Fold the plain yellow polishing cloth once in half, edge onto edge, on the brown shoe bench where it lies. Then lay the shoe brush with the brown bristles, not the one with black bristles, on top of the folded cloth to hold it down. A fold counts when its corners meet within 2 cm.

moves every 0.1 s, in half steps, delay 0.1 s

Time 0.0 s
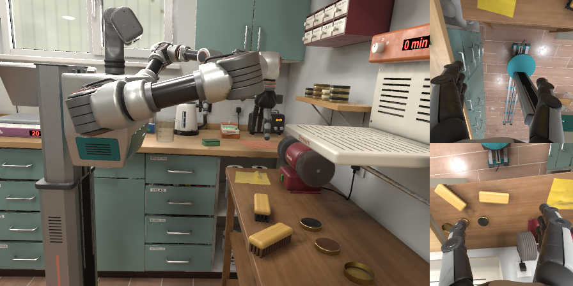C513 R544548507500600500496500600126t500425645i523574647m500574647r477574647e514502427 L489542582500600500504500400126t500576645i523426647m500426647r477426647e431480641

hold
Ri500503499r500503499
Ri500511495r500511495
Ri500517491r500517491
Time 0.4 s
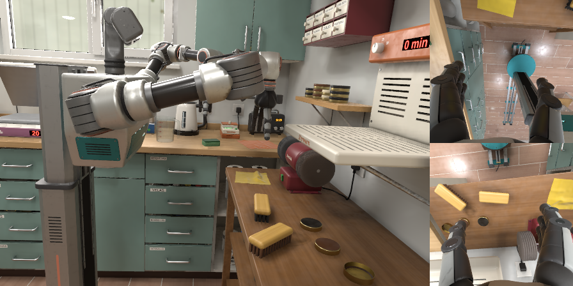C513 R543548507500600500496500600126t500425645i523577645m500574647r477577645e514502427 L489542582500600500504500400126t500576645i523426647m500426647r477426647e431480641

Ri500521487r500521487
Ri500516489r500516489
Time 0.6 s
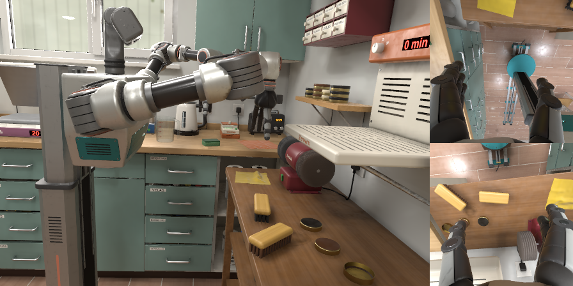C513 R543548507500600500496500600126t500425645i523589639m500574647r477589639e514502427 L489542582500600500504500400126t500576645i523426647m500426647r477426647e431480641

Ri500511492r500511492
Ri500507495r500507495
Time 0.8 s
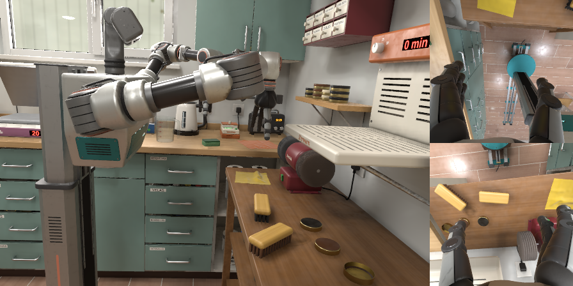C513 R543548507500600500496500600126t500424645i523598633m500574647r477598633e514502427 L489542582500600500504500400126t500576645i523426647m500426647r477426647e431480641

Ri500505496r500505496
hold
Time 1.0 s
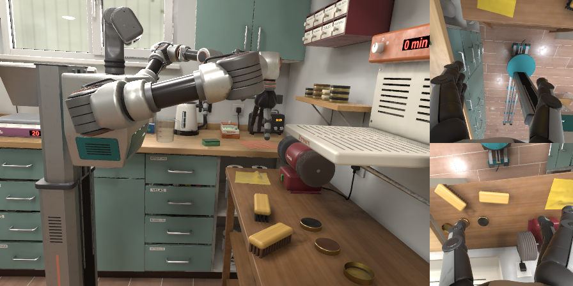C513 R543549507500600500496500600126t500424645i523602629m500574647r477602629e514502427 L490542582500600500504500400126t500576645i523426647m500426647r477426647e431480641

B500500506
Ri500502498r500502498 B500500521
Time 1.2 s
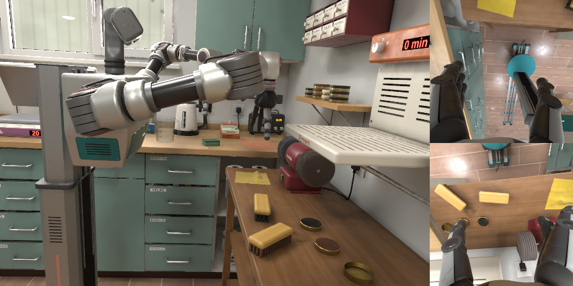C513 R544549507500600500496500600126t500424645i523600631m500574647r477600631e514502428 L489542582500600500505500400126t500576645i523426647m500426647r477426647e430480641

B500500538
B500500548
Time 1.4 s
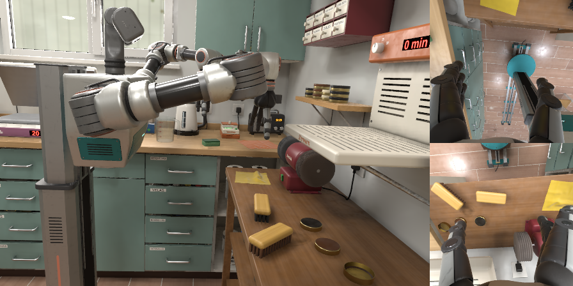C513 R543549515500600500490500600126t500424645i523600631m500574647r477600631e518502434 L484542586500600500510500400126t500576645i523426647m500426647r477426647e422480642

B500500546
B500500535
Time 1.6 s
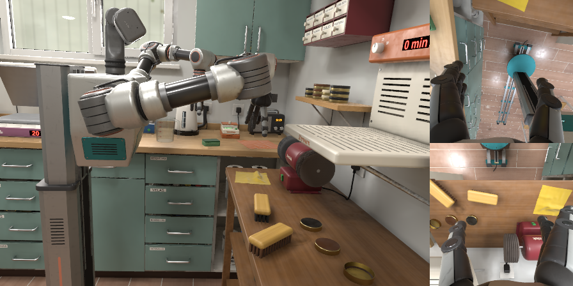C513 R541548526500600500483500599126t500424645i523601631m500574647r477601631e522502442 L477542593500600500517500401126t500576645i523426647m500426647r477426647e411480643

Ri500503497r500503497 B500500517
hold
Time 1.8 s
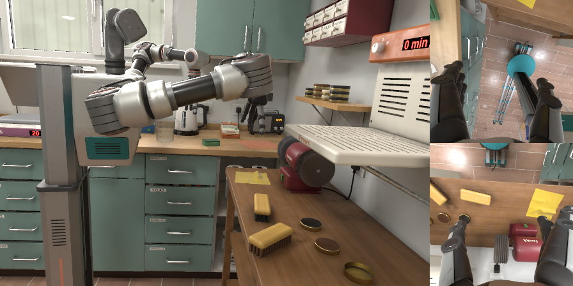C513 R539548530500600500480500598126t500424645i523601631m500574647r477601631e524502446 L474542595500600500520500402126t500576645i523426647m500426647r477426647e406480643

hold
hold
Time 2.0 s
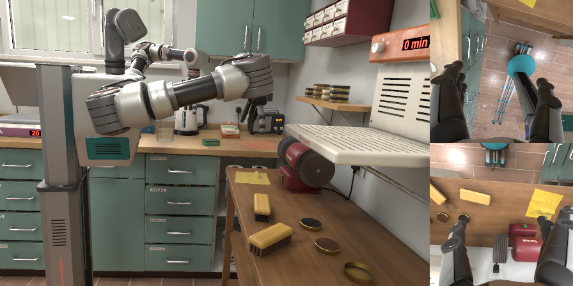C513 R540549529500600500480500598126t500424645i523601631m500574647r477601631e523502446 L474542594500600500520500402126t500576645i523426647m500426647r477426647e407480643

hold
hold
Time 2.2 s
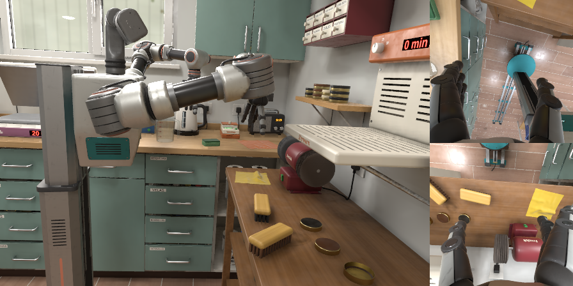C513 R540549529500600500480500598126t500424645i523601631m500574647r477601631e523502446 L474542595500600500520500402126t500576645i523426647m500426647r477426647e407480643

hold
hold
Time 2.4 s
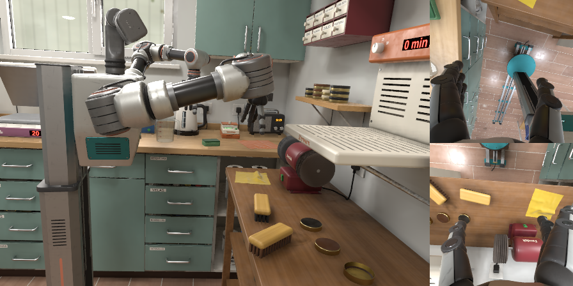C513 R540548529500600500480500598126t500424645i523601631m500574647r477601631e523502446 L474542595500600500520500402126t500576645i523426647m500426647r477426647e407480643

hold
R500508500e500508500 L500508500e500508500
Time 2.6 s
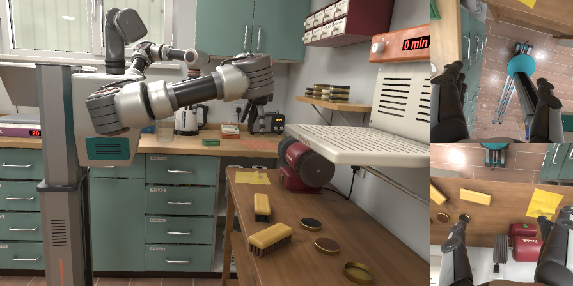C513 R540549529500600500480500598126t500424645i523601631m500574647r477601631e523502446 L474542595500600500520500402126t500576645i523426647m500426647r477426647e407480643

R500522500e500522500 L500524500e500522500
R500538500e500538500 L500538500e500536500
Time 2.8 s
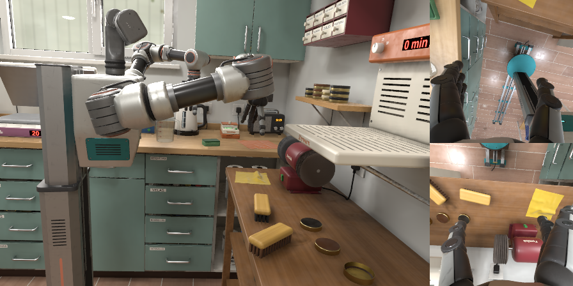C513 R540551529500600500480500598126t500424645i523601631m500574647r477601631e523504446 L474545595500600500520500402126t500576645i523426647m500426647r477426647e407482643

R500550500e502546499 L501548502e501544502
R500550500e502546499 L501550502e501544502
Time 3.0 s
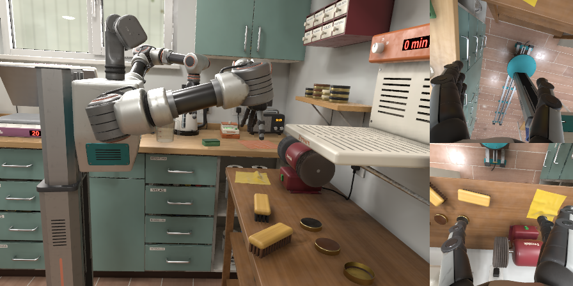C513 R540556529500600500480500598126t500424645i523601631m500574647r477601631e524509445 L474550595500600500520500402126t500576645i523426647m500426647r477426647e407487643

R501544502e500542500 L500544500e501542502
R500540500e500540500 L499540498e500540500
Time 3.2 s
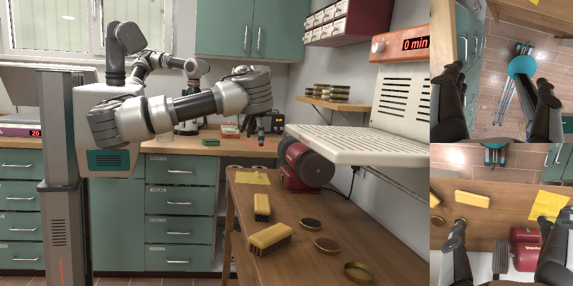C513 R540562529500600500480500598126t500424645i523601631m500574647r477601631e524514446 L474555595500600500520500402126t500576645i523426647m500426647r477426647e407491643

R500538500e500540500 L500538500e500540500
R500532500e498536501 L500534500e499538498
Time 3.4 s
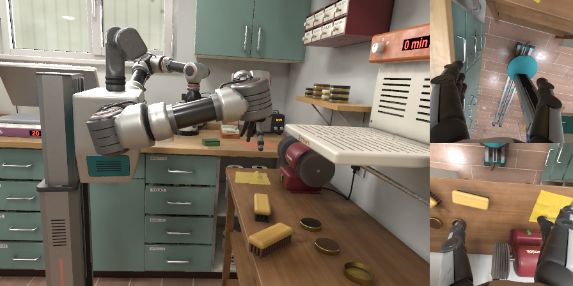C513 R540566529500600500480500598126t500424645i523601631m500574647r477601631e524519445 L474559595500600500520500402126t500576645i523426647m500426647r477426647e407496643

R500522500e496526502 L500522500e496532497
Re498512501
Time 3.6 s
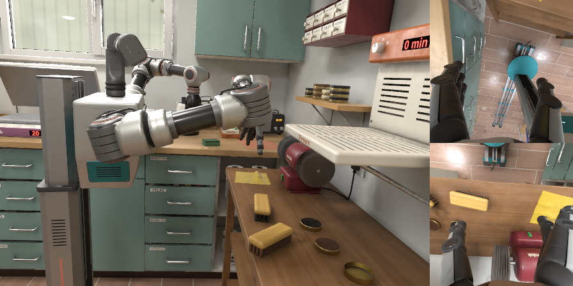C513 R540569529500600500480500598126t500424645i523601631m500574647r477601631e523522446 L474562595500600500520500402126t500576645i523426647m500426647r477426647e407499643

hold
hold
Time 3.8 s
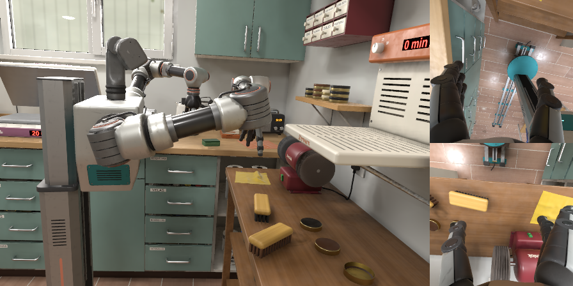C513 R540568529500600500480500598126t500424645i523601631m500574647r477601631e523522446 L474562595500600500520500402126t500576645i523426647m500426647r477426647e407500643

R500502500
hold
R499504507500494500500t500505500i500502498m500495500r500502498 L511506504500496500500t500495500i500505500m500505500r500505500
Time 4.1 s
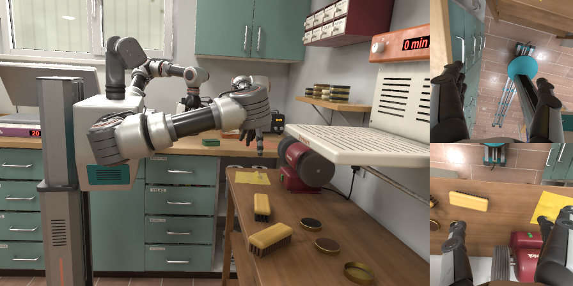C513 R540568529500600500480500598126t500424645i523601631m500574647r477601631e523522446 L474562595500600500520500402126t500576645i523426647m500426647r477426647e407500643

R496512520501482497500t500510500m500490500 L529514513500486500500t500489500i500511500m500511500r500511500
R494522537500470496500t500511500m500489500 L551524522500472500500t500488500i500512500m500512500r500512500
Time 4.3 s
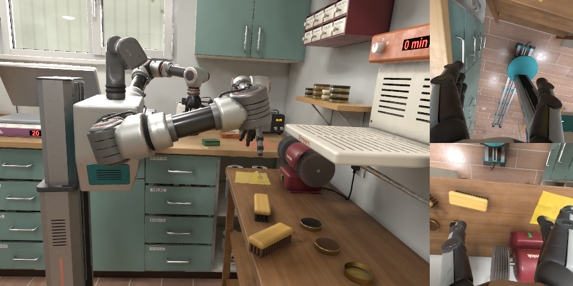C513 R540569530500600500477500597125t500427645i523600631m500570647r477600631e523523447 L476563595500600500523500403126t500573645i523429647m500429647r477429647e409499642

R493532553502458495500t500510499m500489499 L574534528500462500500t500490500i500511500m500511500r500511500
R492538560504450494500t500508499m500489499 L586542534500456500500t500493500i500511500m500511500r500511500
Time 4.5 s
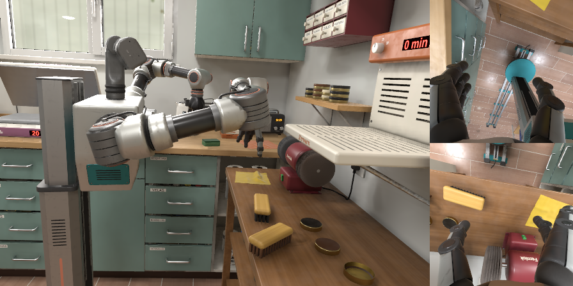C513 R539572535502600500464500593110t500435645i523600632m500563647r477600632e523525452 L482566598500600500534500406109t500565645i523438647m500438647r477438647e414496641

R490538561504448494500t500507500m500489500 L588542534499454498500t500494500i500511500m500511500r500511500
R490536561505448493500t500506500m500488500 L590542534501454497500t500494500i500511500m500511500r500511500
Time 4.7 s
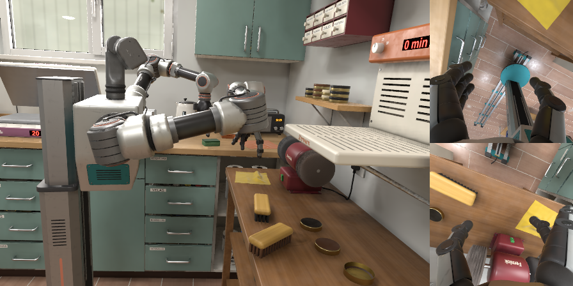C513 R538576542504600502446500584099t500439645i523600632m500556646r477600632e523528457 L492571602499600500550500413099t500561646i523444647m500444647r477444647e422495639

R489538563505448493500t500507500m500487500e493522539 L589542536501454497500t500493500i500511500m500511500r500511500
R490538561505448493500t500508500m500488500 L589542536501454497500t500492499i500511500m500511500r500511500
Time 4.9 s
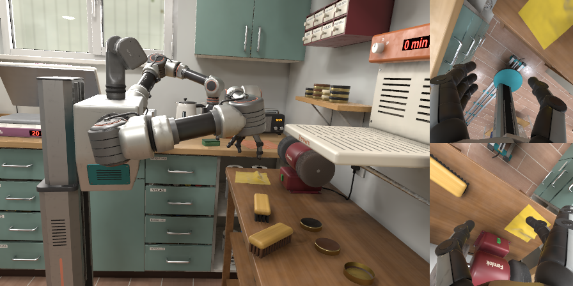C513 R537580549505600505430500572089t500442645i523600632m500549647r477600632e522531462 L502575606499600500564501423089t500558646i523451647m500451647r477451647e431494636

R492538560506448495500t500508500m500488500 L591542535501454497500t500491499i500511500m500511500r500511500
R494540561509450496500t500509500m500488500 L590542534501454497500t500490500i500512500m500512500r500512500e573532491
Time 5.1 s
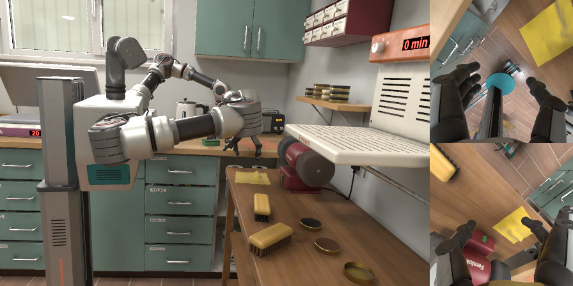C513 R535584555506600508418501557077t500446645i523600632m500541647r477600632e521534467 L511580610499600500577501436078t500553645i523457647m500457647r477457647e439495634

R495542558509452496500t500509500m500488500 L590542534501454497500t500490500i500512500m500512500r500512500e572542493
R497544557507456496500t500510500m500488500 L586548529501452497500t500490500i500512500m500512500r500512500e574536483
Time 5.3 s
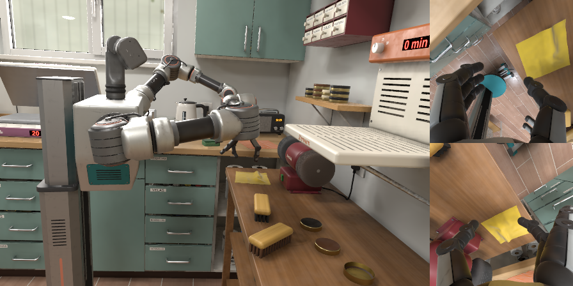C513 R535589562506599512408500540065t500451645i523600632m500534647r477600632e520538471 L521584613499600500586501450066t500548645i523464647m500464647r477464647e448500633

R501546555505462497500t500509500m500489500 L582556517501452497500t500490500i500512500m500512500r500512500e574540479
R503548547505470497500t500509500m500495500 L569560499501456497500t500489500i500506500m500506500r500506500e564548484
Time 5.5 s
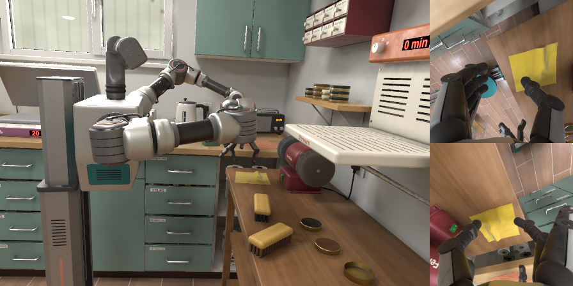C513 R534594568504599514403501524053t500456645i523600632m500527647r477600632e518541477 L530590616499600500594501466054t500543645i523471647m500471647r477471647e456504630

R507546537505480497500t500511500m500496500 L540562478501464497500t500488500i500505500m500505500r500505500e545536487
R506538530504486498500t500512500 L517552467501476497500t500488500
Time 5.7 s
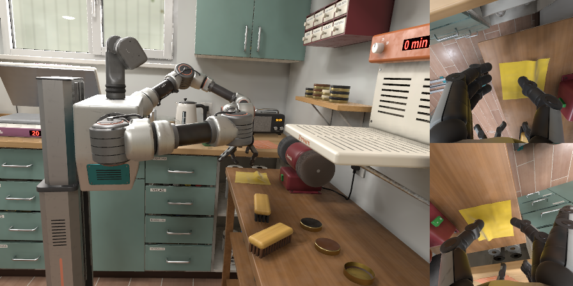C513 R535599573503599516401501514045t500461645i523600632m500523647r477600632e516545480 L537597616499600499598501481043t500537645i523476647m500476647r477476647e462509629

R505526520502490499500t500512499 L506538471501484497500t500491500i500501500m500501500r500501500
R502516513502494499500t500503499m500496499 L501524479501490497500t500493498i500505499m500505499r500505499
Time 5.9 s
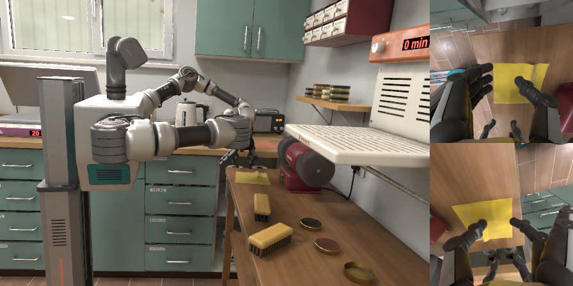C513 R536603576502599517400501509037t500468645i523600632m500522647r477600632e515547483 L539602612500600500599500489035t500530645i523478647m500478647r477478647e465510627

R503508505t500510497i500501499m500484494r500501499 L500512491t500498500i500501500m500501500r500501500
R501502502t500504500i500503497m500501500r500503497 Lt500497499i500502499m500502499r500502499
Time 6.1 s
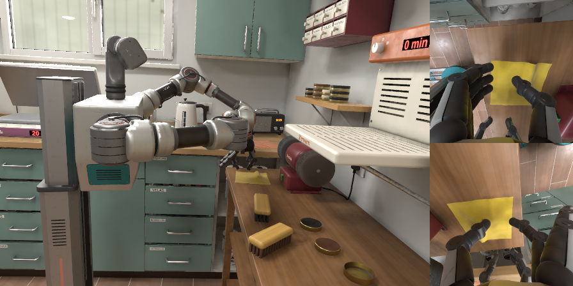C513 R536604577502598518400501507031t500471645i523600632m500520646r477600632e515548484 L539604610500600500600500492030t500527645i523479647m500479647r477479647e465510627

Lt500489497i500505498m500505498r500505498
Rt500501500i500503497m500503501r500503497 Lt500497500i500499500m500499500r500499500
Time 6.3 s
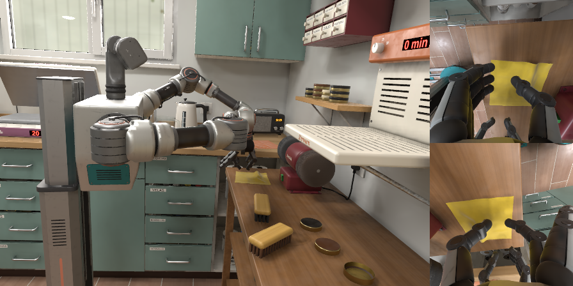C513 R536604578503598518400501508023t500475644i523599632m500516645r477599632e515548484 L539604610500600500600500492028t500526645i523480646m500480646r477480646e465510627

Rt500500501m500503501 Lt500496499i500501500m500501500r500501500
Rt500502500m500497500 Lt500502501i500497501m500497501r500497501
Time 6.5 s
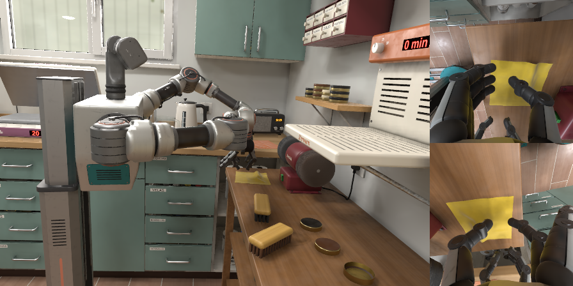C513 R536604578503598518400501508026t500475644i523599632m500519646r477599632e515548484 L539604610501600500600499492022t500521644i523481646m500481646r477481646e465510627

Rt500508498i500501499m500489497r500501499 Lt500502501
Rt500501500i500504496m500502501r500504496
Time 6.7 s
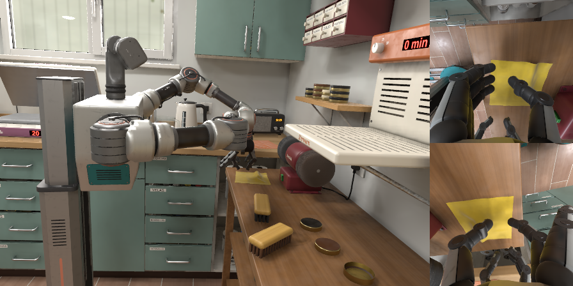C513 R536604578503598518400501508025t500476645i523599633m500518646r477599633e515548484 L539604610501600500600499492024t500522644i523480646m500480646r477480646e465510627

Ri500504496r500504496
R498504501i500504496m500508502r500504496 L499504498r500499500
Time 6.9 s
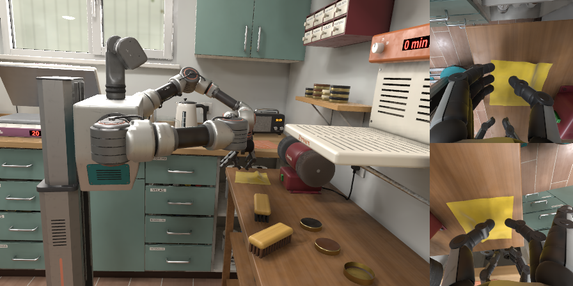C513 R536604578503598518400501508019t500479644i523598633m500516645r477598633e515548484 L539604610501600500600499492026t500523645i523479646m500479646r477479646e465510627

R494516501500502500500 L493516495i500499500m500499500
R487530500 L488530490500502500500
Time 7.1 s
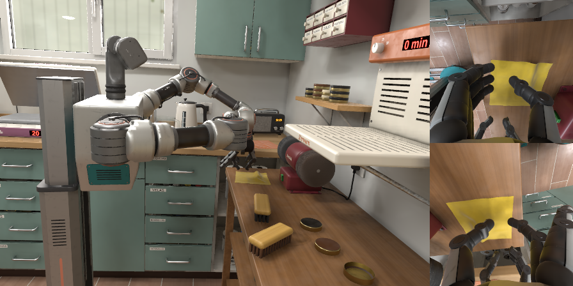C513 R536605578503598518400501508026t500477645i523598633m500520647r477598633e515548484 L538605610501600500600499492026t500523645i523479646m500479646r477479646e465510627

R482542500500502500500r500507494 L485542487500504500500
R482546500500504500500 L485546487
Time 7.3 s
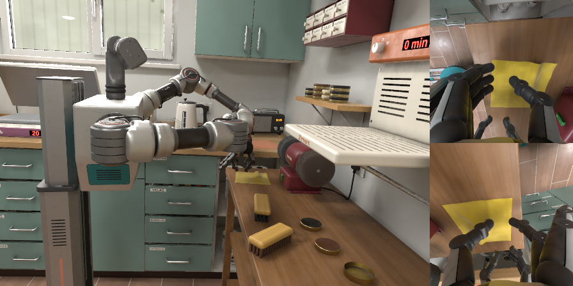C513 R534609578503598518400501509027t500477645i523598634m500521647r477598633e515551483 L537609609501600500600499491027t500523645i523479646m500479646r477479646e466512627

R488542499i500504496r500504496 L489540492
R496532500 L494532496
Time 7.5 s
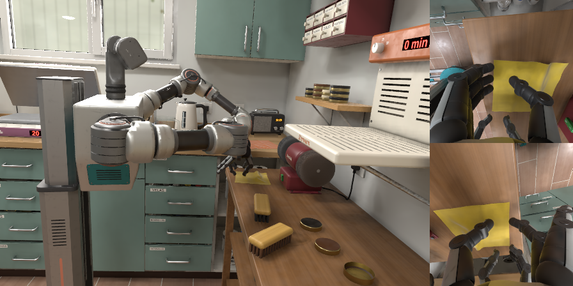C513 R532614578503598517401501510027t500477645i523598634m500521647r477603629e515554483 L535614607501600500600499490027t500523645i523478646m500478646r477479646e467513627

R498522501e499506503 L497522499
R499514498 L500514500
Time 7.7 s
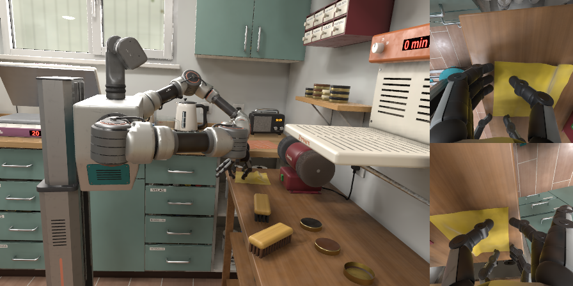C513 R532617578503598518401501510027t500477645i523597634m500521647r477602629e515555483 L535617607501600500600499490027t500523645i523478646m500478646r477479646e467514627

R499506498 L500506500
R500502500i500504497
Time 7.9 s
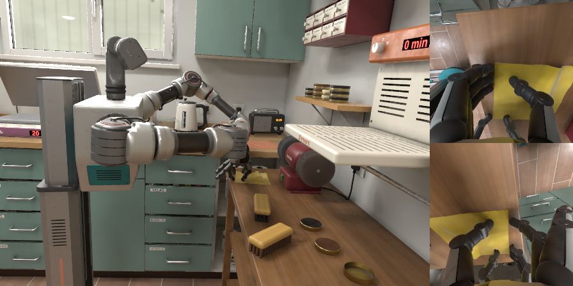C513 R532618577503598518401501510027t500477645i523597634m500521647r477602629e515555483 L535618607501600500600499490027t500523645i523478646m500478646r477479646e467515627

hold
hold
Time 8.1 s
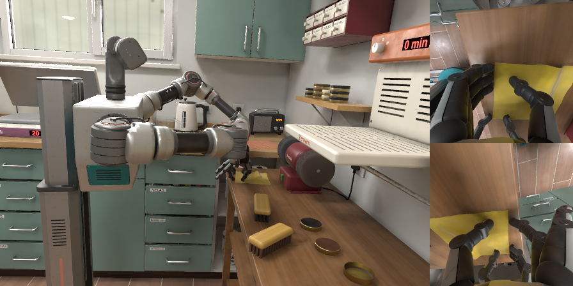C513 R532618577503598518401501510027t500477645i523598633m500521646r477602629e515555483 L535618607501600500600499490027t500523645i523478646m500478646r477479646e467515627

Ri500504496
R501504502 L500504500
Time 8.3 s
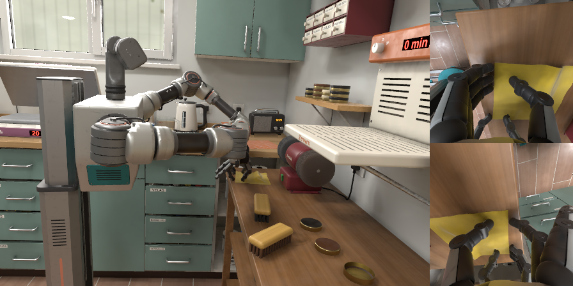C513 R532618577503598518401501510027t500477645i523600632m500521646r477602629e515555483 L535618607501600500600499490027t500523645i523478646m500478646r477479646e467515627

R501506502i500504497 L500506500
Ri500503498
R501506502i500503497m500501501
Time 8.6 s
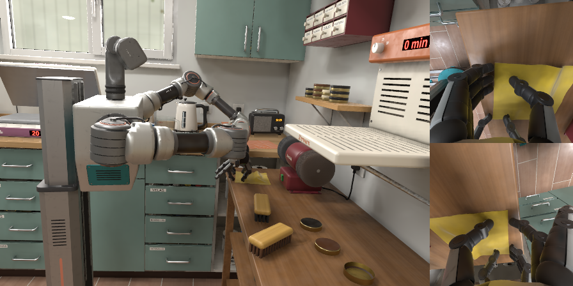C513 R532618577503598518401501510026t500477645i523601631m500521646r477602629e515555483 L535618607501600500600499490027t500523645i523479646m500479646r477479646e467515627

R501508502 L500508500t500501501
Ri500502498m500502501
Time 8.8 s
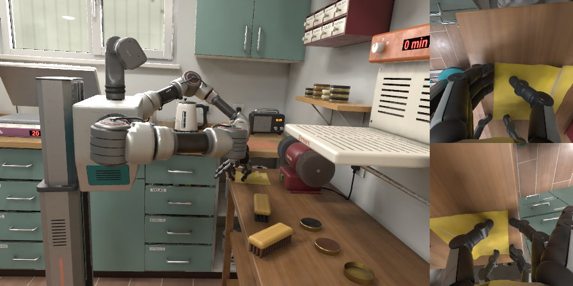C513 R532618577503598518401501510026t500477645i523601631m500521646r477602629e515555483 L535618607501600500600499490027t500523645i523479646m500479646r477479646e467515627

Lm500500501r500499501
Li500500501
hold
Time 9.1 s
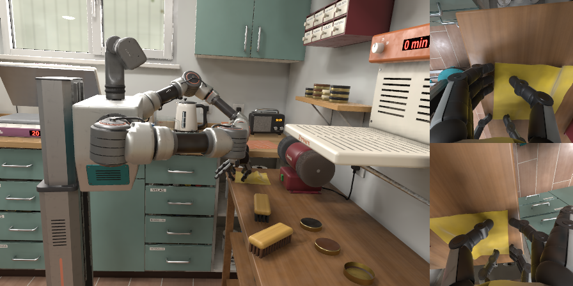C513 R532618577503598518401501510026t500477645i523601631m500521646r477602629e515555483 L535618607501600500600499490026t500523645i523479647m500479647r477479647e467515627

hold
Rt500504501i500502498m500497501 Lt500495500i500504500m500504500r500504500
Rt500504500 Li500506500m500505500r500505500
Rt500505500m500496500 L503508501t500494500m500506500r500505500
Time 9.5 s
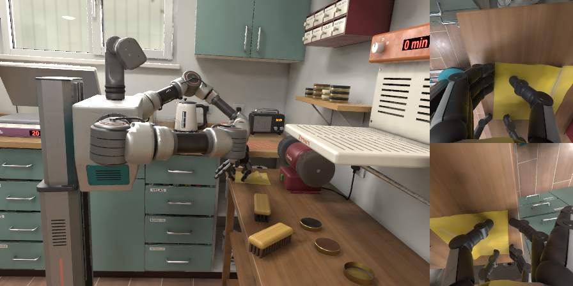C513 R532618577503598518401501510026t500477645i523601631m500520646r477602629e515555483 L535618607501600500600499490024t500522645i523480647m500480647r477480647e467515627

Rt500506500i500502498m500495500 Lt500494500i500506500m500505500r500505500
Rt500505500m500495500 Lt500495500i500506500m500505500r500505500
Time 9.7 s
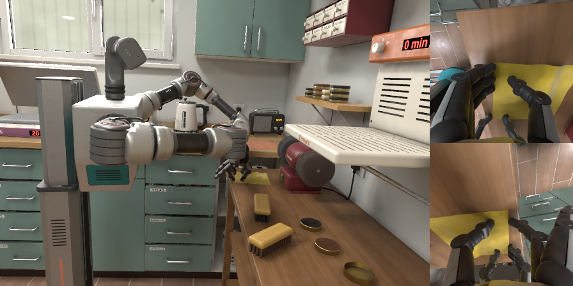C513 R531618578503598518401501510022t500479645i523601631m500519647r477602629e515555483 L535618607501600500600499490017t500519645i523484647m500484647r477483647e468515627

R503508501t500505500m500495500 Lt500495500i500506500m500505500r500505500
Rt500506500m500495500 Lt500495500i500506500m500505500r500505500
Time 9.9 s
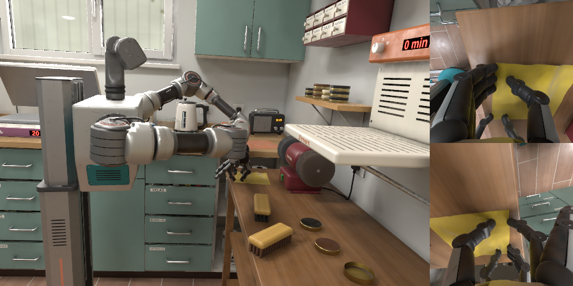C513 R532618577504598518401502510017t500481645i523600631m500516647r477602629e515555483 L535618607501600500600499490012t500516645i523487647m500486647r477486647e468515627

Rm500495500 L499506503t500495500i500506500m500505500r500505500
Rt500506499m500495500 Lt500495500i500506500m500506500r500505500
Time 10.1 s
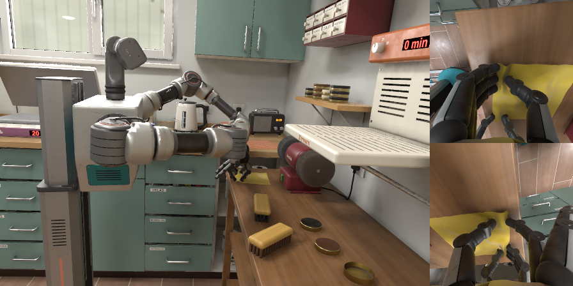C513 R532618577504598518401502510013t500483645i523600631m500513647r477602629e515555483 L535618607501600500600499490007t500514645i523490647m500489647r477489647e467515627

Rt500506499m500495500 L501508502t500495500i500506500m500506500r500505500
Rt500506499m500495500 Lt500495500i500506500m500506500r500505500
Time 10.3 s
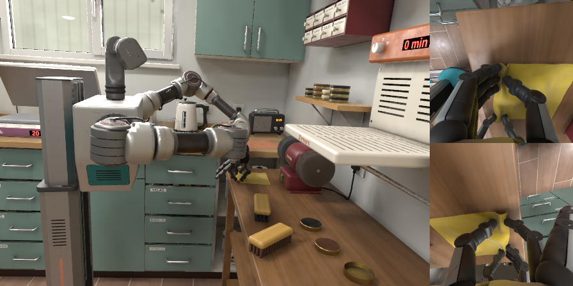C513 R532618577504598518401502510008t500484645i523600631m500511647r477602629e515555483 L535618607501600500600499490001t500511645i523493647m500492647r477492647e467515627

Rt500506500m500495500 Lt500495500i500506500m500506500r500506500
Rt500505500m500495500 L501508502t500499499m500504499r500506499
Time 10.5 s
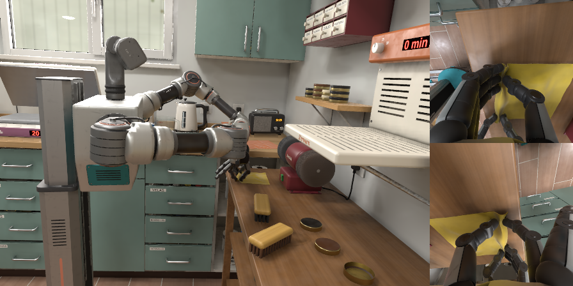C513 R532618577504598518401502510003t500487645i523600631m500508647r477602629e515555483 L535618607501600500600499490000t500511646i523497647m500493648r477494647e467515627

Rt500505500m500495500 Lt500496498i500502499r500501499
Rt500506500m500494500 L501508502t500492497i500503499m500506498r500502499
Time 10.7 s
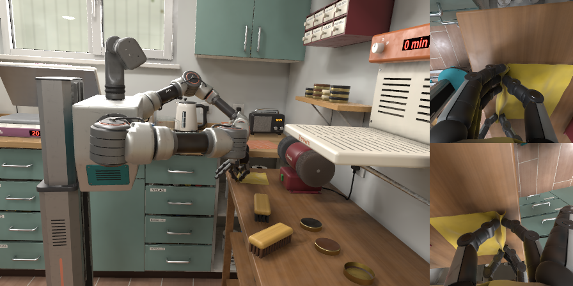C513 R532618577504598518401502510000t500489645i523600631m500507647r477602629e515555483 L535618607501600500600499490000t500511646i523499647m500493648r477498647e467515627

Rt500507499 Li500502499m500506498
Rt500505498i500502498m500494498r500500501
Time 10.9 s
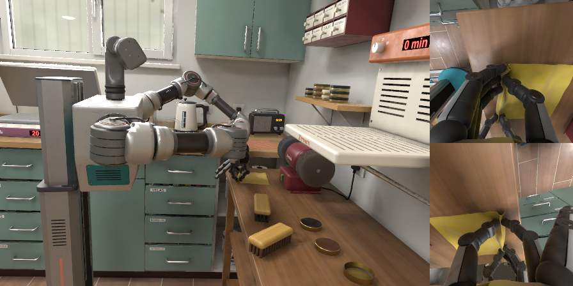C513 R532618577504598518401502510000t500489646i523600631m500506648r477602629e515555483 L535618607501600500600499490000t500511646i523501646m500493648r477498646e467515627

R501510502t500509496i500499500m500489495r500497503
Ri500497502r500494505
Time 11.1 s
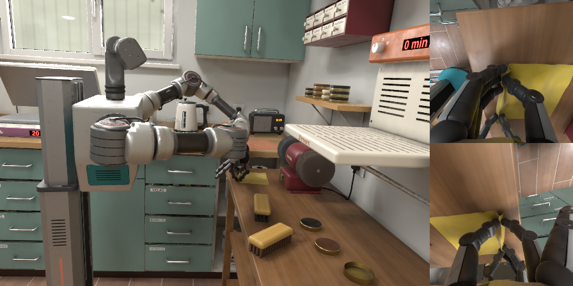C513 R532618577504598518401502510000t500489646i523599632m500506648r477602629e515555483 L535618607501600500600499490000t500510646i523501646m500493648r477499646e467515627

Ri500497503r500494505
R498508501i500499501r500494505
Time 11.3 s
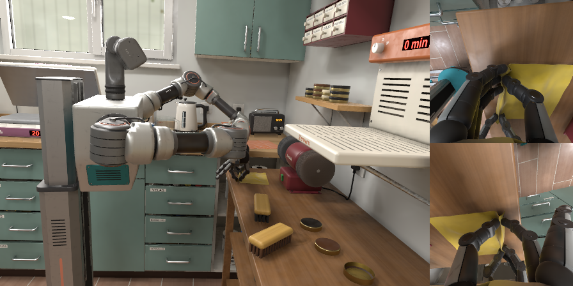C513 R532618577504598518401502510000t500489646i523595636m500506648r477598633e515555483 L535618607501600500600499490000t500510646i523501646m500493648r477499646e467515627

Ri500499500r500494505
Rr500493505
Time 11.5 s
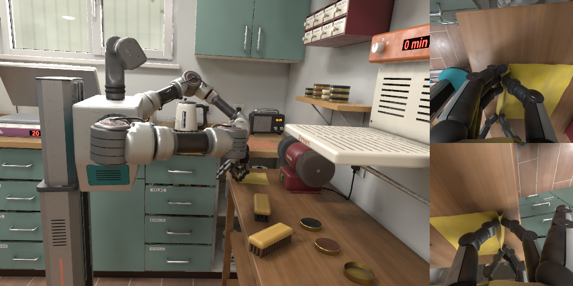C513 R532618577504598518401502510000t500489646i523594636m500506648r477595636e515555483 L535618607501600500600499490000t500510646i523501646m500493648r477499646e467515627

R501504502i500499501r500496503 L500506500
R501496502i500495503 L500496500
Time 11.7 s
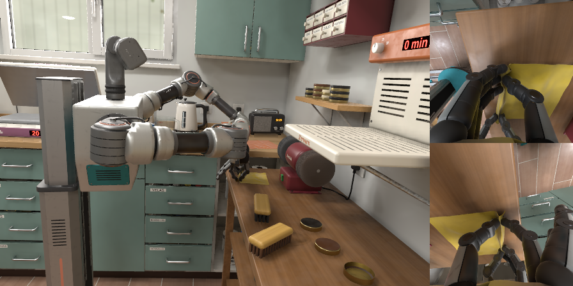C513 R532618577504598518401502510000t500489646i523594636m500506648r477591638e515555483 L535618607501600500600499490000t500510646i523501646m500493648r477499646e467515627

R502484504500500500500i500495503r500498501 L502484499
R502470504t500508497i500498501m500490496r500499500 L503470496
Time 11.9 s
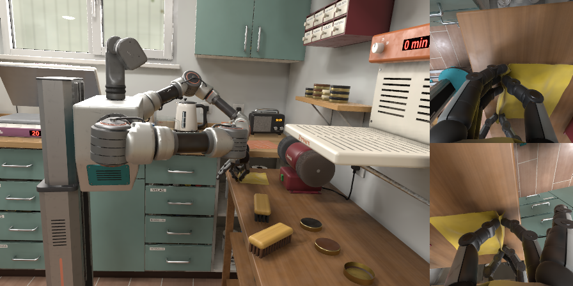C513 R532616578503598518401502510000t500489646i523590639m500506648r477591639e515554483 L535617607501600500600499490000t500510646i523501646m500492648r477499646e467514627

R502462504i500499501m500491496r500500499 L502462495
R504458503i500500499r500500499 L502458495e488492508
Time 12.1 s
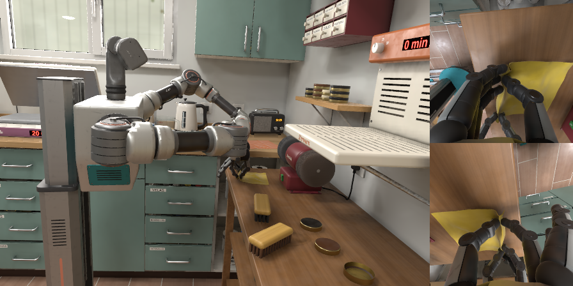C513 R532612578504598518401502510000t500489646i523590639m500506648r477590639e515552483 L535612606501600500600499490000t500510646i523501646m500492648r477499646e466512627

R504456503 L504456498e486496512
R503456501i500501499r500501500 L503456501e486490507
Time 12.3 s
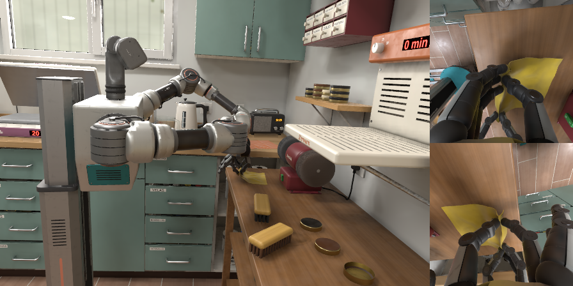C513 R533607578504598518401502510000t500489646i523588639m500506648r477589638e515549484 L536607606501600500600499490000t500510646i523501646m500492648r477499646e464511628

R502458499 L502458499
R502464499 L501464497
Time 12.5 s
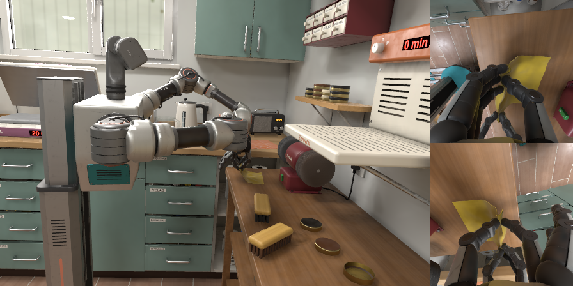C513 R533603578504598518401502510000t500489646i523590638m500506648r477591638e515547484 L536603606501600500600499490000t500510646i523501646m500492648r477499646e463510628

R500474500 L502474499
L501488502
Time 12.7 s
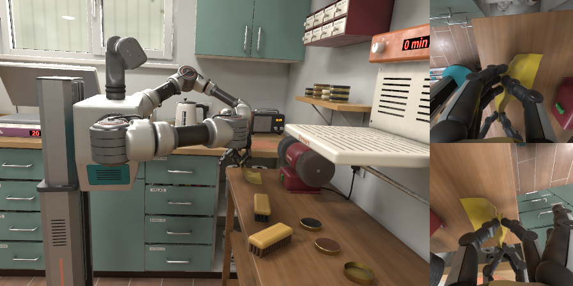C513 R533599578504598518401502510000t500489646i523590638m500506648r477591638e514545484 L536599606501600500600499490000t500510646i523501646m500492648r477499646e462508628

hold
hold
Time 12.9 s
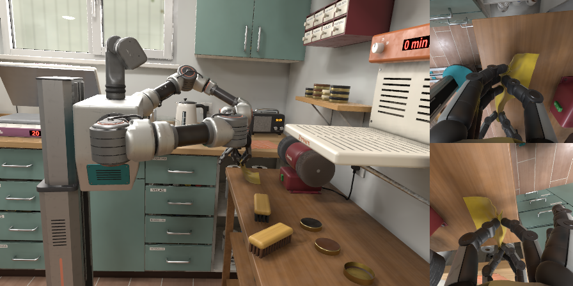C513 R533599578504598518401502510000t500489646i523590638m500506648r477591638e514545484 L536599606501600500600499490000t500510646i523501646m500492648r477499646e462508628

R502500499
hold
R500500500
hold
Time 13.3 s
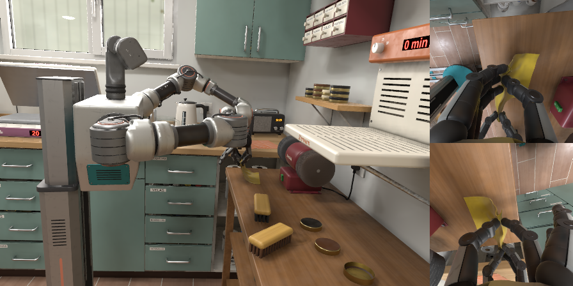C513 R533599578504598518401502510000t500489646i523590638m500507648r477591638e514545484 L536599606501600500600499490000t500509646i523501646m500492648r477499646e462508628

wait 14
R501502502 L502502499
R510510502498502496500 L512508501496502496500
R520520504496502491500 L523518502491502491500
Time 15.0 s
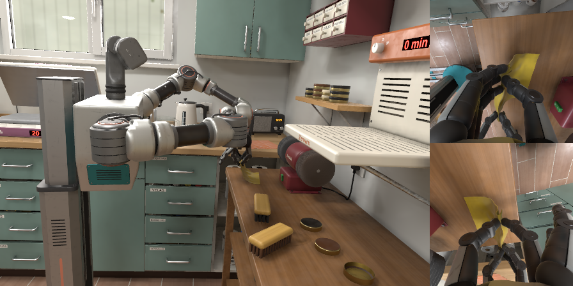C513 R533600579504598517401502510000t500489646i523590638m500507648r477591638e514545484 L536599606501600500600499490000t500509646i523501646m500492648r477499646e462509629

R529528506495504485500 L533528504488500486500
R535534507494504483500 L541532502487500482500
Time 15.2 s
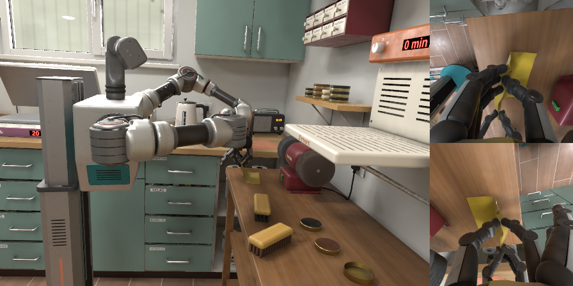C513 R536602579508598516401506511000t500489646i523590638m500507648r477591638e513546486 L539602606505600496599495490000t500509646i523501646m500492648r477499646e463512630

R536540505495504485500 L542536499488500484500
R536542500496504487500 L537540497491500487500
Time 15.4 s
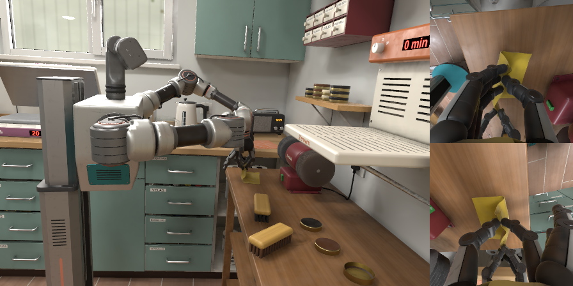C513 R540606580514598513402513513000t500489646i523590638m500507648r477591638e511548489 L544605606511599491599488490000t500509646i523501646m500492648r477499646e464516631

R530538498498502487500e495514507 L530538498496500487500
R523532497500500491500m500490496e499512503 L523532497497498490500
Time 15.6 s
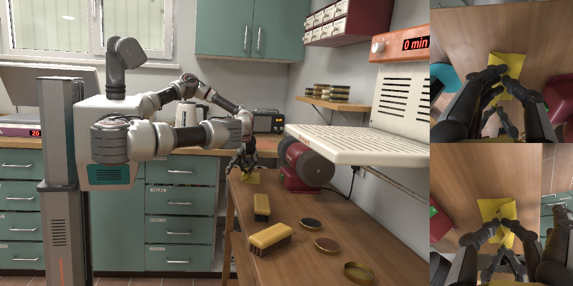C513 R544611580519598511402517514000t500489646i523590638m500507648r477591638e510550490 L548610606516598488598483490000t500509646i523501646m500492648r477499646e465520632

R514524497499500494500e498510505 L517524498499498494500
R510516497 L513518498500500496500
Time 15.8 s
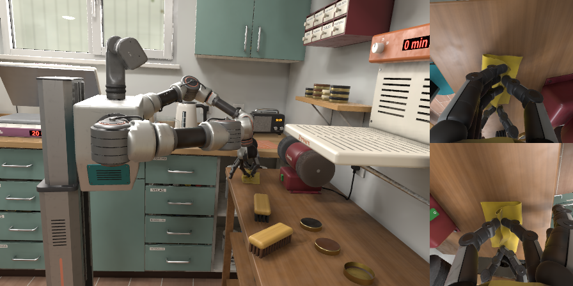C513 R546614579522597511403520514000t500489646i523590638m500507648r477591638e510551490 L550613606518598488598480491000t500509646i523501646m500492648r477499646e467522631

R506508499501500497500 L505510497
hold
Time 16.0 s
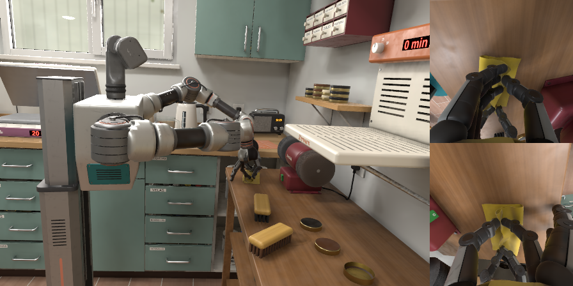C513 R547615579523597511403521514000t500489646i523591638m500507648r477591638e510552490 L552615606520597488597479491000t500509646i523501646m500492648r477499646e467522631

hold
hold
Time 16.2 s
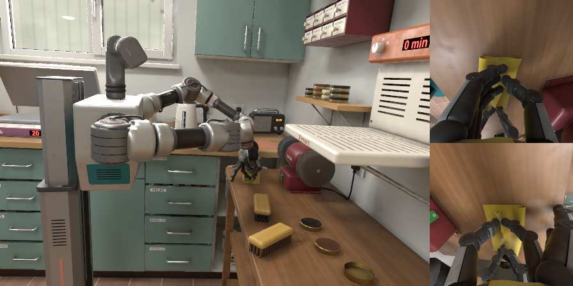C513 R547615579523597511403521514000t500489646i523591638m500507648r477591638e510552490 L552615605520597488597479491000t500509646i523501646m500492648r477499646e467522631

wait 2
Rm500489496r500499500
Rt500508497i500497502r500498501
Rm500489495r500498501
R501500502t500504497i500500501m500493496r500501499 Lt500497498i500496500m500504498r500496500
R501498502t500495498i500506496m500505498r500508495 L503498501t500506499i500486501m500495498r500487501
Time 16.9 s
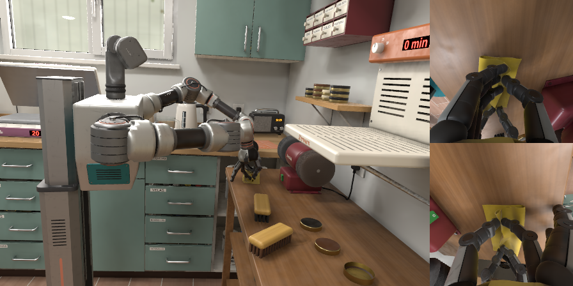C513 R547615579523597511403521514000t500489646i523591638m500506648r477589639e510552490 L552615605520597488597479491000t500509646i523501646m500492648r477499646e467522631

R500494500t500488499i500510492m500514499r500511492 L503492501t500514499i500483500m500487498r500481501
R500488500t500487500i500508493m500516500r500511491 L500486500t500515500i500480501m500486499r500483501
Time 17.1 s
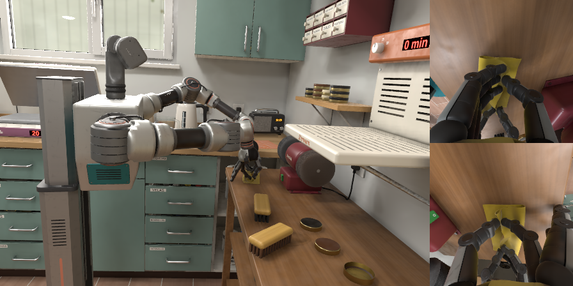C513 R547615579523597511403521514003t500488645i523594636m500508646r477594636e510552490 L552615606520597488597479491003t500511645i523494646m500490647r477492646e467522631

R498474501i500509493r500505495 L497474499i500486500r500489500
R496462500m500506500r500504496 L496464500
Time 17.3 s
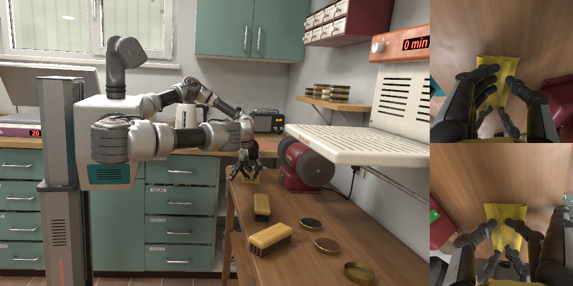C513 R547614579523597511403521514022t500479645i523596635m500519647r477598633e510550490 L552613606520597488597479491022t500521645i523483647m500481647r477481647e466521631

R494450496i500504496 L494452505t500502500
R492446493i500502498 L494446510
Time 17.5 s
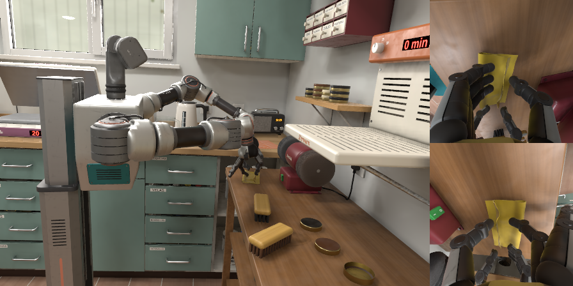C513 R547609579523597511403522514028t500476645i523601630m500522647r477597634e511547489 L551608606520597488597479491028t500524645i523478646m500478647r477478647e465518632

R493454490 L494454510
R494470492 L495468509
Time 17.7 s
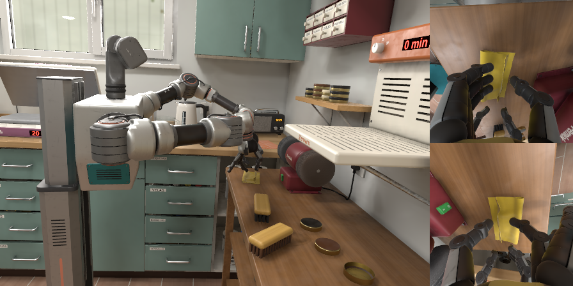C513 R546603578524597512403522514029t500476645i523602630m500522647r477597634e512545488 L551602607520597488597478491029t500524645i523478646m500478647r477478647e463515632

R496484497r500504497 L498484505
hold
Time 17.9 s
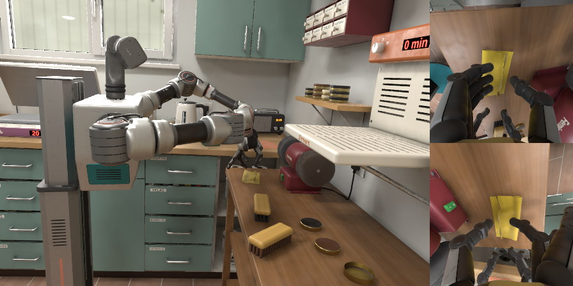C513 R545600577523597512403522514029t500476645i523602629m500522647r477597634e512543487 L550599608520597488597479491029t500524645i523477646m500477647r477478647e462514632

R500500500
Rr500504496
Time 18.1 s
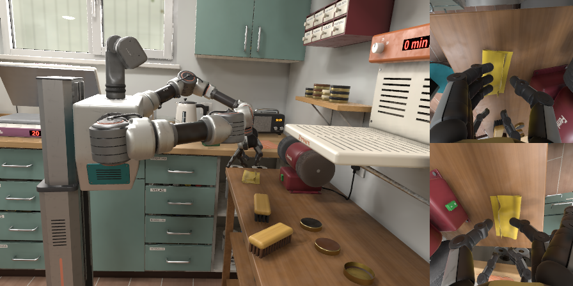C513 R545600578523597511403522514029t500476645i523602629m500522647r477599632e512543487 L550599608520597488597479491029t500524645i523477646m500477647r477478647e462514632

hold
Rt500495501i500497502m500505501r500500499
Rt500480505i500489508m500519504r500495504
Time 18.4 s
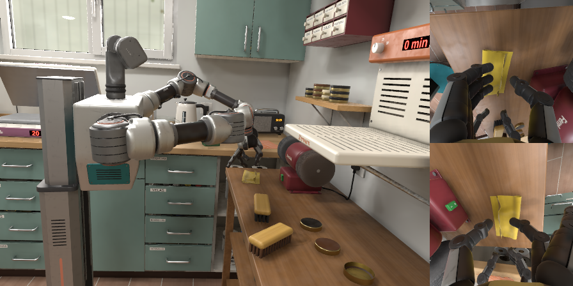C513 R545600577523597511403522514029t500476645i523602629m500523647r477599632e512543487 L550599608520597488597479491029t500524645i523477646m500477647r477478647e462514632

Rt500463504i500480514m500538503r500485510
Rt500456499i500476514m500542499r500480511
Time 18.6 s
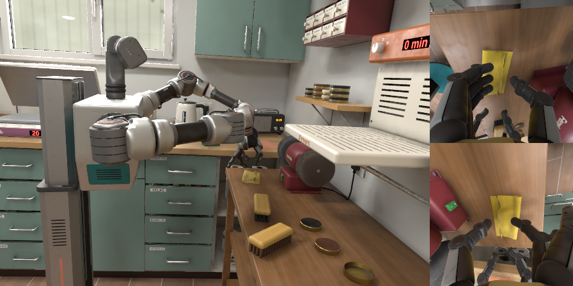C513 R545600577523597511403522514050t500466648i523596634m500534650r477594636e512543487 L550599608520597488597479491029t500524645i523477646m500477647r477478647e462514632

Ri500481510r500484508
Rm500518496r500493502
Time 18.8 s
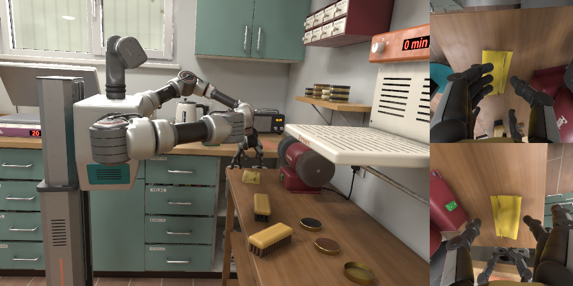C513 R545600577523597511403522514105t500440650i523581644m500562650r477578646e512543487 L550599608520597488597479491029t500524645i523477646m500477647r477478647e462514632

Rt500488496
hold
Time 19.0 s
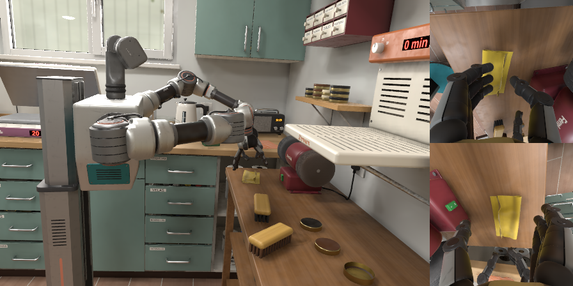C513 R545600577523597511403522514125t500429647i523575646m500571648r477573649e512543487 L550599608520597488597479491029t500524645i523477646m500477647r477478647e462514632

R501500497t500498498i500497500m500500499r500499498 L498500501
R500502478501504502500t500506499i500492500m500493499r500493499e514490475 L488498508501500502500
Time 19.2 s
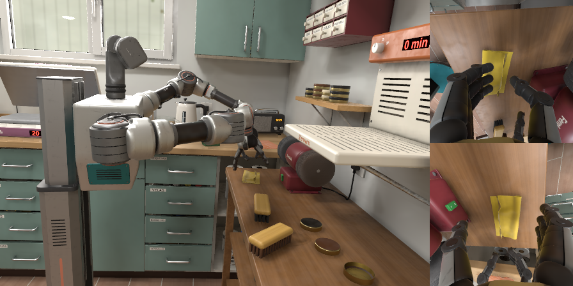C513 R545600577523597511403522514126t500425645i523574646m500573647r477574647e512543487 L550599608520597488597479491029t500524645i523477646m500477647r477478647e462514632

R498502452503508501500t500511500i500488500m500489500r500488500e532490444 L473496518502500504500
R497500421504512503500t500511500i500488500m500489500r500488500e545492411 L455488527504500507500
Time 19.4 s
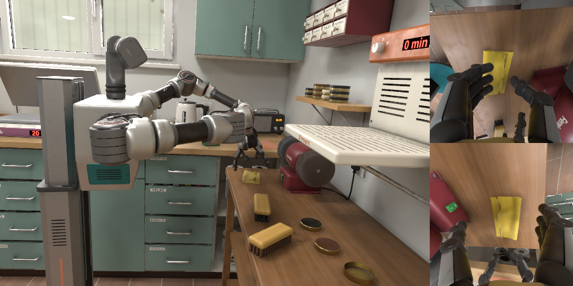C513 R545600574523597511404521516121t500429645i523568647m500568647r477569647e516542481 L548599609519597488597480491029t500524645i523477646m500477647r477478647e459514634

R497498394504516504500t500509500i500488500m500489500r500488500 L442480535506502508500
R495498382504516504500t500507500i500488500m500489500r500488500 L435480541507502510500
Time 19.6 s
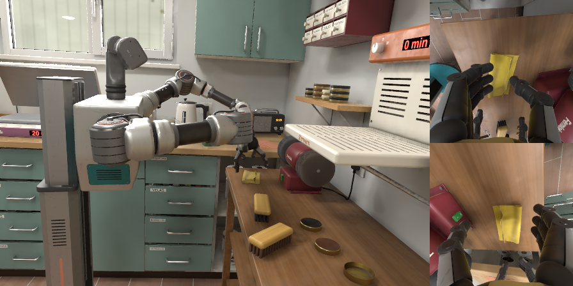C513 R545600565523597512404520521108t500436645i523560647m500561647r477561647e521541469 L543597612517598490598482490029t500524645i523477646m500477647r477478647e454512636

R494498380504516504500t500506500i500495500m500490500r500495500 L434480544505500511500e452490524
R495498382504518504500t500506499i500495500m500496500r500495500 L434480544505500511500e450494525
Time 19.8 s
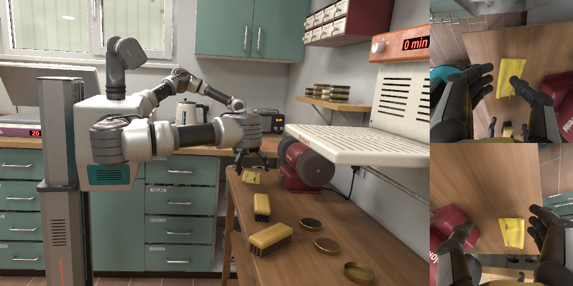C513 R544600551523596513406519527097t500440646i523553647m500554647r477554647e526541455 L535595617514599492598486489029t500524645i523477646m500477647r477478647e449511639

R498496383504518504500t500507499m500497500 L434480544505500511500
R497496381504518504500t500501500i500496500m500497500r500496500 L434480542506500513500
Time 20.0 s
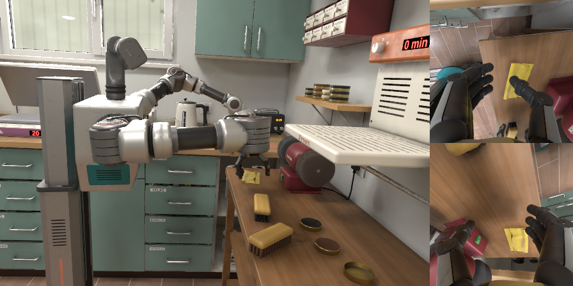C513 R544600539523596513408517534091t500443645i523552647m500552647r477552647e527541441 L528593622510599494599489489029t500524645i523477646m500477647r477478647e443510641

R497498381504518504500t500498500i500499500m500499500r500499500e497496381 L435480541506502513500
R495498382504518504500t500503500 L443480537505502511500
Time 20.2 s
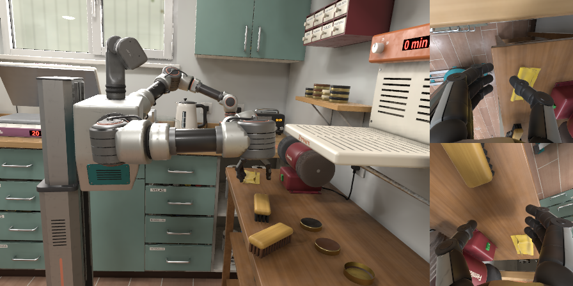C513 R544599526523596514410515541088t500445645i523550647m500550647r477550647e527541428 L521591626506600496599493489029t500524645i523477646m500477647r477478647e437509643

R495498382504518503500t500510500i500496500m500495500r500495500 L450484534504500509500
R497498381504518503500t500502500i500501500m500500499r500500501 L461488526504500507500
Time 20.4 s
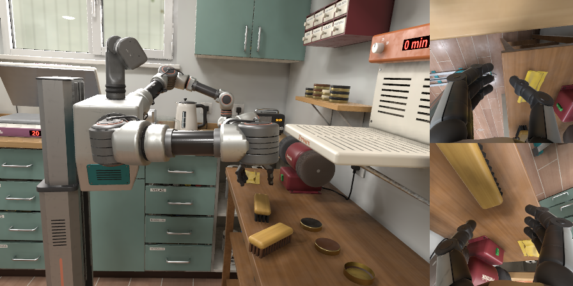C513 R543599513523596515413514547087t500445645i523550647m500550647r477550647e525542415 L515589630503600498599496488029t500524645i523477646m500477647r477478647e432509644

R497498381504518503500t500501500i500501500m500501500r500501500 L471492519505500506500
R497500381504518503500 L485494510
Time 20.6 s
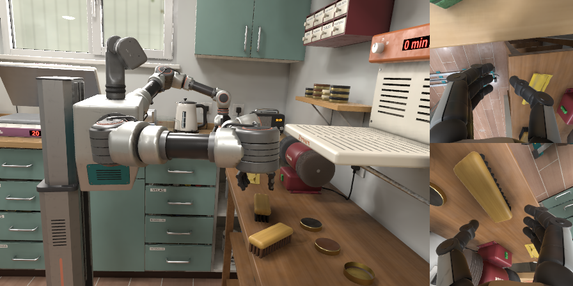C513 R543599500523596515416512553082t500449645i523549647m500548646r477549647e521543402 L511587633501600499599498488029t500524645i523477646m500477647r477478647e430509645

R497500381504518503500 L495498503
R497498381505518502500e435502391
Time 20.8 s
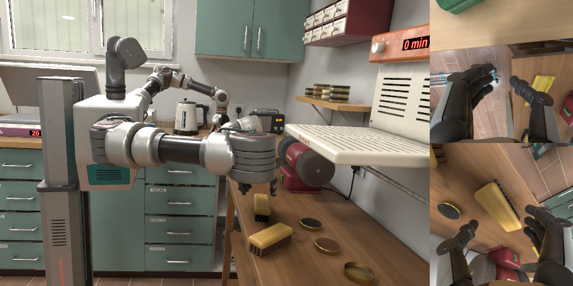C513 R543599487524596516420511559085t500448645i523550647m500550647r477550647e516544390 L509587634500600500599500488029t500524645i523477646m500477647r477478647e429508645

R496498384505516502500e427502393
R495498382505516502500e420506401 Le503502501
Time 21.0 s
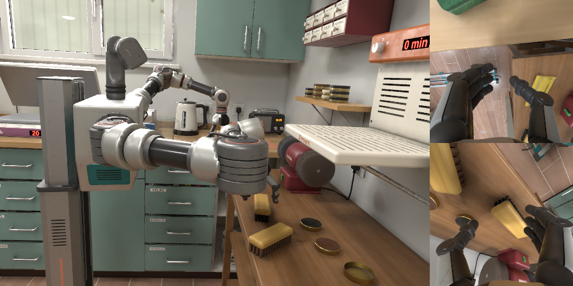C513 R542598474525596516424509564085t500448645i523550647m500550647r477550647e508544377 L509587634500600500599500488029t500524645i523477646m500477647r477478647e429508645

R496498384504518500500e414504411
R497498394503516501500
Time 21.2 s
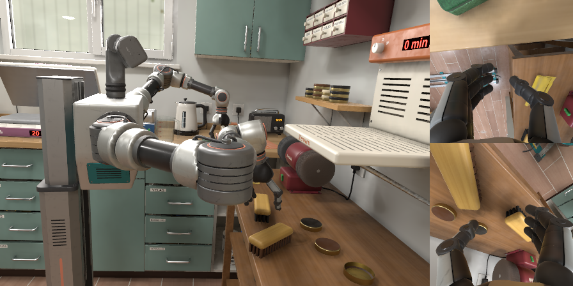C513 R542598461525595517428507569085t500448645i523550647m500550647r477550647e498545367 L509587634500600500599500488029t500524645i523477646m500477647r477478647e429509645

R496496411503514501500
R498498432503510501500
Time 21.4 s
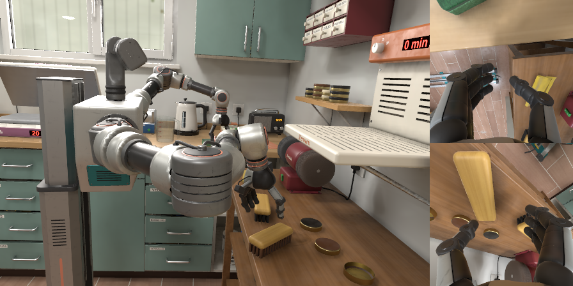C513 R542598450526595517432506573085t500448645i523550647m500550647r477550647e489546360 L509587634500600500599500488029t500524645i523477646m500477647r477478647e429509645

R498500452502508499500
R499502471500504500500
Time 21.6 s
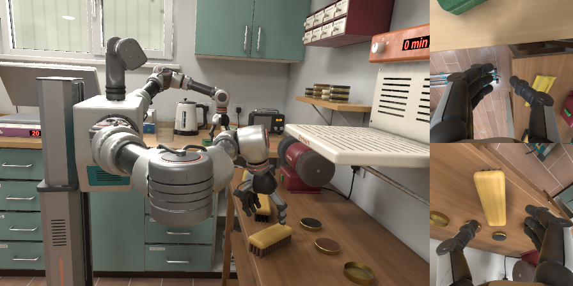C513 R541598443527595518434505575085t500448645i523550647m500550647r477550647e484547357 L509587633500600500599500488029t500524645i523477646m500477647r477478647e429509645

hold
R502500499
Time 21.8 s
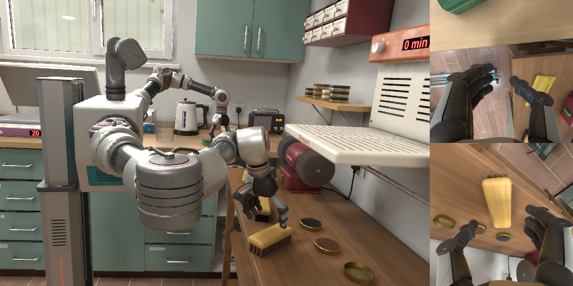C513 R541598441527595517435505576085t500448645i523550647m500550647r477550647e483547356 L509587633500600500599500488029t500524645i523477646m500477647r477478647e429509645

hold
R500500500
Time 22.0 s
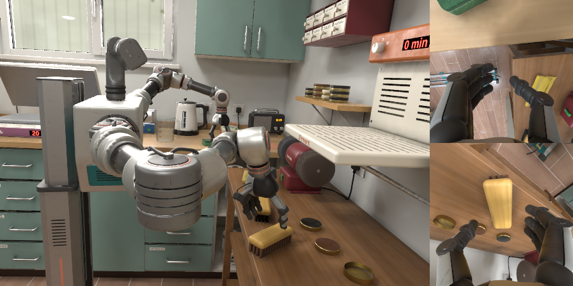C513 R541598441527595517435505576085t500448645i523550647m500550647r477550647e483547356 L509587634500600500599500488029t500524645i523477646m500477647r477478647e429509645

R499512498
R499526498
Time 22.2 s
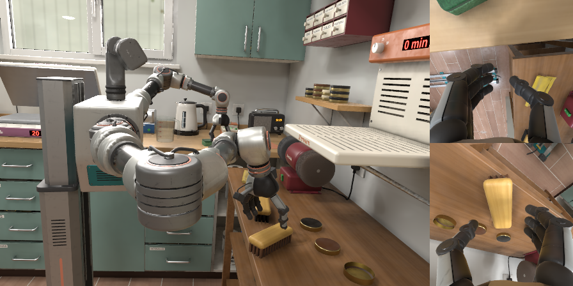C513 R541598441527595517435505576085t500448645i523550647m500550647r477550647e483547356 L509587634500600500599500488029t500524645i523477646m500477647r477478647e429509645

R501538497
R501546497
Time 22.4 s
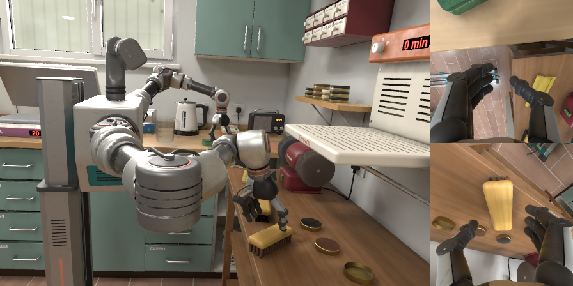C513 R541601440527595517435505576085t500448645i523550647m500550647r477550647e483548356 L509587634500600500599500488029t500524645i523477646m500477647r477478647e429509645

R501544497
R499538498
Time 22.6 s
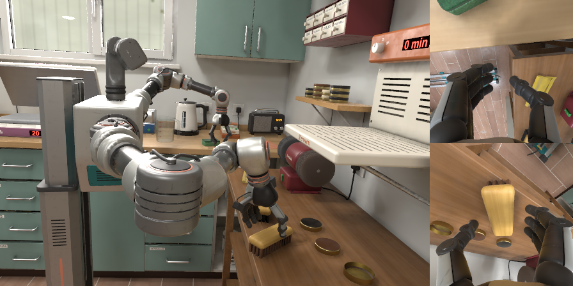C513 R541607440527595517435505576085t500448645i523550647m500550647r477550647e483550356 L509587634500600500599500488029t500524645i523477646m500477647r477478647e429509645

R499528498
R500520500
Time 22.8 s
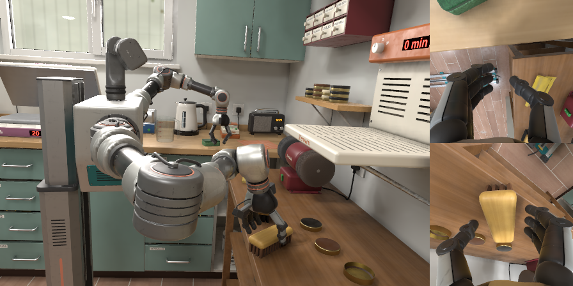C513 R541611440527595517435505576085t500448645i523550647m500550647r477550647e483551356 L509587634500600500599500488029t500524645i523477646m500477647r477478647e429509645

R498512501
hold
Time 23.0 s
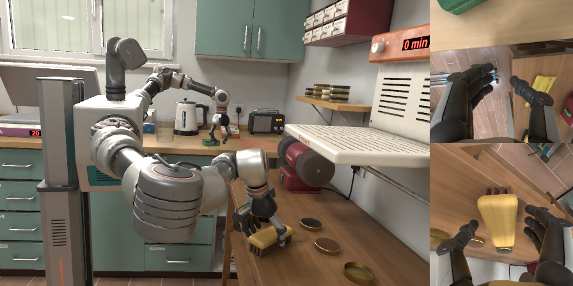C513 R541613440527595517435505576085t500448645i523550647m500550647r477550647e483552356 L509587634500600500599500488029t500524645i523477646m500477647r477478647e429509645

R500500500
hold
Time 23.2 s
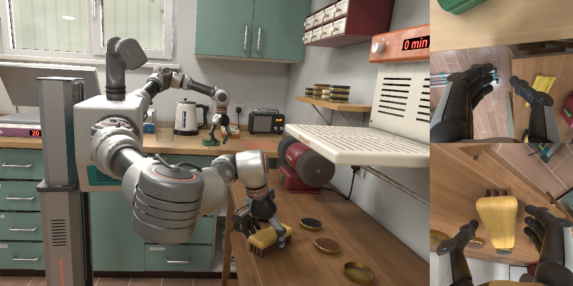C513 R541613440527595517435505576084t500449645i523549647m500550647r477550647e483552356 L509587634500600500599500488029t500524645i523477646m500477647r477478647e429509645

Rt500502500i500498500m500499500r500498500
Rt500505500i500495500m500496500r500495500
hold
Ri500495500m500495500r500495500
Ri500495500m500495500r500495500
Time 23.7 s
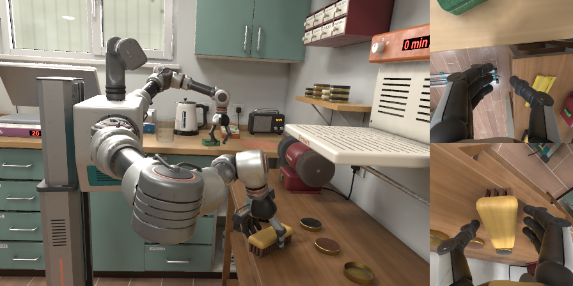C513 R541613440527595517435505576077t500452645i523545647m500547647r477546647e483552356 L509587634500600500599500488029t500524645i523477646m500477647r477478647e429509645

Rt500502500i500495500m500495500r500495500
Ri500495500m500495500r500495500
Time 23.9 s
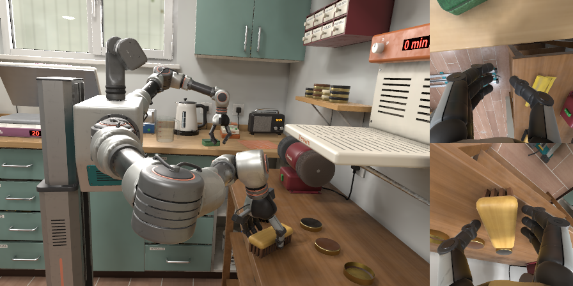C513 R541613440527595517435505576073t500453645i523542647m500544647r477543647e483552356 L509587634500600500599500488029t500524645i523477646m500477647r477478647e429509645

Rt500503500i500495500m500495500r500495500
Rt500503500i500495500m500495500r500495500
Rt500504500i500495500m500495500r500495500
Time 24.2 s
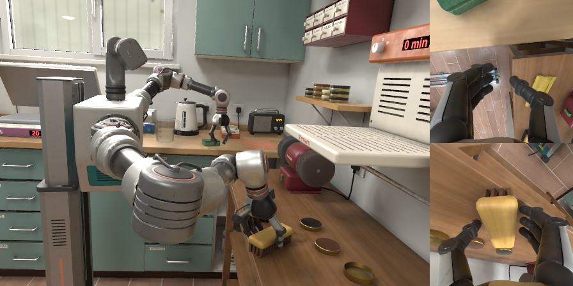C513 R541613440527595517435505576068t500454645i523539647m500540647r477539647e483552356 L509587634500600500599500488029t500524645i523477646m500477647r477478647e429509645

Rt500504500i500495500m500495500r500495500
Rt500504500i500495500m500495500r500495500
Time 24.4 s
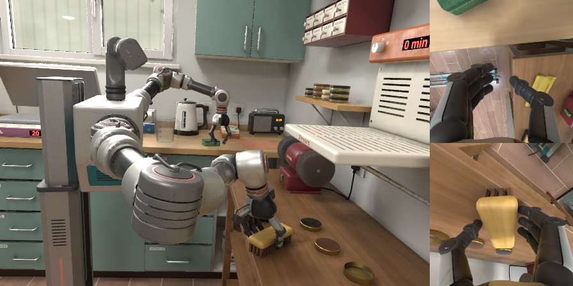C513 R541613440527595517435505576064t500456645i523536647m500537647r477536647e483552356 L509587634500600500599500488029t500524645i523477646m500477647r477478647e429509645

Rt500504500i500495500m500495500r500495500
Rt500505500i500495500m500495500r500495500
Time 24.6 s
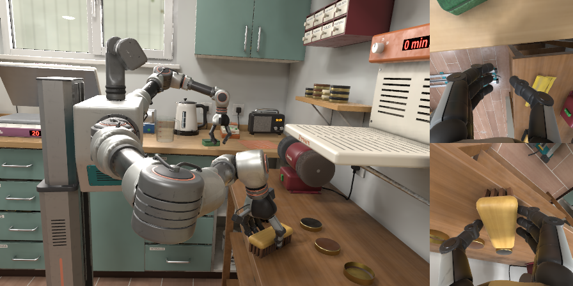C513 R541613440527595517435505576059t500458645i523533647m500535647r477534647e483552356 L509587634500600500599500488029t500524645i523477646m500477647r477478647e429509645

Rt500505500i500495500m500495500r500495500
Rt500505500i500495500m500495500r500495500
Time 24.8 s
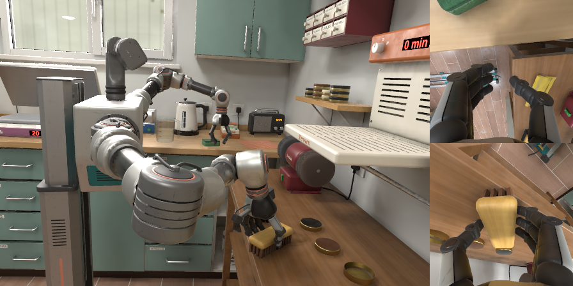C513 R541613440527595517435505576054t500460645i523531647m500532647r477531647e483552356 L509587634500600500599500488029t500524645i523477646m500477647r477478647e429509645

Rt500500499i500500499m500495500r500500499
Rt500504499i500498499m500498499r500498499
Rt500516497i500492498m500493498r500493498
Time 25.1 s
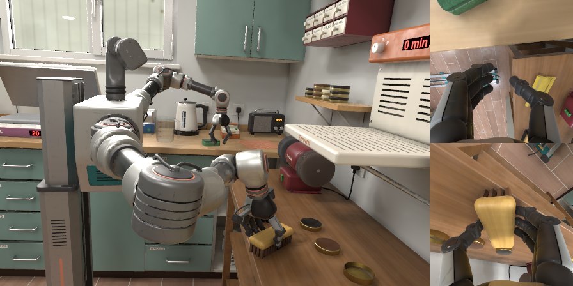C513 R541613440527595517435505576052t500460645i523530646m500529647r477530646e483552356 L509587634500600500599500488029t500524645i523477646m500477647r477478647e429509645

Rt500528493i500487497m500488497r500487497
R500500500t500531491i500485497m500485496r500485497
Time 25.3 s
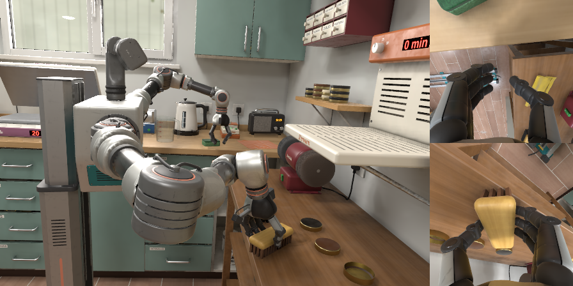C513 R541613440527595517435505576049t500463645i523529646m500529647r477529646e483552356 L509587634500600500599500488029t500524645i523477646m500477647r477478647e429509645

Rt500530491i500484496m500484496r500484496
hold
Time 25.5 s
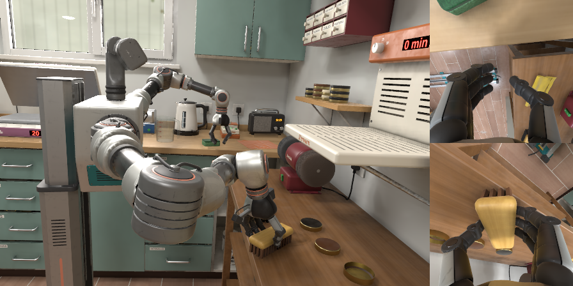C513 R541613440527595517435505576048t500463645i523529646m500529647r477529646e483552356 L509587634500600500599500488029t500524645i523477646m500477647r477478647e429509645

hold
R500476500
R502448504
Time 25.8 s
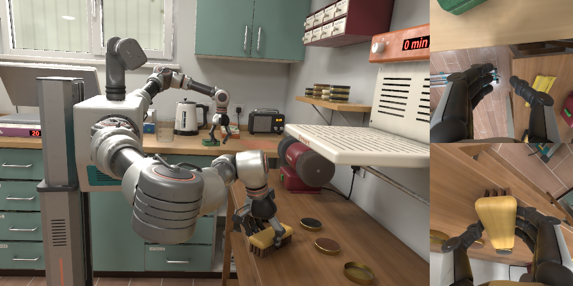C513 R541612440527595517435505576048t500463645i523529646m500529647r477529646e483551356 L509587634500600500599500488029t500524645i523477646m500477647r477478647e429509645

R501424520500498500500e513470509
R500416540500494500500
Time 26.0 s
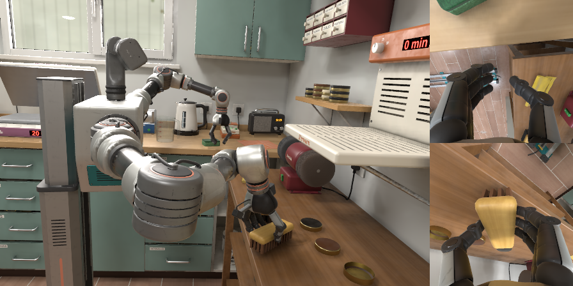C513 R541605441527595517435505576048t500463645i523529646m500529647r477529646e484548356 L509587633500600500599500488029t500524645i523477646m500477647r477478647e429509645

R501442573500490500500
R500478600500486500500
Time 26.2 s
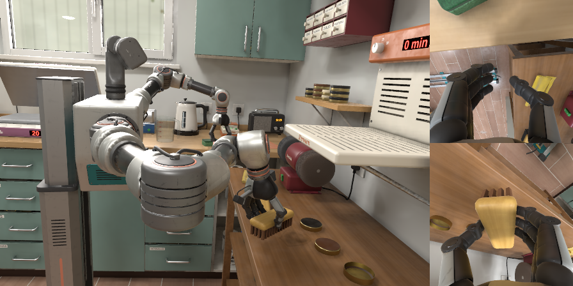C513 R541596446527595518433505574048t500463645i523529646m500529647r477529646e490545360 L509587633500600500599500488029t500524645i523477646m500477647r477478647e429509645

R501496611500484500500
R500500614500484500500e581490578
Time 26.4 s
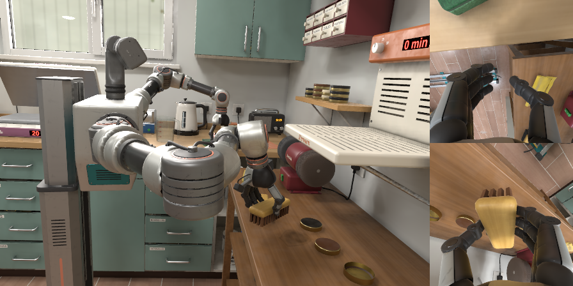C513 R541595458526595519429505570048t500463645i523529646m500529647r477529646e499545368 L509587634500600500599500488029t500524645i523477646m500477647r477478647e429509645

R498500613500484500500e576486585
R498500613500484500500e569488591
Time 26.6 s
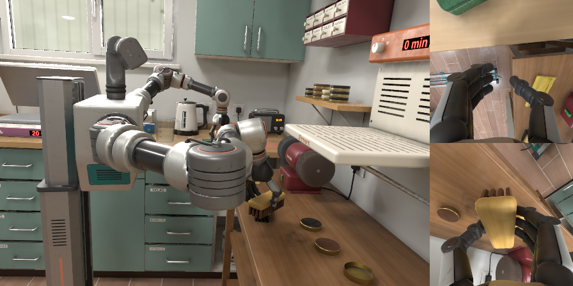C513 R541595471524595520425505566048t500463645i523529646m500529647r477529646e508543378 L509587633500600501599500488029t500524645i523477646m500477647r477478647e430509645

R498502613502484499500
R499500612502484499500
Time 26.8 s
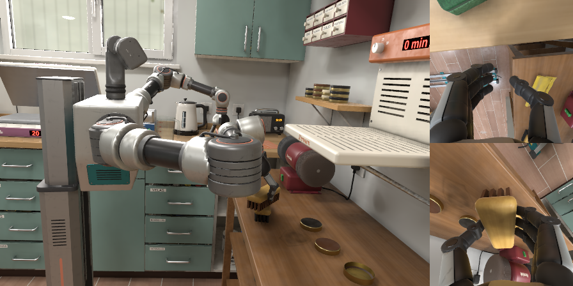C513 R541596483523595521421505561048t500463645i523529646m500529647r477529646e515543388 L509587634500600500599500488029t500524645i523477646m500477647r477478647e429509645

R499500612502486499500
R499500612502486499500
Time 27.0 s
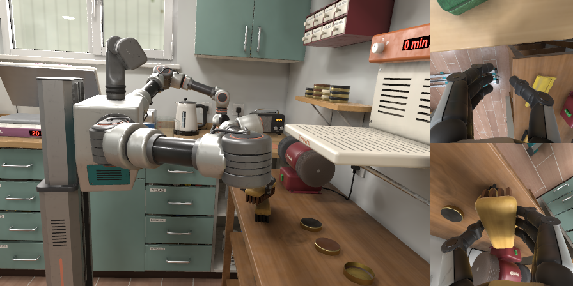C513 R541596495521595523417505556048t500463645i523529646m500529647r477529646e520543400 L509587634500600500599500488029t500524645i523477646m500477647r477478647e429509645

R499502612502484499500
R499502612502484499500e527494600
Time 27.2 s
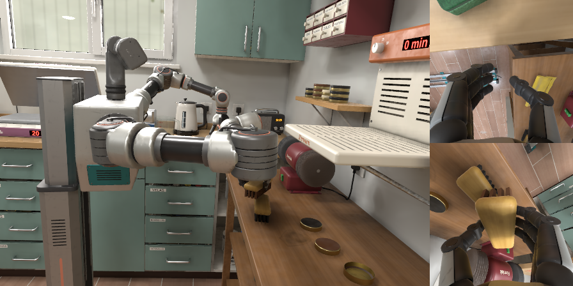C513 R540596508520595524414505552048t500463645i523529646m500529647r477529646e524543411 L509587634500600501599500488029t500524645i523477646m500477647r477478647e429509645

R499500612502484499500
R499500612502484499500
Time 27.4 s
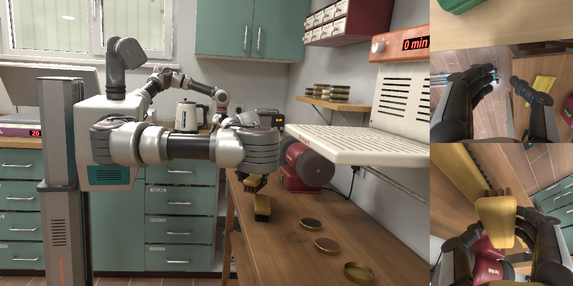C513 R540596520518595525412505546048t500463645i523529646m500529647r477529646e527542423 L509587634500600500599500488029t500524645i523477646m500477647r477478647e430509645

R499500612502484499500
R499500612502484499500
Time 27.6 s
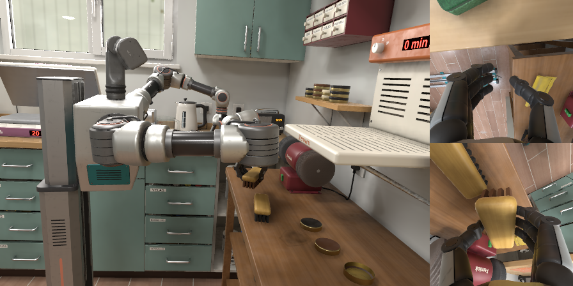C513 R540597533517595526409505541048t500463645i523529646m500529647r477529646e528542435 L509587634500600500599500488029t500524645i523477646m500477647r477478647e429509645

R501500611502484499500
R501500611502484499500
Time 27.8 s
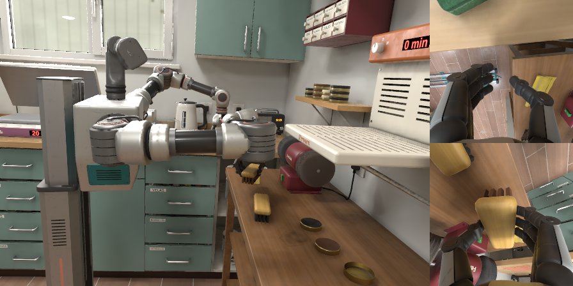C513 R540597545515595527406504535048t500463645i523529646m500529647r477529646e527543446 L509587634500600500599500488029t500524645i523477646m500477647r477478647e429509645

R499500612502486499500e481502605
R499502612501486497500e472498605
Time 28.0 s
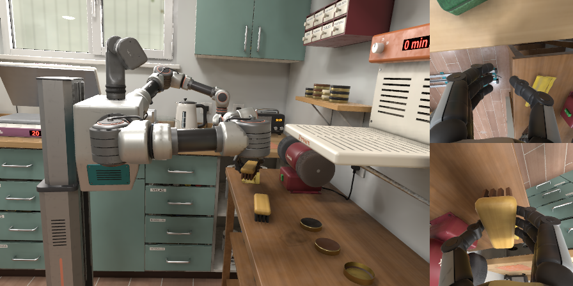C513 R539597558513595528404504529048t500463645i523529646m500529647r477529646e525543459 L509587634500600500599500488029t500524645i523477646m500477647r477478647e430509645

R501502611501484497500e463500610
R502502608502484499500
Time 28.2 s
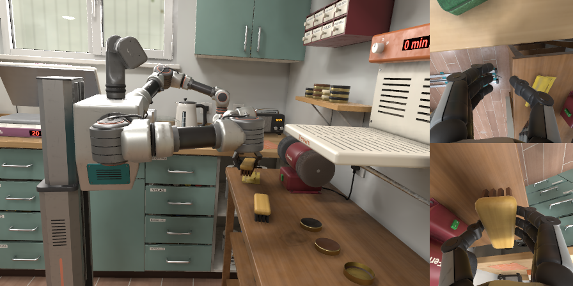C513 R539597570511595528403504524048t500463645i523529646m500529647r477529646e521543471 L509587633500600500599500488029t500524645i523477646m500477647r477478647e429509645

R504510594504488498500
R506524571503490496500
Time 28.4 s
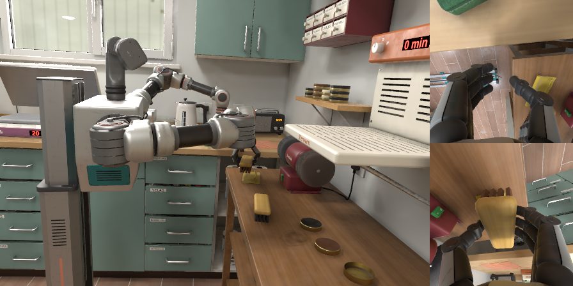C513 R539598582509595529402504518048t500463645i523529646m500529647r477529646e515545483 L509587634500600500599500488029t500524645i523477646m500477647r477478647e429509645

R510534538
R510538511
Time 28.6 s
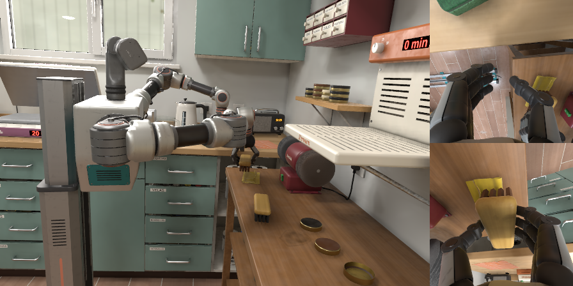C513 R539601589509595530401504515048t500463645i523529646m500529647r477529646e511548489 L509587634500600500599500488029t500524645i523477646m500477647r477478647e429509645

R508524498502500499500
R505508497
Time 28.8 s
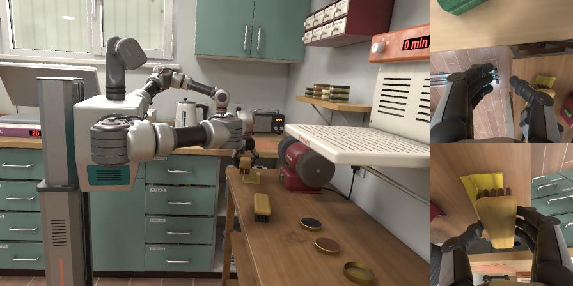C513 R540605589509595530401505515048t500463645i523529646m500529647r477529646e511550489 L509587634500600500599500488029t500524645i523477646m500477647r477478647e429509645

hold
hold
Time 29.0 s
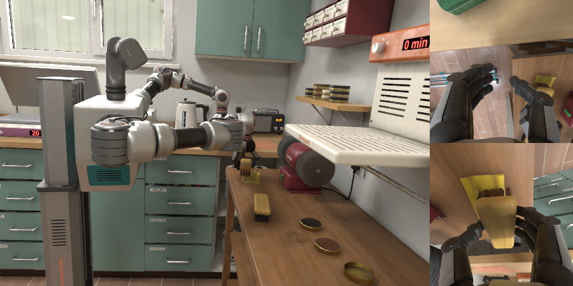C513 R540605589509595530401505515048t500463645i523529646m500529647r477529646e511550489 L509587633500600500599500488029t500524645i523477646m500477647r477478647e429509645

R504508498
R508516498
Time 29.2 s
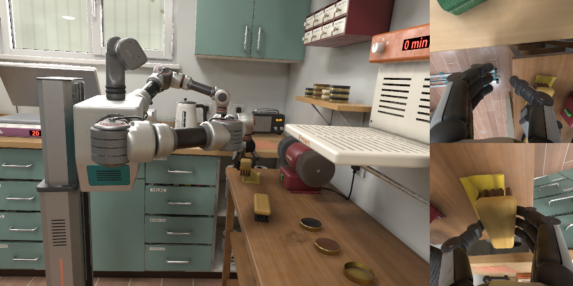C513 R540605589509595530401505515048t500463645i523529646m500529647r477529646e511550489 L509587634500600500599500488029t500524645i523477646m500477647r477478647e429509645

R514520497
R519520497
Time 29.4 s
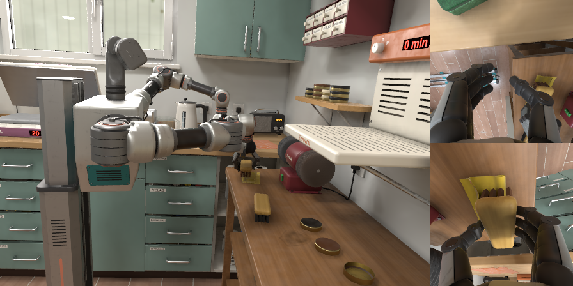C513 R542608589509595530401505515048t500463645i523529646m500529647r477529646e511552489 L509587634500600500599500488029t500524645i523477646m500477647r477478647e429509645

R525516497
R527512496
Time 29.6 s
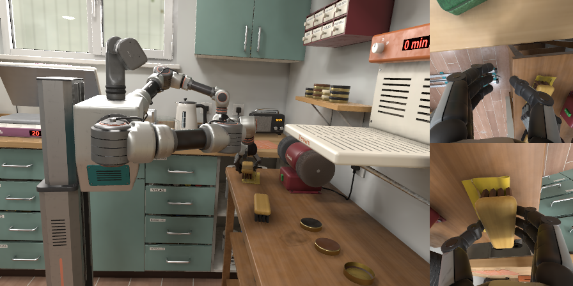C513 R544610589509595530401505515048t500463645i523529646m500529647r477529646e510553490 L509587634500600500599500488029t500524645i523477646m500477647r477478647e429509645

R527506496
R524504495
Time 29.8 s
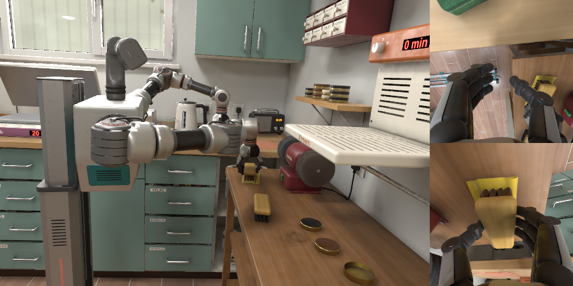C513 R547611588509595530401504515048t500463645i523529646m500529647r477529646e510554491 L509587634500600500599500488029t500524645i523477646m500477647r477478647e429509645

R519504497
R515502499
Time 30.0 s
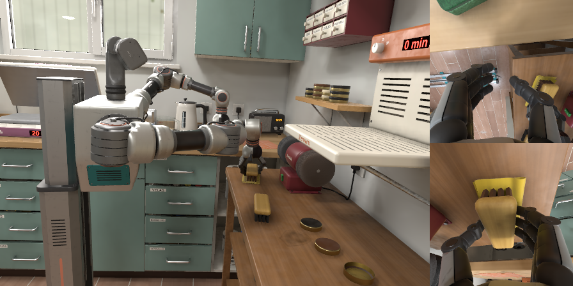C513 R550612588509595530401504515048t500463645i523529646m500529647r477529646e509554492 L509587634500600500599500488029t500524645i523477646m500477647r477478647e429509645

hold
hold
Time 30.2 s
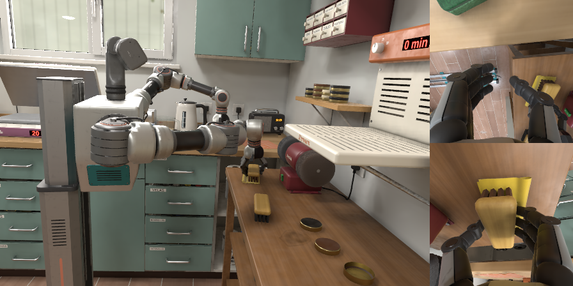C513 R551612588509595530401505515048t500463645i523529646m500529647r477529646e508554492 L509587634500600500599500488029t500524645i523477646m500477647r477478647e429509645

hold
R500502500t500515497i500491498m500491498r500492498
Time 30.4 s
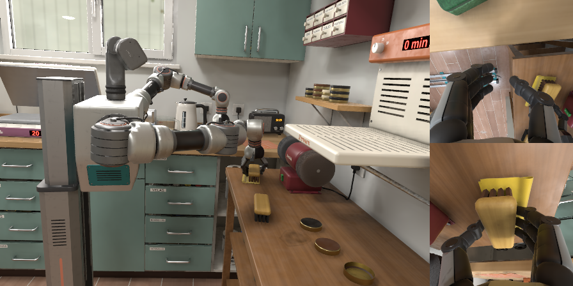C513 R551612588509595531401505515048t500463645i523529646m500529647r477529646e509554492 L509587634500600500599500488029t500524645i523477646m500477647r477478647e429509645

R501500502t500499500i500499500m500499500r500499500
R501482502i500501500m500501500r500501500
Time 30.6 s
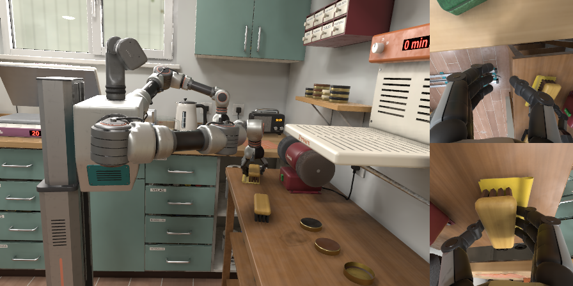C513 R551612588509595531401505515050t500462645i523529646m500529647r477530646e508554493 L509587634500600500599500488029t500524645i523477646m500477647r477478647e429509645

R498460501t500499500i500502500m500502500r500502500e503470501
R488440499t500499500i500503500m500503500r500503500
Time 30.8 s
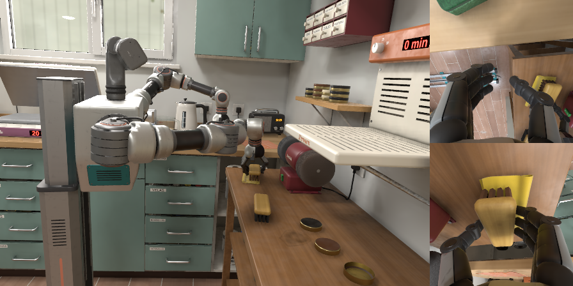C513 R551608588509595530401505515052t500461645i523531646m500531647r477531646e508551492 L509587634500600500599500488029t500524645i523477646m500477647r477478647e429509645

R475428499t500498500i500503500m500503500r500503500
R454436498t500492500i500511500m500511500r500510500
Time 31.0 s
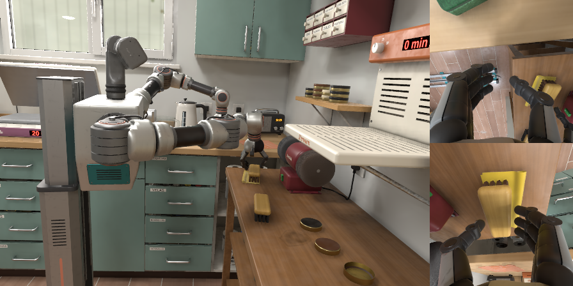C513 R548600588509595531401505515054t500460645i523532646m500532647r477532646e510547490 L509587634500600500599500488029t500524645i523477646m500477647r477478647e429509645

R437452498t500490500i500514500m500514500r500514500
R437466498t500493500
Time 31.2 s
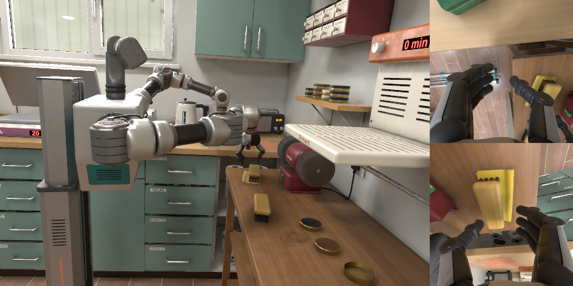C513 R542594587510595531401505515067t500455645i523540647m500540647r477539646e512544487 L509587634500600500599500488029t500524645i523477646m500477647r477478647e429509645

R444474499e508478485
R455482500t500499500e504478489
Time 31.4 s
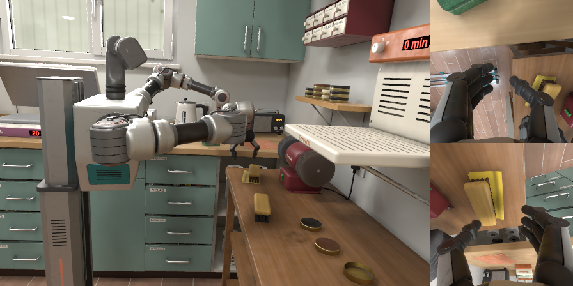C513 R535591587510595531401505515075t500452645i523545646m500545647r477545646e513541485 L509587634500600500599500488029t500524645i523477646m500477647r477478647e429509645

R468488498e503486496
R484494499
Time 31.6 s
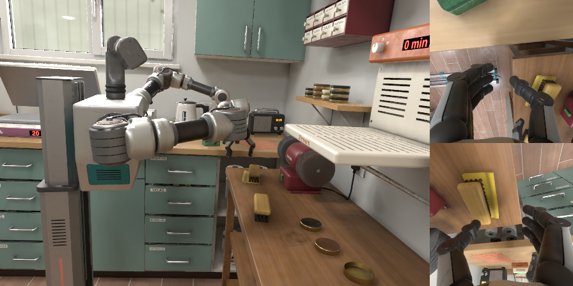C513 R532590587510595531401505515076t500452645i523546646m500546647r477546646e514540484 L509587634500600500599500488029t500524645i523477646m500477647r477478647e429509645

hold
hold
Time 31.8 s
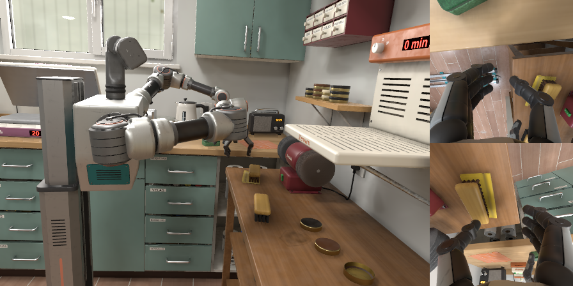C513 R531590587509595531401505515076t500452645i523546646m500546647r477546646e514539484 L509587634500600500599500488029t500524645i523477646m500477647r477478647e429509645

hold
hold
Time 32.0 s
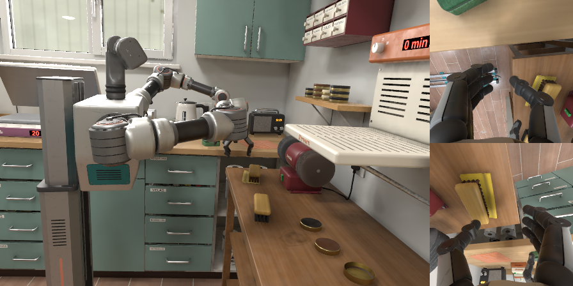C513 R531590587509595531401505515076t500452645i523546646m500546647r477546646e514540484 L509587634500600500599500488029t500524645i523477646m500477647r477478647e429509645

hold
hold
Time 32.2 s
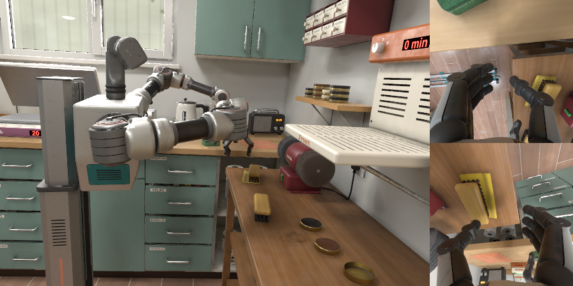C513 R531590587509595531401505515076t500452645i523546646m500546647r477546646e514540484 L509587634500600500599500488029t500524645i523477646m500477647r477478647e429509645

hold
hold
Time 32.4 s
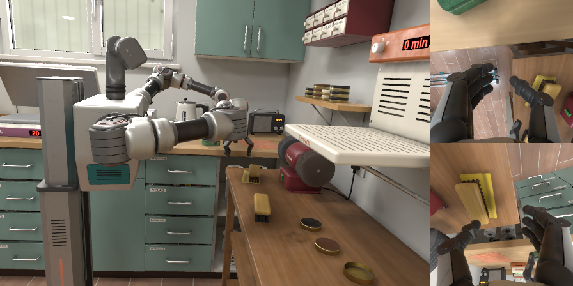C513 R531590587509595531401505515076t500452645i523546646m500546647r477546646e514540484 L509587634500600500599500488029t500524645i523477646m500477647r477478647e429509645

hold
hold
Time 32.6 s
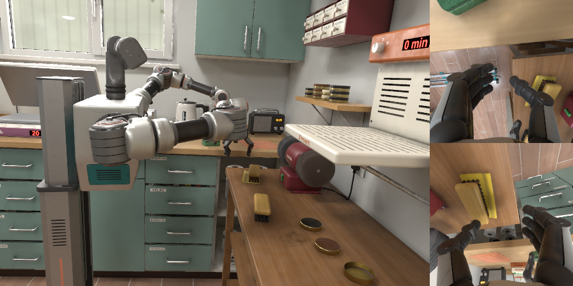C513 R531590587509595531401505515076t500452645i523546646m500546647r477546646e514540484 L509587634500600500599500488029t500524645i523477646m500477647r477478647e429509645

done
